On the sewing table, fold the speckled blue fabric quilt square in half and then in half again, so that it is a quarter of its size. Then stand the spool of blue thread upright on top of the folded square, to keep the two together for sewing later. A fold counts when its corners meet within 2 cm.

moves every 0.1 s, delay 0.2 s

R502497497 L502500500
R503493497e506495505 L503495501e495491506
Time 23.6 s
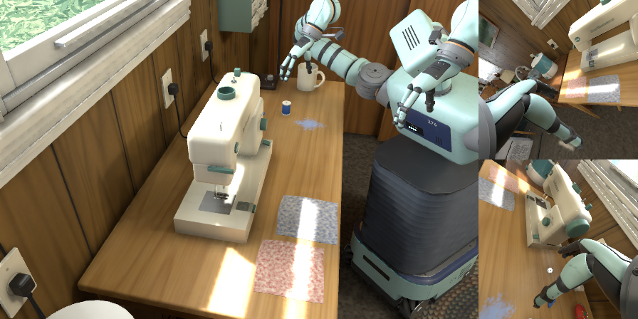C536 R542625535499600500416499446081t513490603i518589604m503590605e559620608 L588599426500600500584500554081t513510603i518411604m503410605e662597403

R506484497e509485506 L506486501500500501500e503479509
R508474498500500501500e510476507 L508477501499500502500e507468512
R507470498e510473507 L507472501e505464513
R503472498e510473507 L503473500e500465513
R500478498e511475509 L499480499e498470511
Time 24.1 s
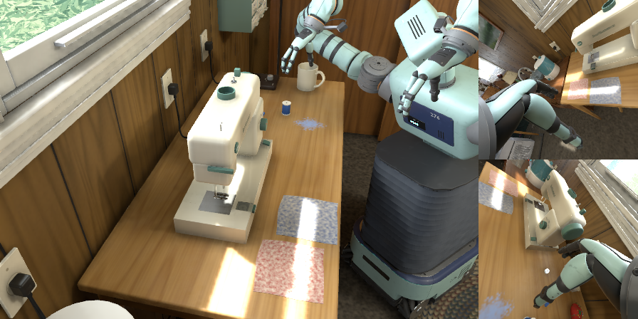C536 R543616535498600500416498446081t513490603i518589604m503590605e561611610 L590589427499600499584502554081t513510603i518411604m503410605e668586406

R499481497e511476509 L498484499e496473510
R499483498e510478509 L498485498e495475509
R499487498e511478510 L498489498501500500500e495477507
R500495496e510483510 L499497498501500499500e494484505
R501500496501500499500e506493506 L500503497
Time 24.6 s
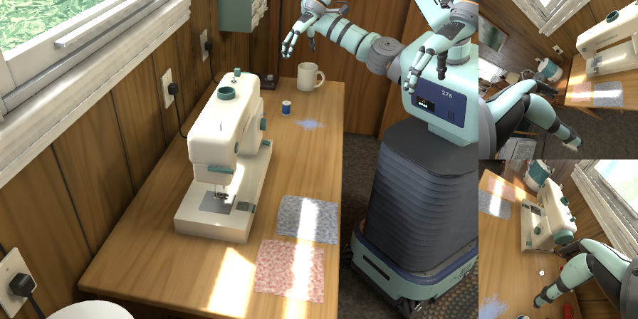C536 R542606535499600500416499446081t513490603i518589604m503590605e565597612 L589579426499600500584501554081t513510603i518411604m503410605e671572410

Re503501504
hold
hold
R504501489498503501500t500501500i500499500m500499500 L497506500501503501500t500499500i500501500m500501500
R504507477497506501500t500506501i500494501m500493500 L490515497502506501500t500494501i500506501m500507500
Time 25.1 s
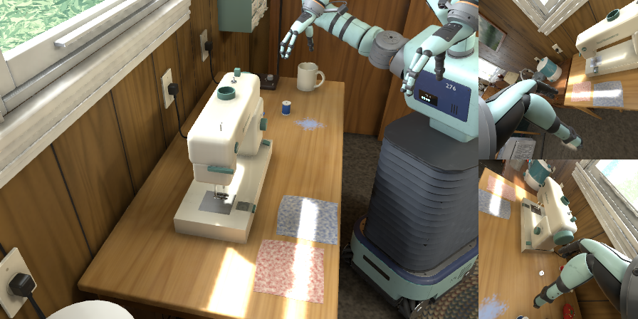C536 R541607535500600501416501446081t513490603i518589604m503590605e566595612 L588580426500600500584500554081t513510603i518411604m503410605e671571409

R502514465497508500500t500511501i500489501m500488500 L481526494503508501500t500489501i500511501m500512500
R502518457496510499500t500515501i500486501m500488500 L475533494504510502500t500485501i500514501m500512500
R503520453495511500500t500513500i500488500m500488500 L473537494505512502500t500487500i500512500m500512500
R504520452495511500500t500511500i500490500m500489500 L473537493505513502500t500489500i500511500m500511500
R504520452494512500500t500508500i500496500m500496500 L473538493505513503500t500493500i500504500m500504500
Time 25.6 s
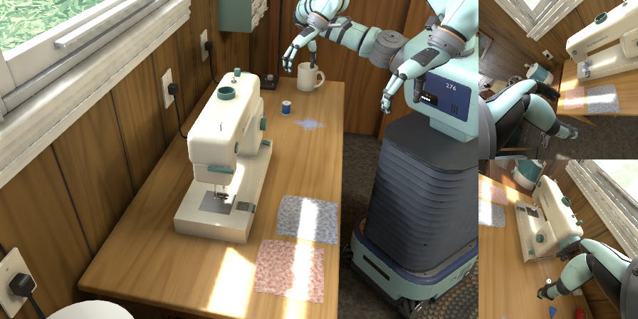C536 R542615516500600494408497460058t513504605i518574606m503576605e555598595 L576595423499600506592498539058t513496605i518426606m503424605e665581405

R504521452494512500500t500503500i500499500m500499500 L473539494505513503500t500497500m500501500
R504522452494512501500t500502500i500499500m500499500e489516458 L473540494505514503500t500497500i500502500m500501500
R503523453494513501500t501513498i500491499m500494499 L474540494506514503500t501486498i500510499m500506499
R503525454494513500500t500501500i500498500m500498500 L475541494506514503500t500499500i500501500m500502500
R504526454493514500500t500505500i500496500m500497500 L476542494505514503500i500499500m500502500
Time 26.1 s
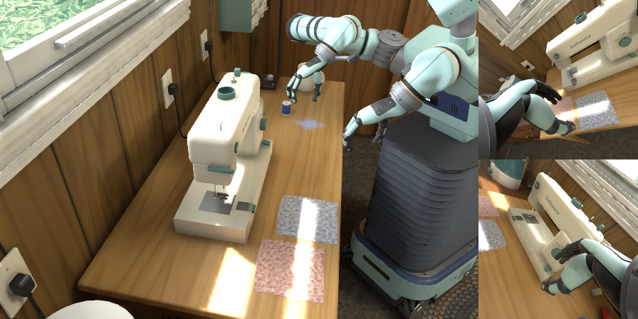C536 R543628489497599485402495483043t513513604i518568605m503569605e548601568 L560617420498599517599499514042t513487604i518433605m503431605e656597402

R504526455493515500500t499494500i500503500m500500501 L478542495505513502500
R503528457493514501500t500495500 L480542496504510502500t500504500
R503529459494511501500 L482541497503508502500t500502500
R503530461496507500500e507529469 L485539497502506502500
R502531466497505500500 L488537498501505502500
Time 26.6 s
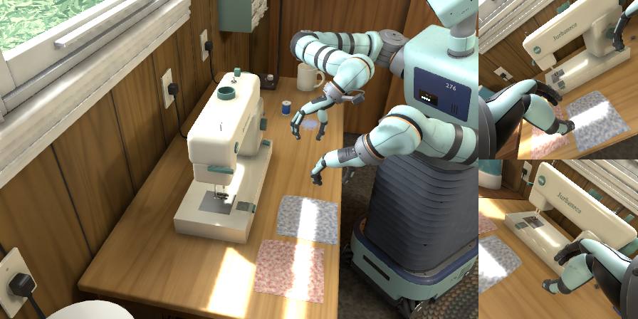C536 R544643464492597476401494509043t513512604i518567605m503567606e551607542 L547640418500597526600502492044t513489604i518433605m503433605e644614405

R502531470497504500500 L490535498501505501500
R502529474497504500500 L491532498502504501500
R502527477498504501500 L493530499502504501500
R502523481498503501500 L495526499501504501500
R502519485498502500500 L497521499500503501500
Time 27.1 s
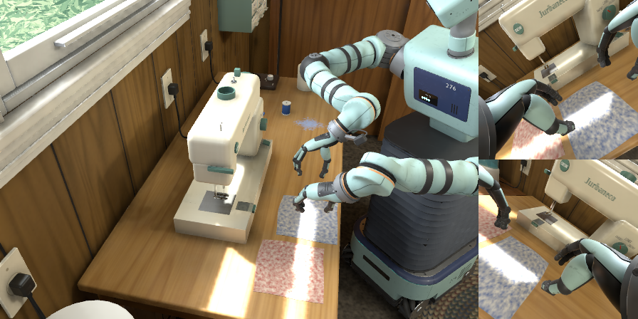C536 R544660448490596473402495518044t513511604i518567605m503567606e558620527 L541659417501596529598504482044t513489604i518433605m503433605e636625412

R501511492 L499511500
R501503498 L502503501
L503499501
hold
hold
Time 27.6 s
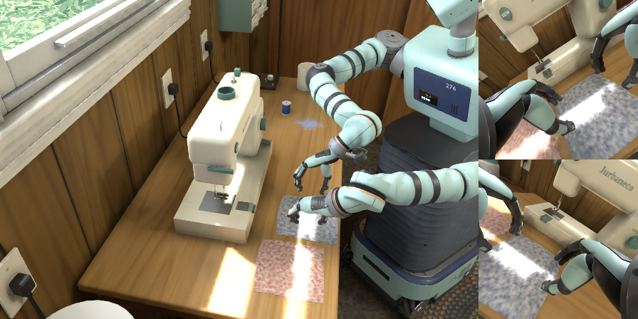C536 R544665444490595472402495520044t513511604i518567605m503567606e561623523 L539665416501596529598505480044t513489604i518433605m503433605e633628415

hold
R502499500 L504499501
hold
R502499499 L504499500
hold
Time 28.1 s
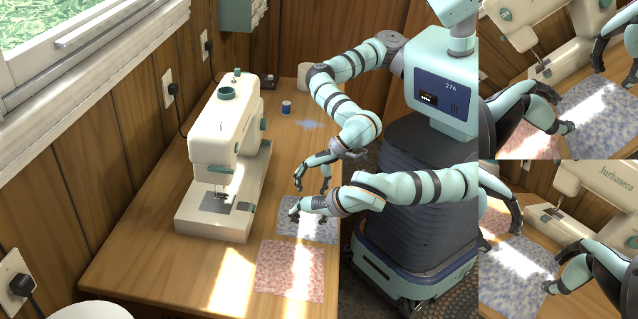C536 R544665444490595472402495520044t513511604i518567605m503567606e561623524 L539665416501596529598505480044t513489604i518433605m503433605e634628415

R502499500
hold
R501504500 L502504501501500500500
R501513500 L501513500
R501518501 L501518500
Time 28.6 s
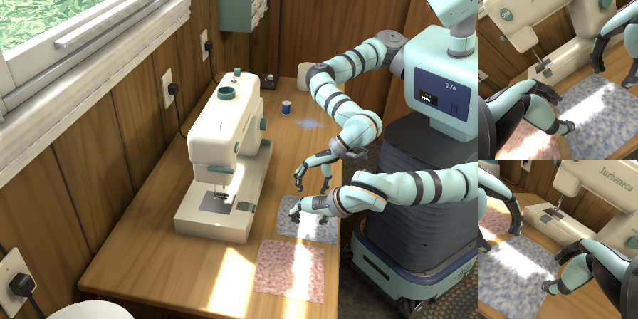C536 R545665444490595472402495520044t513511604i518567605m503567606e561624523 L540666416501596530598505480044t513489604i518433605m503433605e633628415

R501519501 L502517500
R502513500 L502512501
R502505500 L503505500
hold
hold
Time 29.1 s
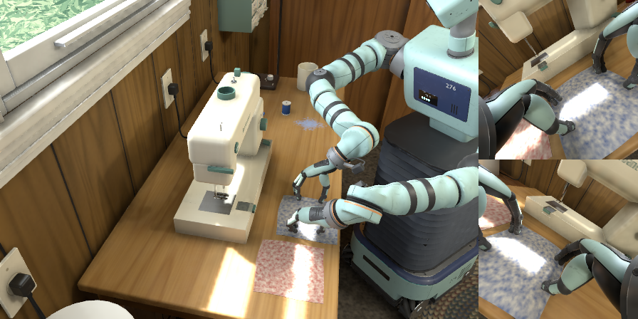C536 R544673444490595472402495520044t513511604i518567605m503567606e561628524 L539673416502595530598505480044t513489604i518433605m503433605e632632417

R502500500
hold
hold
hold
R502500500
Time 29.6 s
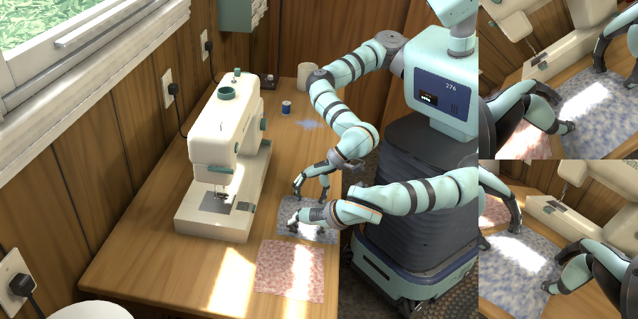C536 R544673444490595472402495520044t513511604i518567605m503567606e561628524 L539673416502595530598505480044t513489604i518433605m503433605e632632417

hold
hold
R502501500m500500499 L503501501
R502502500 L503502501
R502502500 L503502501
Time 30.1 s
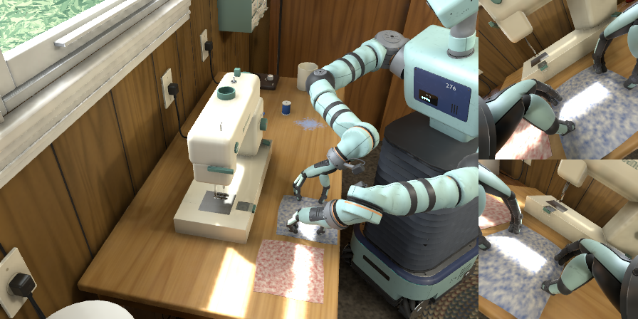C536 R545674444490595472402495520044t513511604i518567605m504568606e561628524 L539674416501595530598505480044t513489604i518433605m503433605e632632417

hold
R501502499 Lm500499500
Rt499500500
Rt499503500i500497500m500498500 Lt500497500i500503500m500502500
Rt499505500i500495500m500496500 Lt500495500i500505500m500505500
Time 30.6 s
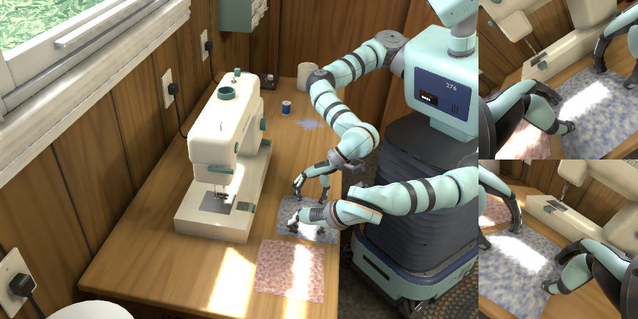C536 R545674444490595472402495520044t513511604i518567605m504568605e561628524 L539674416501595530598505480044t513489604i518433605m503432605e632632417

Li500505500
Ri500495500m500496500 Lt500495500i500505500m500505500
Rt500504500i500495500m500496501 Lt500496500i500506500m500504500
Ri500495500m500496501 Lt499496500i500506500m500504500
Rt499504500i500495500m500496500 Lt499496500i500506500m500504501
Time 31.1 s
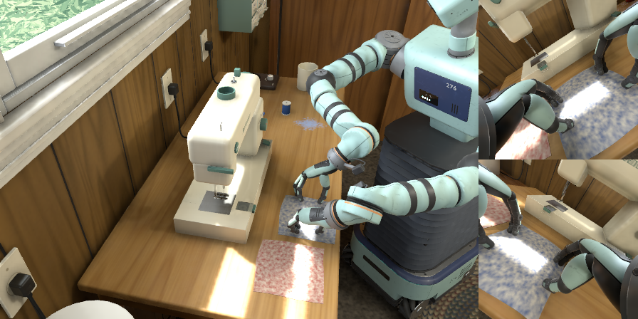C536 R545674444490595472402495520035t513515604i518561605m504564605e561628524 L539674416501595530598505480033t513484605i518440606m504438605e632632417

Rt499504500i500495500m499496500 Lt499496500i500506500m500504501
Rt499504500i500495500m499496500 Lt499495500i500506500m500504501
Rt500504500i500495500m500496500 Lt500495500i500506500m500505500
Rt500504500i500495500m500496501 Lt500495500i500506500m500505500
Rt500504500i500495500m500496501 Lt500495500i500506500m500505500
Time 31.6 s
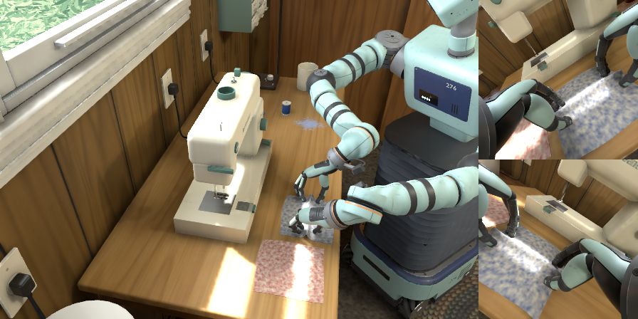C536 R545674444489595472402495520024t513520604i518553605m503559605e561628524 L539674416501595530598505480020t513479605i518449606m504443605e632632417

Rt499504500i500495500m500496501 Lt500495500i500506500m500505500
Rt499504500i500495500m500496500 Lt500495500i500507499m500505500
Rt500504500i500495500m500496500 Lt500495500i500507499
Rt500505500i500494500m500496501 Lt500494500i500506499m500504501
Rt500505500i500494500m500496501 Lt500494500m500504501
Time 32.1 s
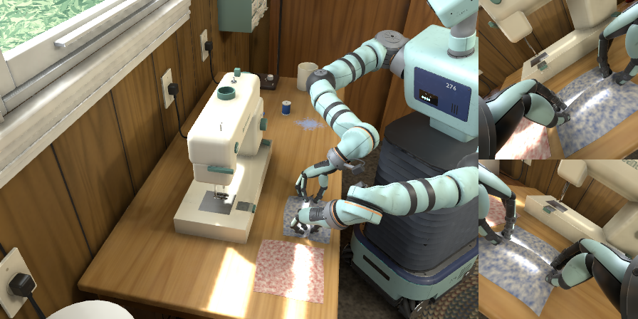C536 R544674444489595472402495520012t513525605i518546606m504553605e561628524 L539674416501595530598505480006t513472605i518458605m504450605e632632417

Rt500505500i500494499m500496501 Lt500493500m500504501
Rt500505500i500495499m500496501 Lt500497499i500502499m499505500
Rt500505500m499496501 Lm499505500
Rt500507500m499496501 Lm500505500
Rt500504499i499498499m499500500 Lm500505500
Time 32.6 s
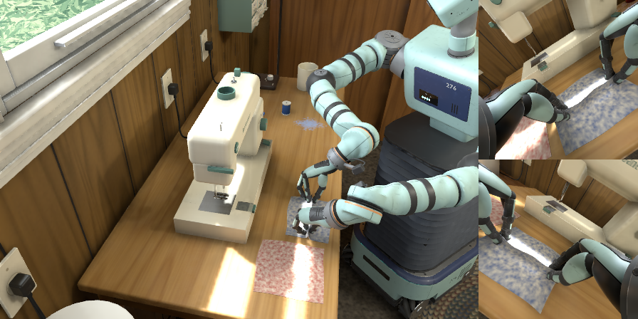C536 R544673444489595472402495520003t513529605i518542605m504547605e561628524 L539673416501595530598505480002t513472606i518460605m503456605e632632417

Rt500509497i499493498m500499499 Lt500491498i499504499m500500499
Rt500510497i499492497m500498499 Lt501488497i499505498m500500499
hold
hold
hold
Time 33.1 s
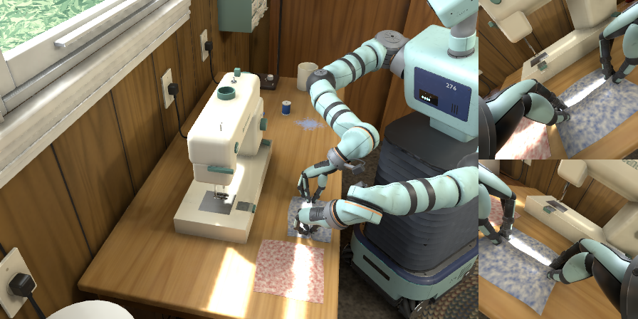C536 R545674444489595472402495520001t513530605i519542606m503546605e561628524 L539674416501595530598505480000t513471606i518459605m503458604e632632417

R499494502501498503500 L502494500501497503500e501496498
R497485504502496506500 L501485501501495506500
R494477506502494508500 L500477502501494509500
R492476507501493509500 L500476504502492510500
R488477507501491510500 L498477504502491510500
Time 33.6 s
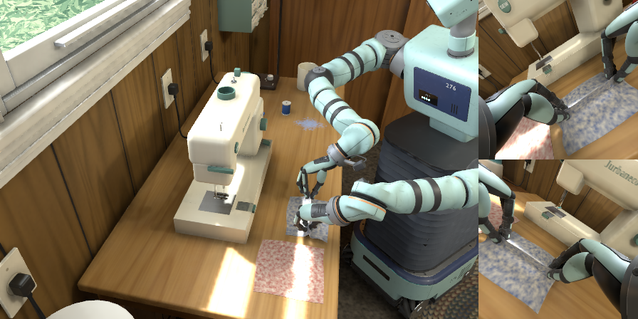C536 R542668446484595473402487514000t513531606i519542606m503545605e559625526 L538668417492595530598513486000t513470605i518459605m503458605e637631412

R484480507501490510500 L496480504501489510500
R482484507500489510500 L495483505500488510500
R481488507500487510500 L496487506500488510500
R481493506500487509500 L496493506500487509500
R483498505500488507500 L497497505500488508500
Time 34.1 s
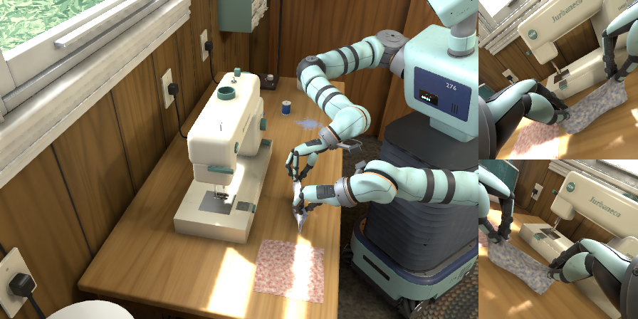C536 R533658449472591469405469494000t512531605i519542606m503545605e553621536 L534658420469591527595531506000t513470605i518458605m503458605e645628405

R490500503500492504500 L499499503500492505500e496496502
hold
hold
hold
hold
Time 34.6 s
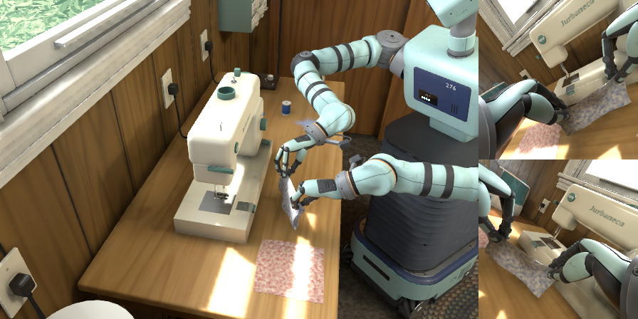C536 R528657450470589465409462483000t512531605i519542606m503545605e551621542 L533657421459588523591537518000t513470605i518458605m503458605e647626404

L502500499
hold
hold
hold
hold
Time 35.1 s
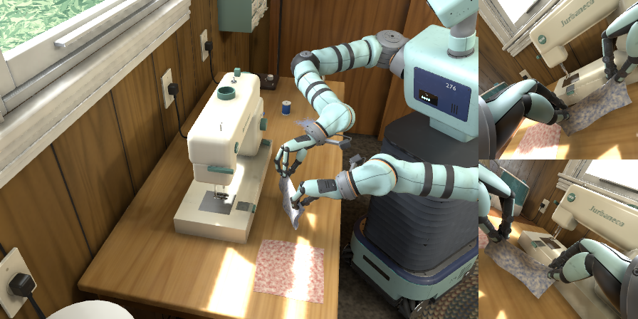C536 R528657450470589465409462483000t512531605i519542606m503545605e551621542 L533657422459588523591537518000t513470605i518458605m503458605e647626404

R510504502499500502500 L511503501499500502500
R520508504499500504500e499506504 L521507502499500505500
R525510504499500506500e500509502 L526510503499500506500
R527512504499500507500e501513501 L527512503499500506500
R526515504499501506500e502516500 L526514503499500506500
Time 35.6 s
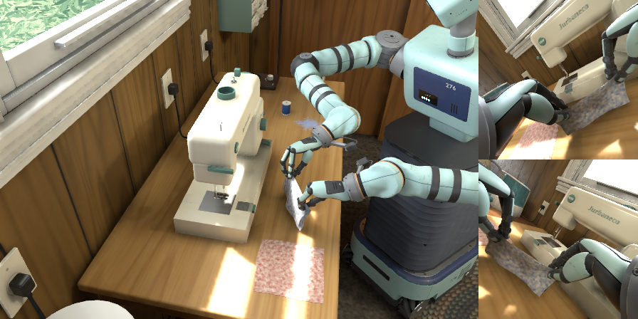C536 R534660451465586464411457483000t512531605i519543606m503545605e551623541 L539660423454586521589543517000t513470605i518458605m503458605e654630401

R523516504499501505500e502517500 L524516503499500506500
R520517503500500503500 L521517502
R517517503e502520503 L517518502
R514516502t501508497e503524506 L513517501
R510513501e503523507 L510514500
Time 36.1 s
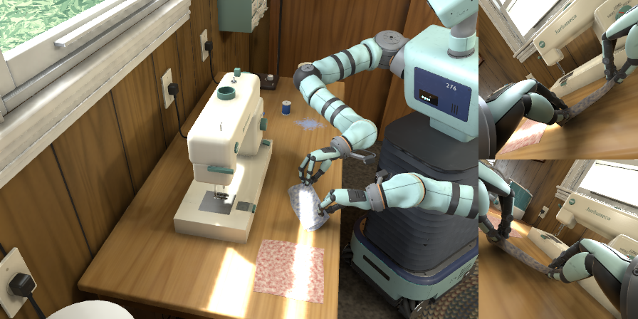C536 R545668453458583463415450484000t512531605i519543606m503545605e554633539 L551668425448583520585550517000t513470605i518458605m503458605e666642399

R506508501500500501500e502514507 L506508500
L503503499
hold
hold
hold
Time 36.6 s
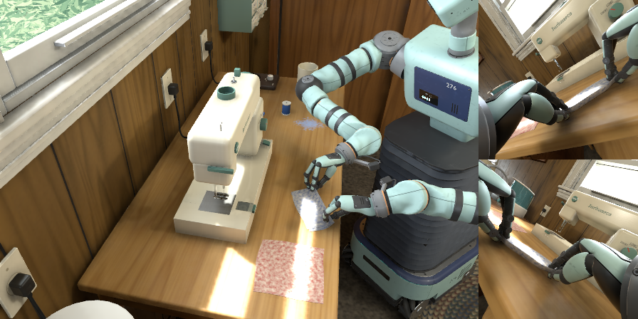C536 R548672454458583463415450485000t512531605i519542606m503545605e556640539 L553672425448583520585550517000t513470605i518458605m503458605e669644400

Rt501501499i499501500m500505501 Lt500498499i500499500m500494501
Rt501489500i500515501m500513501 Lt500510500i500485502m500487501
Rt501481499i500522500m500517500 Lt500518500i499478501m500479501
Rt500481500i499519500m500518500 Lt500518500i500479500m500483500
Ri499514499 Lt500512499i499485498m500486499
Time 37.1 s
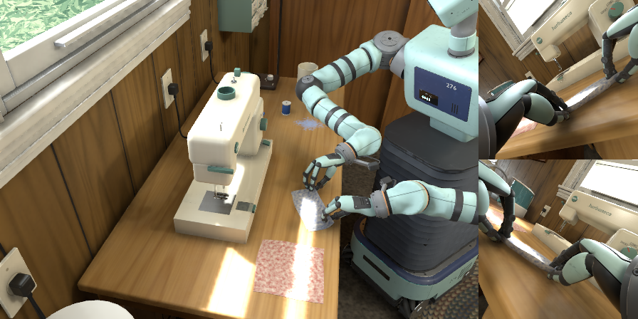C536 R548672454458583463415450485018t513524605i519553606m503556606e555640540 L553672425448583520585550517018t513477605i519447607m503446606e669644399

Rt499488500i499507499 Lt499510499m500493500
Rt499488500 Lt499510499m500496500
Rt499487500 Lt499510499
Rt499486500i500501500 Lt499511500
Rt498486500 Lt499511500
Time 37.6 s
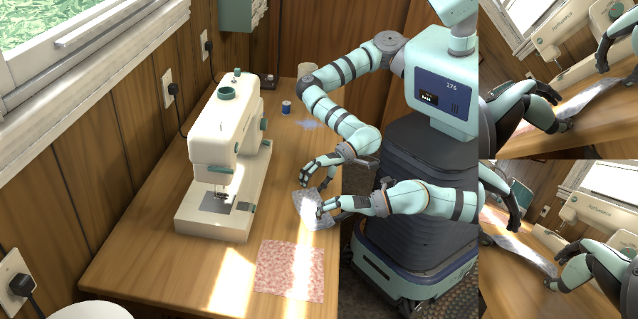C536 R548672454458583463415449485038t514517604i518567605m503567605e555639540 L553672425448583520585550517040t513485603i518432605m503433605e669644399

Rt498485500 Lt499511501
hold
Rt498485501 Lt498511501
Rt498485501
Rt497485501 Lt498512500
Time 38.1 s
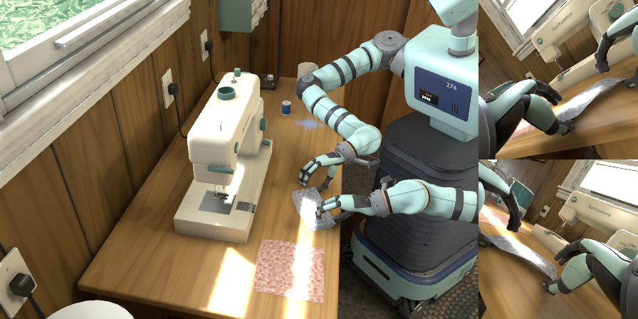C536 R548671454458582463415449485041t514514603i518567605m503567605e555639540 L553671425448583520585550517042t513487604i518432605m503432605e669644399

R503503499t497484500 L502503500t498512500
R508499500t497483500e500508506 L508499500t498513500
R513495502500500499500t497482499e502514507 L513494501
R510491500498499495500e499506509 L509490502504501497500
R502488496496498491500 L500488503508503493500t500503500
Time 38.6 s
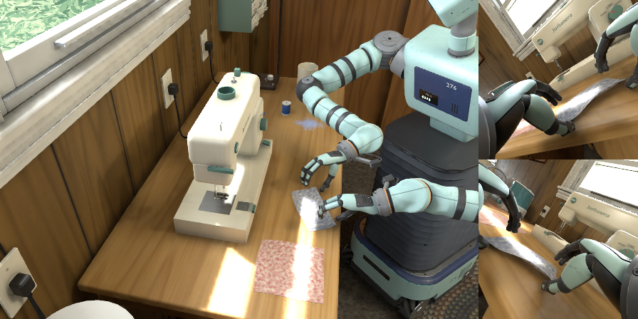C536 R550670455459583463415450485049t512506605i518567605m503567605e556643540 L556670426448583520585549517050t512495604i518432605m503432605e671643399

R495488494494497487500t501504500 L492488502510503489500t501493500
R490491493493497485500t502511501 L488491501511503487500t501491500
R487495493493497484500t502512501 L486494500511503487500t501492500
R485498494493497484500t501508500 L484498498512503488500
R485504497493497485500t500505500 L485504497512503488500
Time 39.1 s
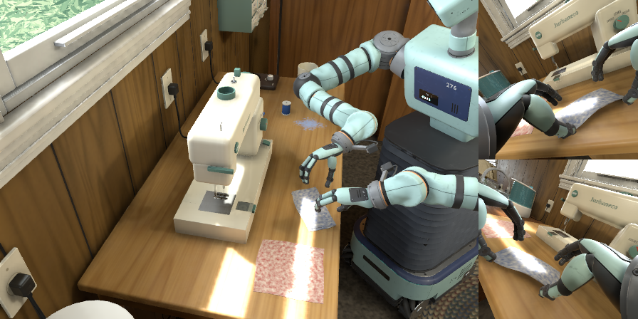C536 R547665451482586452405471484049t512506605i518568605m503568605e553638545 L551665427466586538594528519046t512491604i518432605m503432605e661626398

R487508499494497486500 L488508497511503489500
R493506500496498491500t500501500 L494505498507502493500
hold
L502500500
R502499500
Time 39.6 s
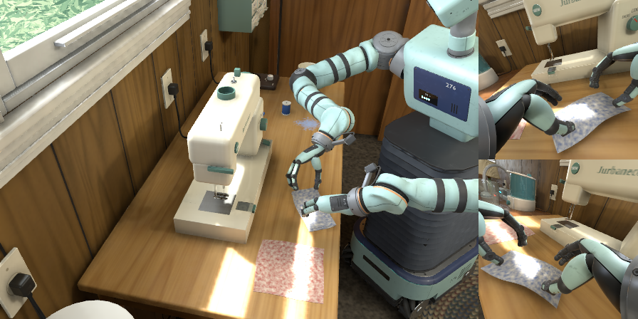C536 R542668450501583445402489482044t512511605i518568605m503568605e552638550 L546667427482583553598510518045t513489604i518432605m503432605e652628402

hold
hold
L501500499
L501500499
hold
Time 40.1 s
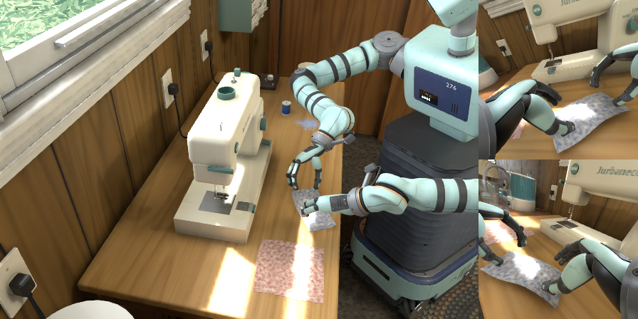C536 R542668450501583445402489482044t512511605i518568605m503568605e552638550 L546668426481583552598510518045t513489604i518432605m503432605e652629402

hold
R501507499500498500500e498500507 L505507500500498501500
R501514499501495500500 L507514500499496501500
R502515500501496500500 L506515500499496500500
R502512500500498500500 L504513500
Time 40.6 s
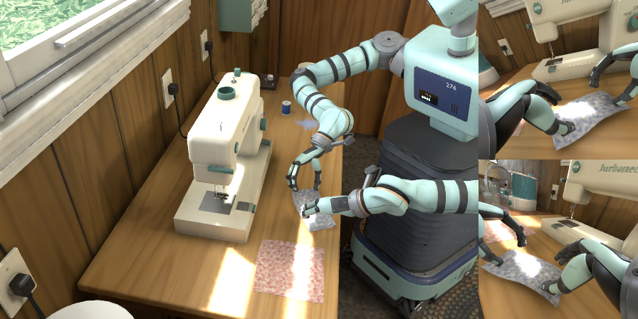C536 R542671450503584445403489479044t512511605i518568605m503568605e551638551 L547671427479583551597511521045t513489604i518432605m503432605e654629401

R502507500 L502508500
R502503499
R502503493 L500503505
R503503488t498499500 L498503510
R504503486 L498503512
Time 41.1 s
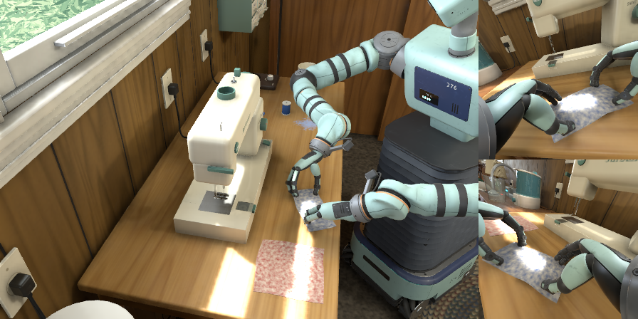C536 R542673449504583445403489477043t514512605i518568605m503568605e552640551 L548673427479583551597511523044t514489604i518432605m503432605e654630401

R504503487 L498503512t498501500
R503503492t497498500 L499503508
R502503496
Rm501500500
Lm500501500
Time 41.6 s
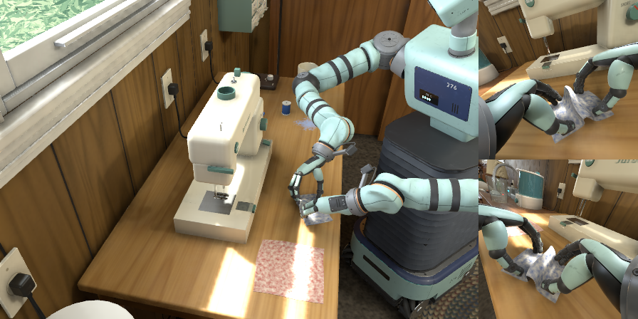C536 R543673445504583445403490477043t514512605i518568605m503568605e553641546 L546673432479584551597511523044t514488604i518432605m503432605e652629402

R501502499 L501502500
R500496501t497497500 L501496499t497502500
R500489503500499501500 L502488496t497502501e495490501
R501485503502494503500t498499500m499500500 L504482491499499500500t499501500
R503487503504489505500t501501500 L508480487497499498500t501500500
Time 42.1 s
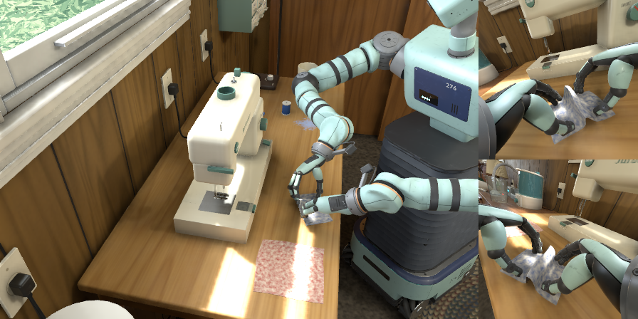C536 R543672445505584445403490476045t511510605i518568605m504567605e552640547 L546671431479584551597511523045t511490604i518432605m503433605e652627401

R503490502505486506500e494484512 L511479481496500497500t502499500m500499500
R503491501505484506500 L512478475495500497500
R503491500505484506500t501501500 L513479468494499499500
R503491500505484506500 L514478463492499501500
R503492499505484505500 L515479461491499503500
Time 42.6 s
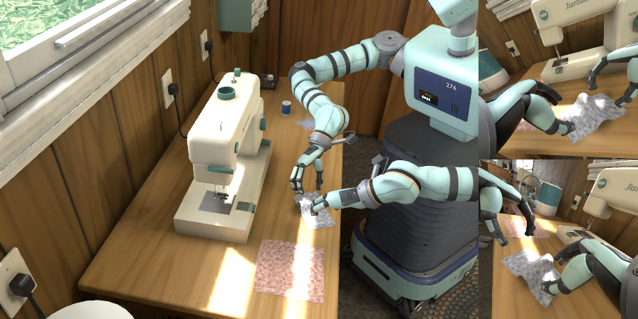C536 R544666447508589454415482451044t512511605i518568605m503567605e550631551 L552660419481588543597509524045t513489605i518432605m503432605e658619398

R503493499506484506500 L514482461491499503500
R504494498506484506500 L511486467493499503500
R503494497505484506500 L508490476495500502500
R503496496505484506500 L505495486
R503497496505484506500
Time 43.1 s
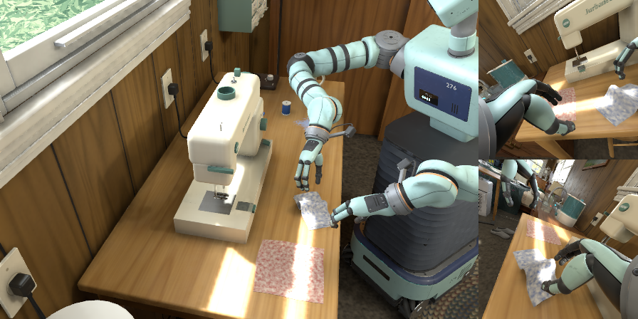C536 R545662446510594467437480425044t512511605i518568605m503567605e549625551 L558651400476593530596517523045t513489605i518432605m503432605e666616396

R503498496505484506500 L501500500
R503499496506484506500
R503499495506484506500
R503499494505484506500
R503500494505484506500
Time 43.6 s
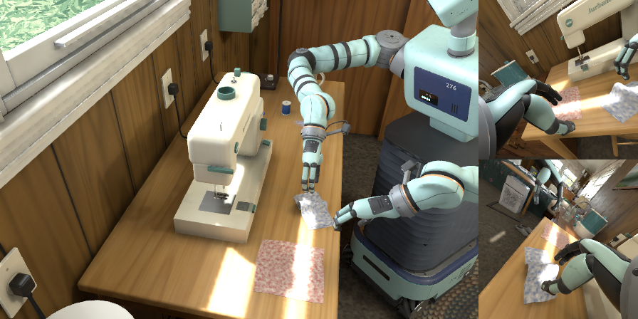C536 R546661444507598479465483408044t512511605i518568605m503567605e549620547 L558651399476593529596517523045t513489605i518432605m503432605e666615396

R503500495505484506500
R504501494506484506500 L502500500500500501500
R504501494506484506500
R504501494505484506500
R503501494505484506500
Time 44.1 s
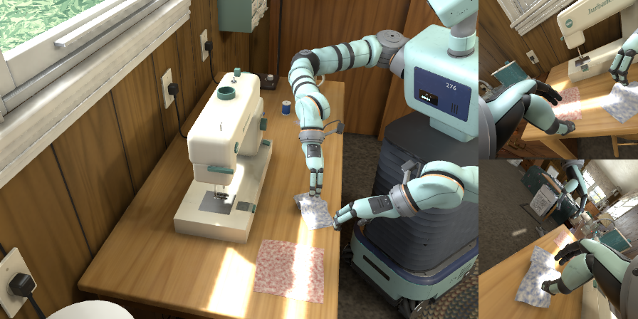C536 R546662441500600491496491400044t512511605i518568605m503567605e552620540 L558650399476593529596518523045t513489605i518432605m503432605e666616396

R503501494505484507500
R503501494505485506500
R502501496503491504500
hold
hold
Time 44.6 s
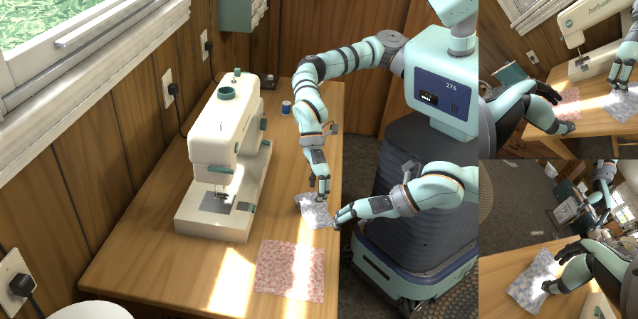C536 R547663439492600498524500403044t512511605i518568605m503567605e555621532 L558651399476593529596518523045t513489605i518432605m503432605e666616396

R502508499
R503517497501501500500e501509500
R504520497e501510499
R503518498e501512501
R502511499e500509502
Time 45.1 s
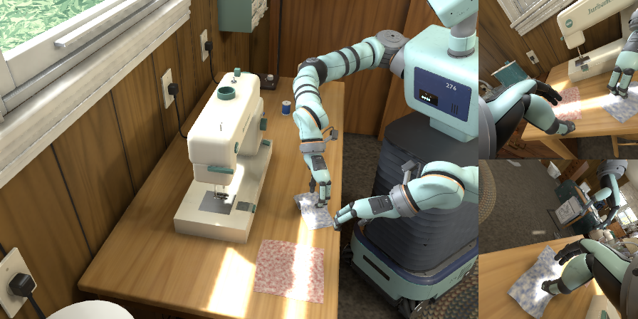C536 R547669438492600499523501403044t512511605i518568605m503567605e556623531 L558651399476593529596518523045t513489605i518432605m503432605e666616396

hold
hold
hold
Rt500505500i500495500m500495500
hold
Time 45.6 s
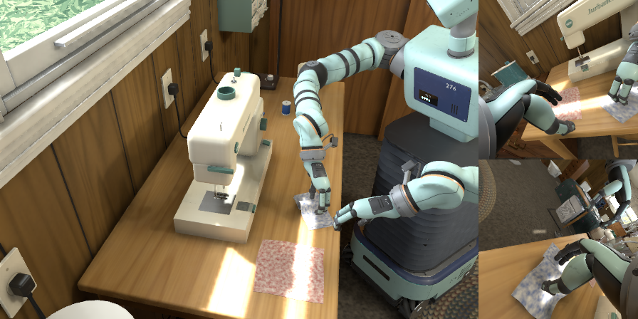C536 R547672437491600499523501403044t512511605i518568605m503567605e556624531 L558651399476593529596518523045t513489605i518432605m503432605e666616396

Rt500505500i500495500m500495500
Rt500505500i500495500m500495500
Rt500504500i500495500m500495500
Rt500504500i500495500m500495500
Rt500505500i500495500m500495500
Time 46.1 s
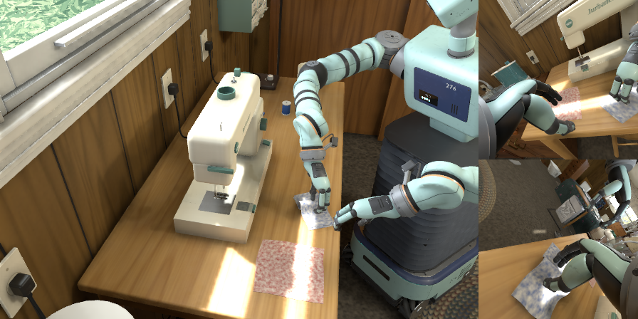C536 R547672438492600499523501403030t513518605i518560605m503560605e556624531 L558651399476593529596518523045t513489605i518432605m503432605e666616396

Rt500505500i500495500m500495500
Rt500505500i500495500m500495500
Rt500505500i500495500m500495500
Rt500505500i500495500m500495500
Rt500505500i500495500m500495500
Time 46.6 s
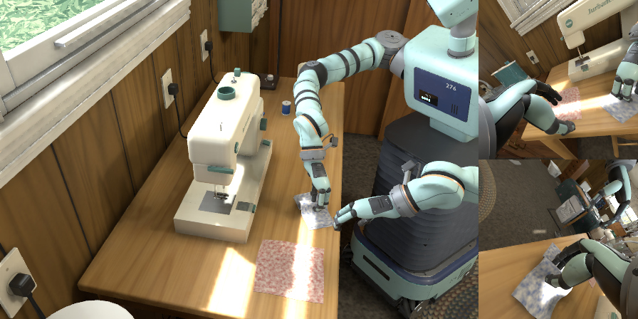C536 R547672437492600499523501403016t513524605i518553605m503552605e556624531 L558651399476593529596518523045t513489605i518432605m503432605e666616396

Rt500505500i500495500m500495500
Rt500506500i500495500m500495500
Rt500506500i500494500m500495500
Rt500506500i500494500m500495500
Rt500506500i500494499m500494500
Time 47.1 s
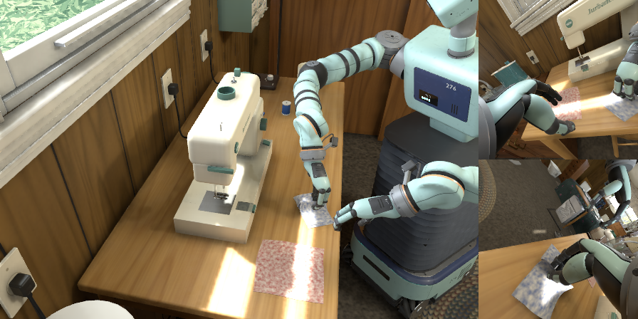C536 R547672437492600499523501403002t513531605i518546606m503545606e556624531 L558651399476593529596518523045t513489605i518432605m503432605e666616396

Rt500508499i500493498m500493499
Rt500509497m500496498
Rt501514496i499491497m501495497
Rt501519494i498489496m501493496
hold
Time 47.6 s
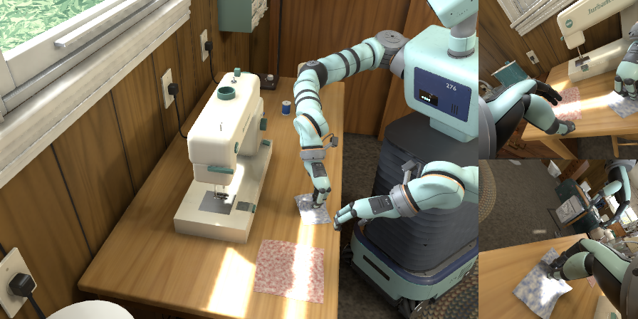C536 R548672438491600499523501403000t513530606i519543606m503543607e556624531 L558651399476593529596518523045t513489605i518432605m503432605e666616396

hold
hold
R501493499495500499500
R502486498490500498500
R502481497488500498500
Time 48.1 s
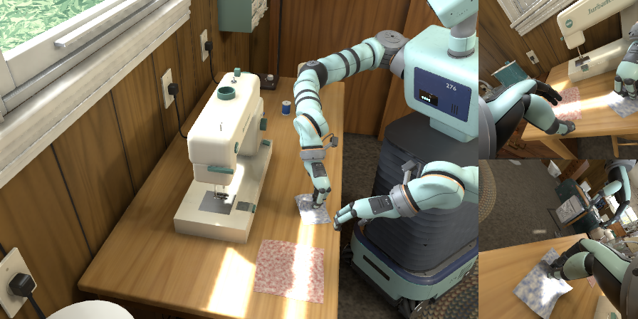C536 R548670437492600496523497403000t512531606i517543606m502543607e555625532 L558651399476593529596518523045t513489605i518432605m503432605e666616396

R503480495487500497500
R504482491487500497500
R504484488486500497500
R504487488487500497500
R504490490490500498500
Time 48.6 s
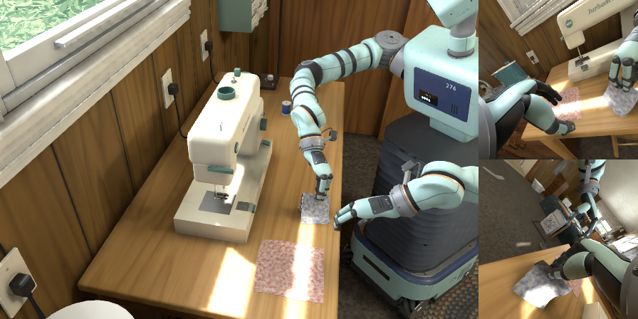C536 R549660432498596471522473406000t512531606i517543606m502543607e553627537 L558651399476593529596518523045t513489605i518432605m503432605e666616396

R504494494494500499500
R503498498
hold
hold
hold
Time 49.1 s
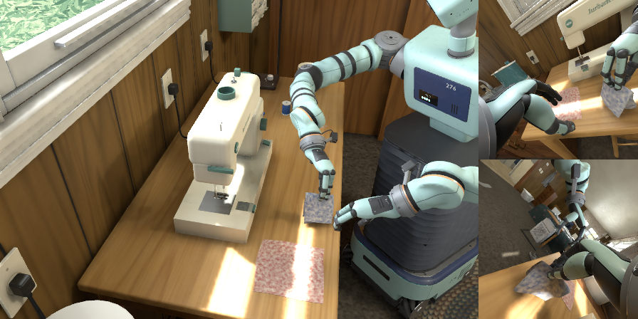C536 R549658429500593462521463410000t512531606i517543606m502543607e554630537 L558651399476593529596518523045t513489605i518432605m503432605e666616396

R500501509497501500500
R498503519495501500500
R496505526494500500500
R496506528494500501500
R496508527495501501500
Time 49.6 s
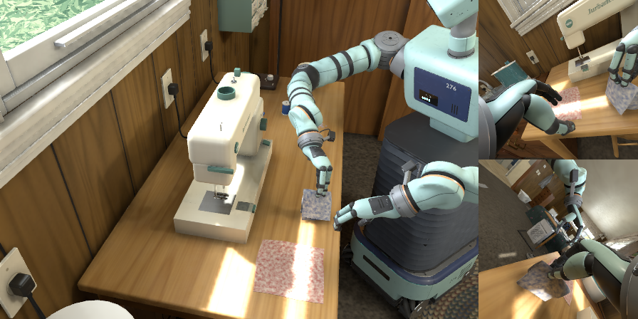C536 R548659436499590456520457412000t512531606i517543606m502543607e551633547 L558651399476593529596518523045t513489605i518432605m503432605e666616396

R497510526496501500500
R498512524496501501500e500513530
R498514522497501502500
R499515519497501502500
R500516516498501502500
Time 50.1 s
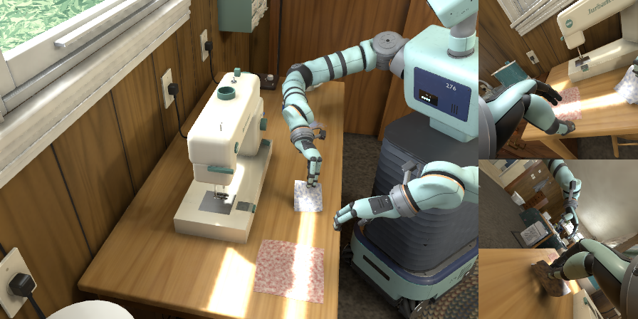C536 R544665450496586449520450416000t512531606i517543606m502543607e550639563 L558650399476593529596518523045t513489605i518432605m503432605e666616396

R500515513499501502500
R501512510
R502507506
hold
hold
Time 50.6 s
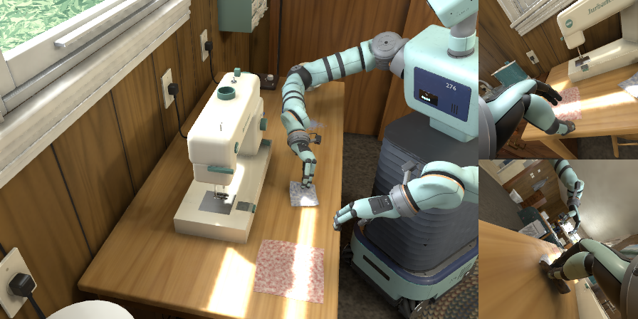C536 R543672457493584446520448417000t512531606i517543606m503543607e551644570 L558651399476593529596518523045t513489605i518432605m503432605e666616396

hold
Rt501515495i500492497m501496497
Rt501500499i501506501m501509500
Rt500482499i501524501m501521499
Rt500476499i500526501m501525500
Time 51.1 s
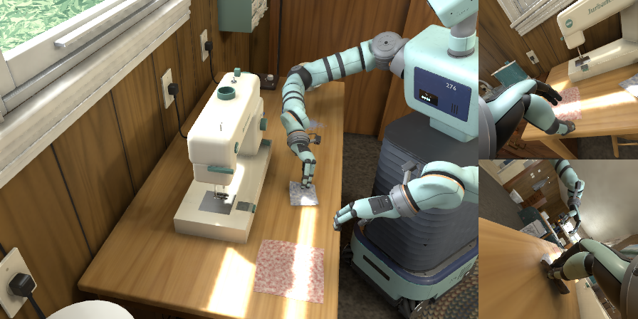C536 R543672457493584446520448417001t513530606i518543606m503545606e551644570 L558651399476593529596518523045t513489605i518432605m503432605e666616396

Rt500477498i499524498m500517499
Rt500479498m500511499
Rt501480498i500505498
Rt501481499
Rt501481499
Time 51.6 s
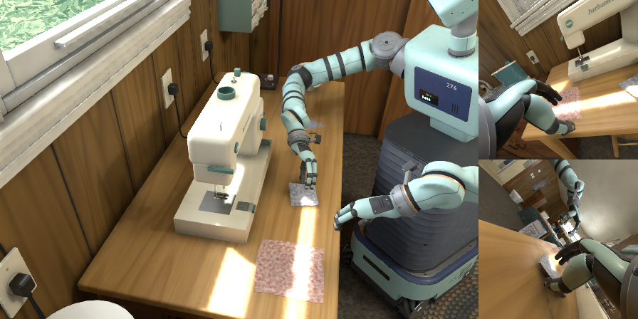C536 R543671457493584446520448417043t512515603i518571605m503570605e551644570 L558651399476593529596518523045t513489605i518432605m503432605e666616396

Rt501481499m500501500
Rt502481499 L501500499
hold
Rt502482499
hold
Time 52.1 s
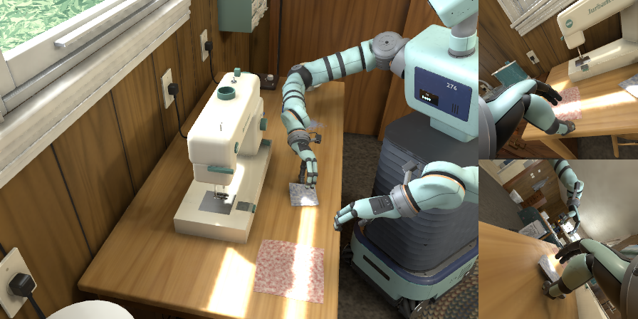C536 R543671457493584446520448417049t512510603i518571605m503572605e551644570 L558651399476593529596518523045t513489605i518432605m503432605e666616396

R501501504t503482499
R500496509t503483499
R500492513501502500500t503486498
R500490517503504501500t502493498
R502488519505504501500t500502500 L502499500
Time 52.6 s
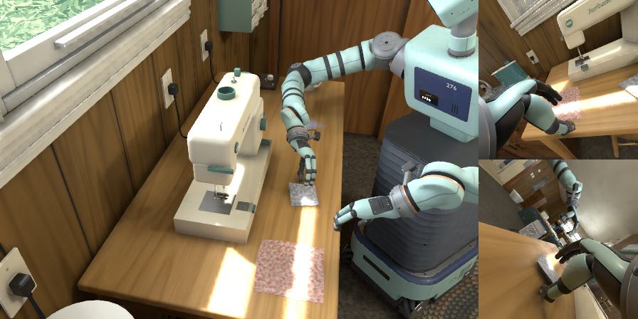C536 R542669460493585447519449416061t514498602i518571605m503572605e551642574 L558651399476593529596518523045t513489605i518432605m503432605e666616396

R503488521507505500500t498510502
R503488524507505500500t498510503
R502489526507505500500t498508502
R502490527507505500500t499504501
R503490529507505500500
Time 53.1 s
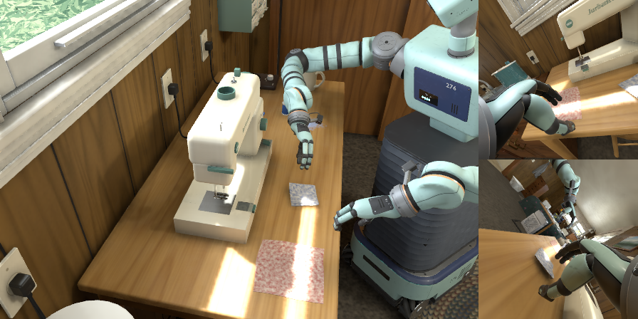C536 R541663474487590458511460409054t513505604i518571605m503572605e550632584 L558650399476593529596518523045t513489605i518432605m503432605e666616396

R503490532507505500500
R502490533507505500500
R502490535507505500500
R502490537508505500500
R502490540508506500500
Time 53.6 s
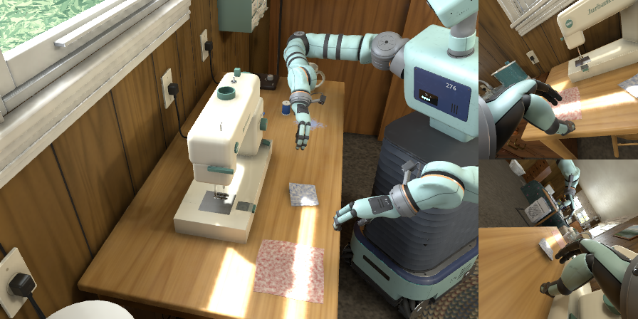C536 R541658493483594471501471404052t513507604i518571605m503572605e554620599 L558651399476593529596518523045t513489605i518432605m503432605e666616396

R502491542508506500500
R503492544508506500500
R502494546508506500500
R502496547507505499500
R502498547506503499500
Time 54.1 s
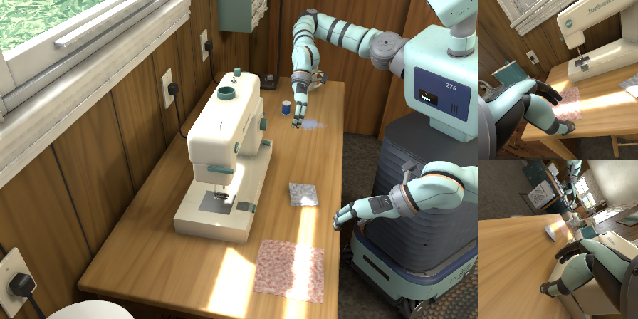C536 R541653518480597487490485402052t513507604i518571605m503572605e566604616 L558651399476593529596518523045t513489605i518432605m503432605e666616396

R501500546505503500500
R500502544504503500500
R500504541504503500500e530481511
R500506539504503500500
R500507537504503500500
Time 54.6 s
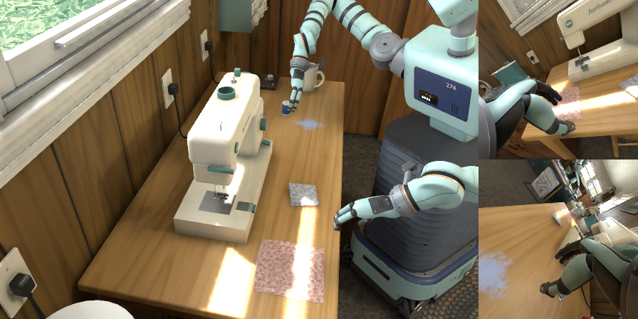C536 R540654543479598496484493402052t513507604i518571605m503572605e587587626 L558650399476593529596518523045t513489605i518432605m503432605e666616396

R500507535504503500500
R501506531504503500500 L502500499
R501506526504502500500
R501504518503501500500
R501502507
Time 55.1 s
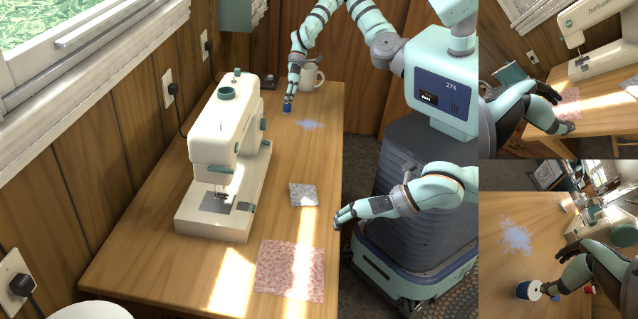C536 R540658562479598504479499402052t513507604i518571605m503572605e599582630 L558651399476593529596518523045t513489605i518432605m503432605e666616396

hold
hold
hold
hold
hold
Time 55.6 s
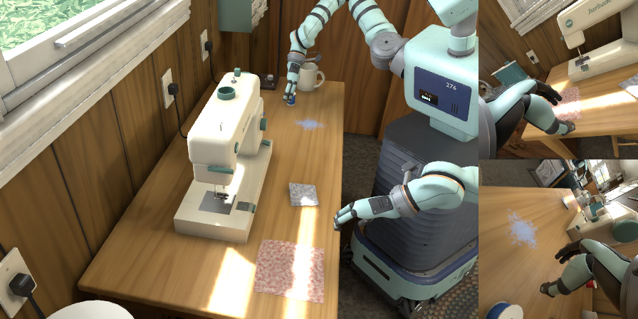C536 R540659565479598505478500402052t513507604i518571605m503572605e600582630 L558651399476593529596518523045t513489605i518432605m503432605e666616396

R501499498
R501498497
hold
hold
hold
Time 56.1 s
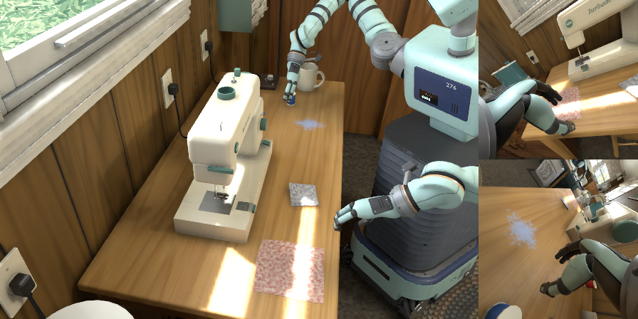C536 R540658564479598505478500402052t513507604i518571605m503572605e600582630 L558651399476593529596518523045t513489605i518432605m503432605e666616396

R504499509500503500500
R507499519500507500500
R509499525499509500500
R510501528500509500500
R509505528500507500500
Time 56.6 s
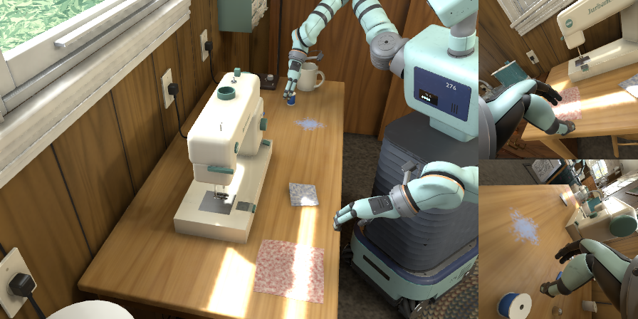C536 R542658572480598506470500405052t513507604i518571605m503572605e607580631 L558651399476593529596518523045t513489605i518432605m503432605e666616396

R508510525500504499500
R505514516
R503517508
R502517502
R502514499
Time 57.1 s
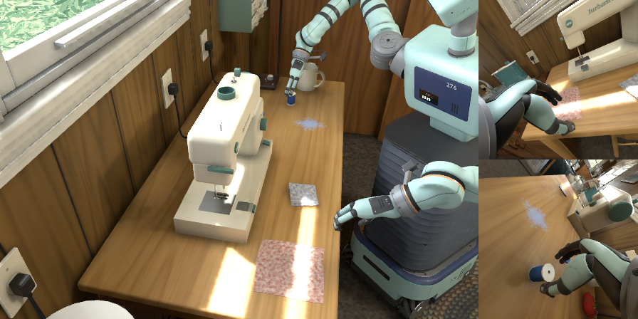C536 R544665583481598507463499407052t513507604i518571605m503572605e614582633 L558651399476593529596518523045t513489605i518432605m503432605e666616396

R502507499
hold
hold
hold
Rt500502500i500496500m500497500
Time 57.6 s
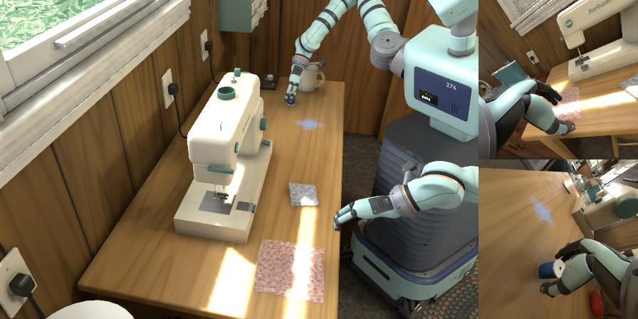C536 R545669583481598507463500407052t513507604i518571605m503572605e611583633 L558651399476593529596518523045t513489605i518432605m503432605e666616396

Rt500505500i500494500m500495500
Ri500494500m500495500
Rt500505500i500495500m500495500
Rt500504500i500495500m500495500
Rt500504500i500496500m500495500
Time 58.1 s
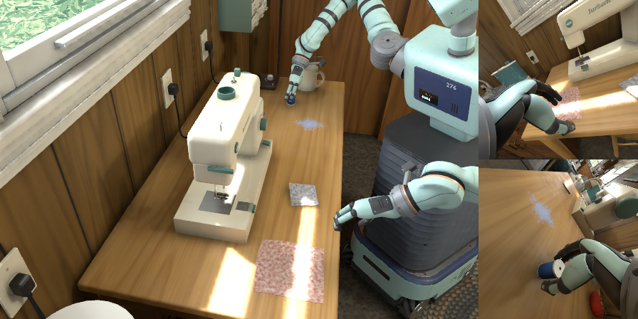C536 R545669583481598507464500407042t513512605i518565605m503567605e611583633 L558651399476593529596518523045t513489605i518432605m503432605e666616396

Rt500504500i500496500m500495500
Rt500504500i500496500m500495500
Rt500504500i500496500m500495500
Rt500504500i500496500m500495500
Rt500505500i500496500m500495500
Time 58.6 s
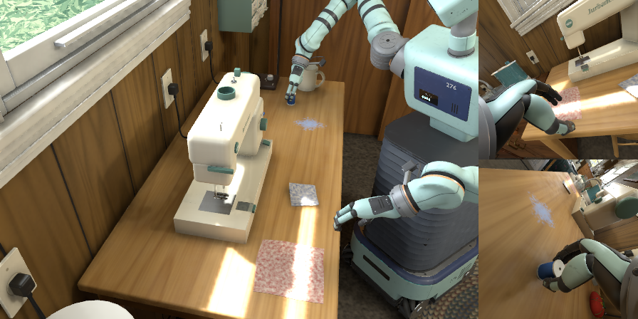C536 R545669583481598507464500407029t513517605i518559605m504559605e611583633 L558651399476593529596518523045t513489605i518432605m503432605e666616396

Rt500499500i500501500m500495500
Rt500499500m500497500
Rt500506499i500498499m500499499
Rt501512498i499494499m500499499
Rt500509498i499496499
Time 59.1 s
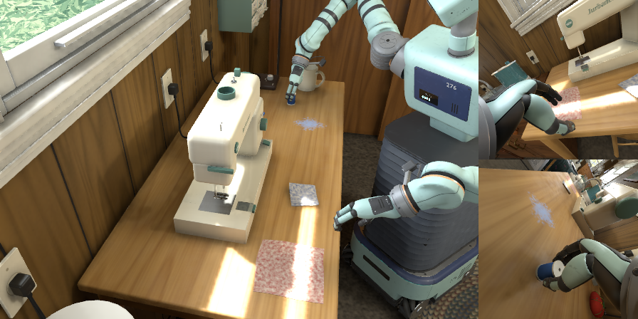C536 R545669583481598507464500407028t513516605i518559605m503555606e611583633 L558651399476593529596518523045t513489605i518432605m503432605e666616396

Rt500508498i500496499
Ri500495499m500497499
hold
Rt501508499
Ri500494499
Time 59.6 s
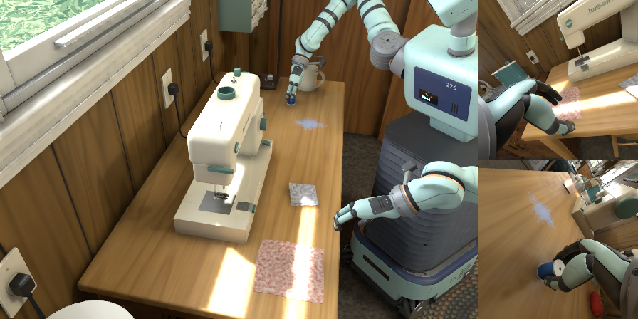C536 R545669583481598507464500407025t513519604i518558605m503556605e611583633 L558651399476593529596518523045t513489605i518432605m503432605e666616396

hold
Rt501509498e496509503
Re497513506
R501497497t501510498m500497499
R501489491i499494499e496504501
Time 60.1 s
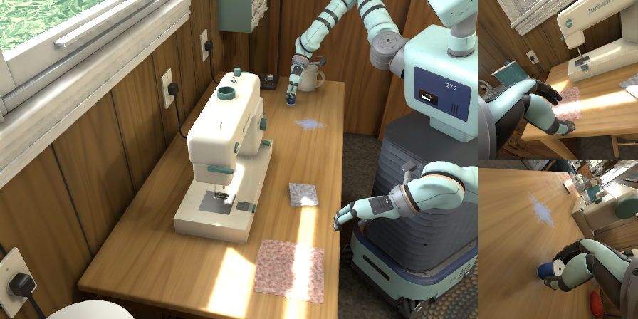C536 R545669583481598507464500407025t513519604i518558605m503555605e612585634 L558651399476593529596518523045t513489605i518432605m503432605e666616396

R501481483e494499498
R501479475e489494495 L501500499
R501480469i500493498e482492493
R500485464t501511498m501496499e476493491
R499488460e471494489
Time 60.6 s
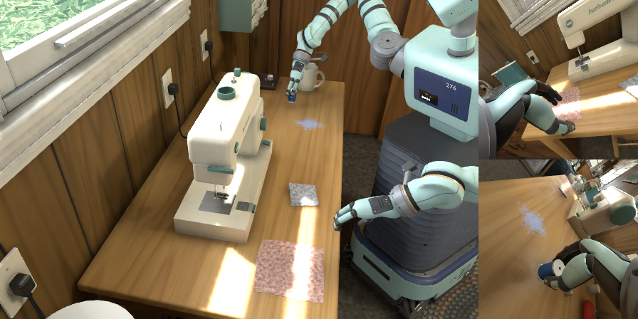C536 R544660573481598508463500407025t513519604i518558605m503555605e610581632 L558651399476593529596518523045t513489605i518432605m503432605e666616396

R500491458e467498488
R501493456e465504490
R500494454e461512490
R500495453e456524493
R500496452
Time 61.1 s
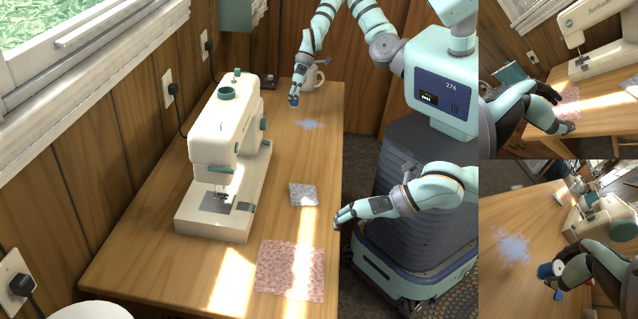C536 R543655551481598508464501407025t513519605i518558605m504555605e593579625 L558651399476593529596518523045t513489605i518432605m503432605e666616396

R500497451
R500498449
R500498448
R500499447
R501500446
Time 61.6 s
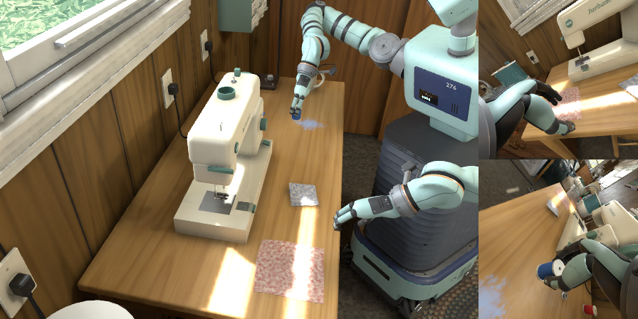C536 R542654524482598507463500407025t513519605i518558605m504555606e564609615 L558651399476593529596518523045t513489605i518432605m503432605e666616396

R502501447
R501502449
R500503451500500501500
R501504453
R501505454
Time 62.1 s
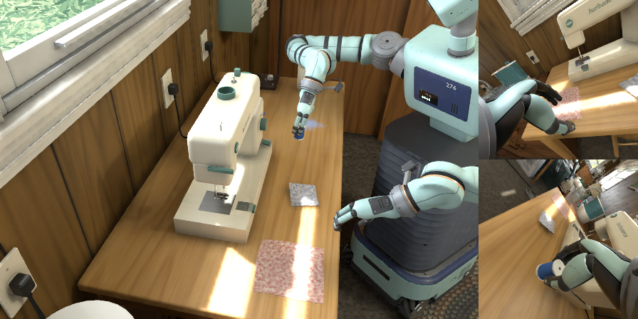C536 R542654495482598508463500407025t513519605i518558605m504555606e549624584 L558651399476593529596518523045t513489605i518432605m503432605e666616396

R500505456
R500505458
R500505460
R500506462
R500506463
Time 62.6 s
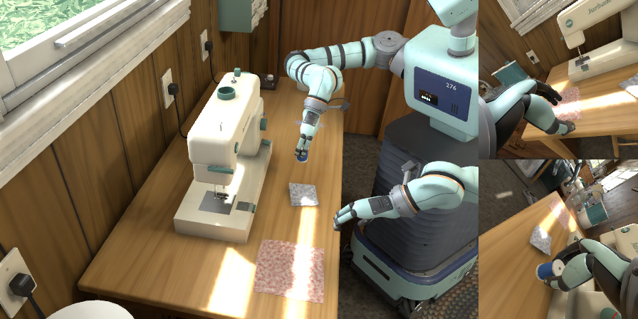C536 R542657471482598508463501407025t513519605i518558605m504555606e548628559 L558651399476593529596518523045t513489605i518432605m503432605e666616396

R499506464
R499506466
R500505471
R500504478
R500502488
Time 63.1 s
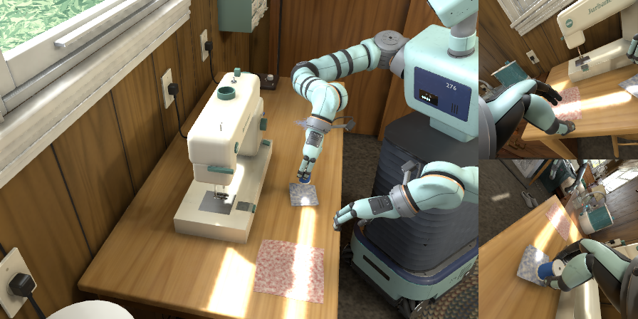C536 R541660452482598508463501407025t513519605i518558605m504555606e553630541 L558651399476593529596518523045t513489605i518432605m503432605e666616396

hold
hold
hold
hold
hold
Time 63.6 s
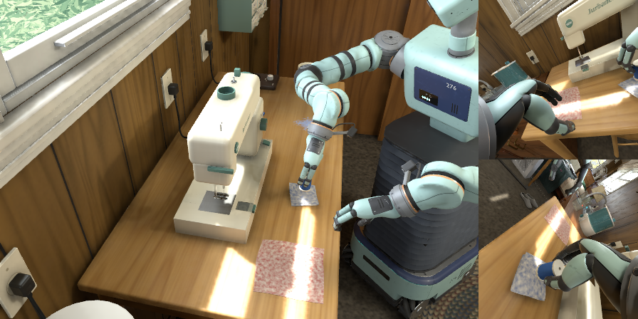C536 R541660449481598507463500407025t513519605i518558605m504555606e554630538 L558651399476593529596518523045t513489605i518432605m503432605e666616396

R501500501
hold
hold
R501507500
R501515500
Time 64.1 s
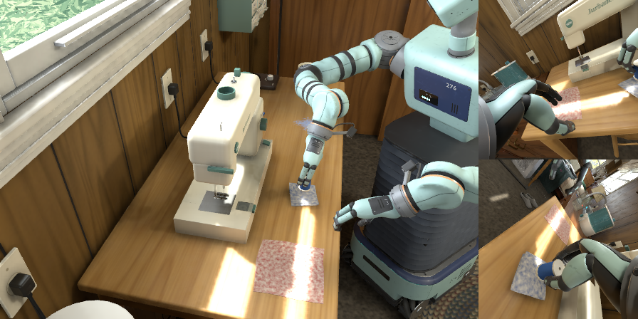C536 R541660449481598507463500407025t513519605i518558605m504555606e553630539 L558651399476593529596518523045t513489605i518432605m503432605e666616396

R502516500
R502513500
R502508500
hold
hold
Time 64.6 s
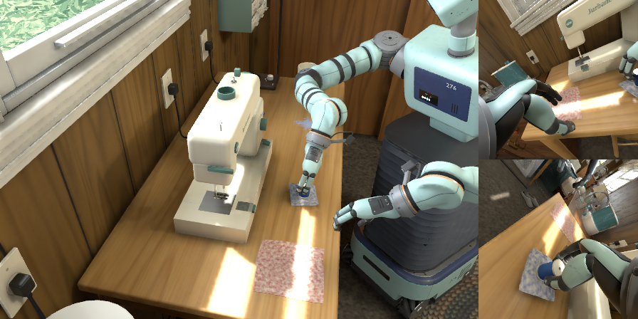C536 R541668449481598507463500407025t513519605i518558605m504555605e554634539 L558651399476593529596518523045t513489605i518432605m503432605e666616396

hold
Rt501508499i499495499m500497499
Rt500503500i500498500m500499500
Rt500499500i500501500m500501500
Ri500501500m500502500
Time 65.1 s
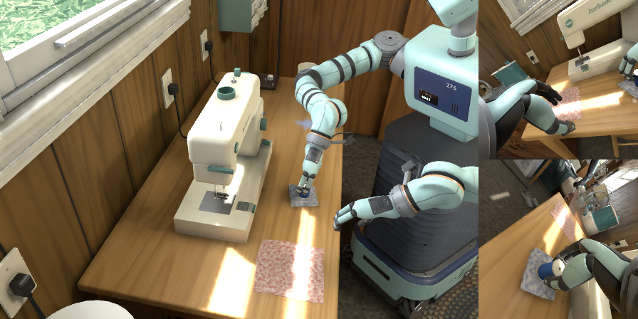C536 R541668449481598507463500407025t513519605i518558605m504555606e554634539 L558651399476593529596518523045t513489605i518432605m503432605e666616396

Rt500499500i500502500m500502500
Rt500498500i500503500m500503500
Rt500495500i500506500m500507500
Rt500490500i500511500m500513500
Rt500490500i500511500m500513500
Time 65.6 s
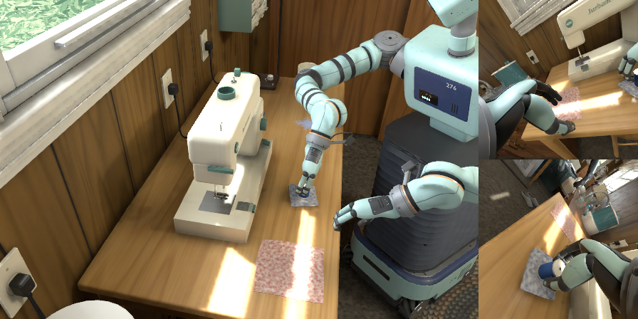C536 R541668449481598507463500407032t512516605i518562605m504559606e554634539 L558651399476593529596518523045t513489605i518432605m503432605e666616396

hold
hold
hold
hold
hold
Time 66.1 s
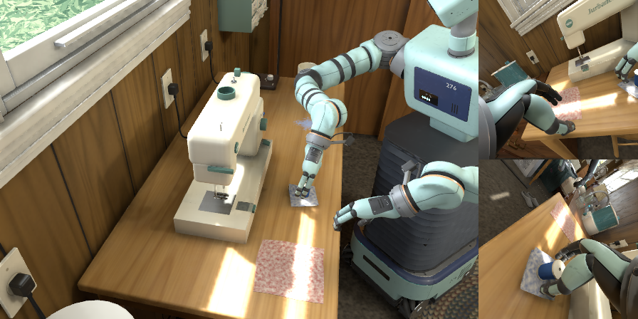C536 R541668449481598507463500407054t512506605i518572605m504572606e554634539 L558651399476593529596518523045t513489605i518432605m503432605e666616396

hold
hold
hold
hold
R501498500
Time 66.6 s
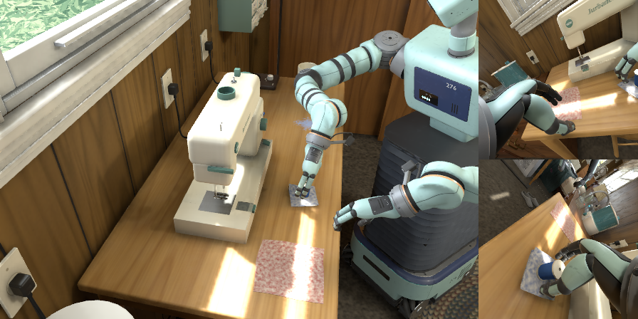C536 R541668449481598507463500407054t512506605i518572605m504572606e554634539 L558651399476593529596518523045t513489605i518432605m503432605e666616396

R501491499
R501483498
R501479499
R502478502
R504477506
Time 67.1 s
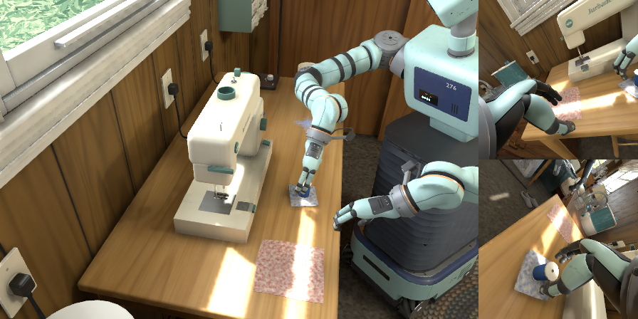C536 R540662449481598507463500407054t512506605i518572605m504572606e554631538 L558651399476593529596518523045t513489605i518432605m503432605e666616396

R506476509
R507474513
R508472516
R508475515
R507480512
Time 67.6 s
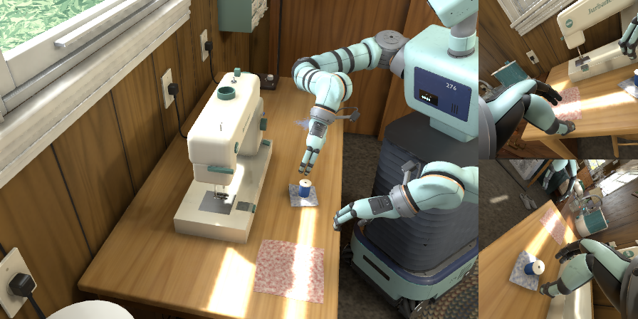C536 R543648455481598507463499407054t512506605i518572605m504572606e551624543 L558651399476593529596518523045t513489605i518432605m503432605e666616396

R504489507
hold
hold
hold
hold
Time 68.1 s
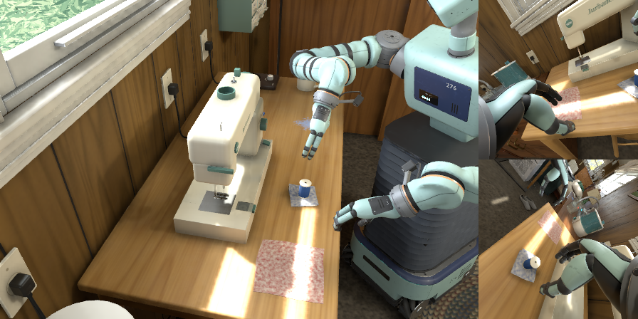C536 R544643458481598507463500407054t512506605i518572605m504572606e550620545 L558651399476593529596518523045t513489605i518432605m503432605e666616396

hold
hold
hold
hold
hold
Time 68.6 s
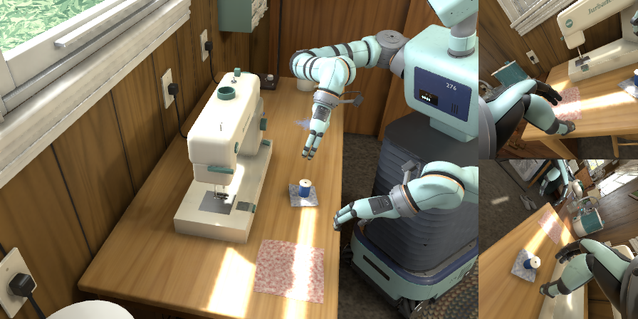C536 R544643458481598507463500407054t512506605i518572605m504572606e550620545 L558651399476593529596518523045t513489605i518432605m503432605e666616396

hold
hold
hold
hold
hold
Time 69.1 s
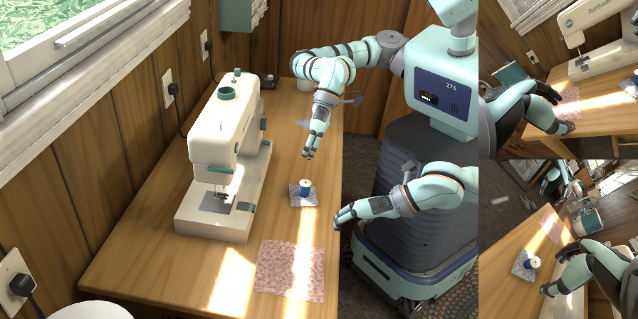C536 R544643458481598507463500407054t512506605i518572605m504572606e550620545 L558651399476593529596518523045t513489605i518432605m503432605e666616396

hold
hold
hold
hold
hold
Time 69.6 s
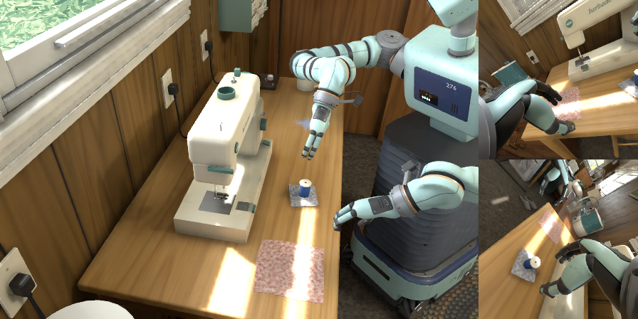C536 R544643458481598507463500407054t512506605i518572605m504572606e550620545 L558651399476593529596518523045t513489605i518432605m503432605e666616396

done
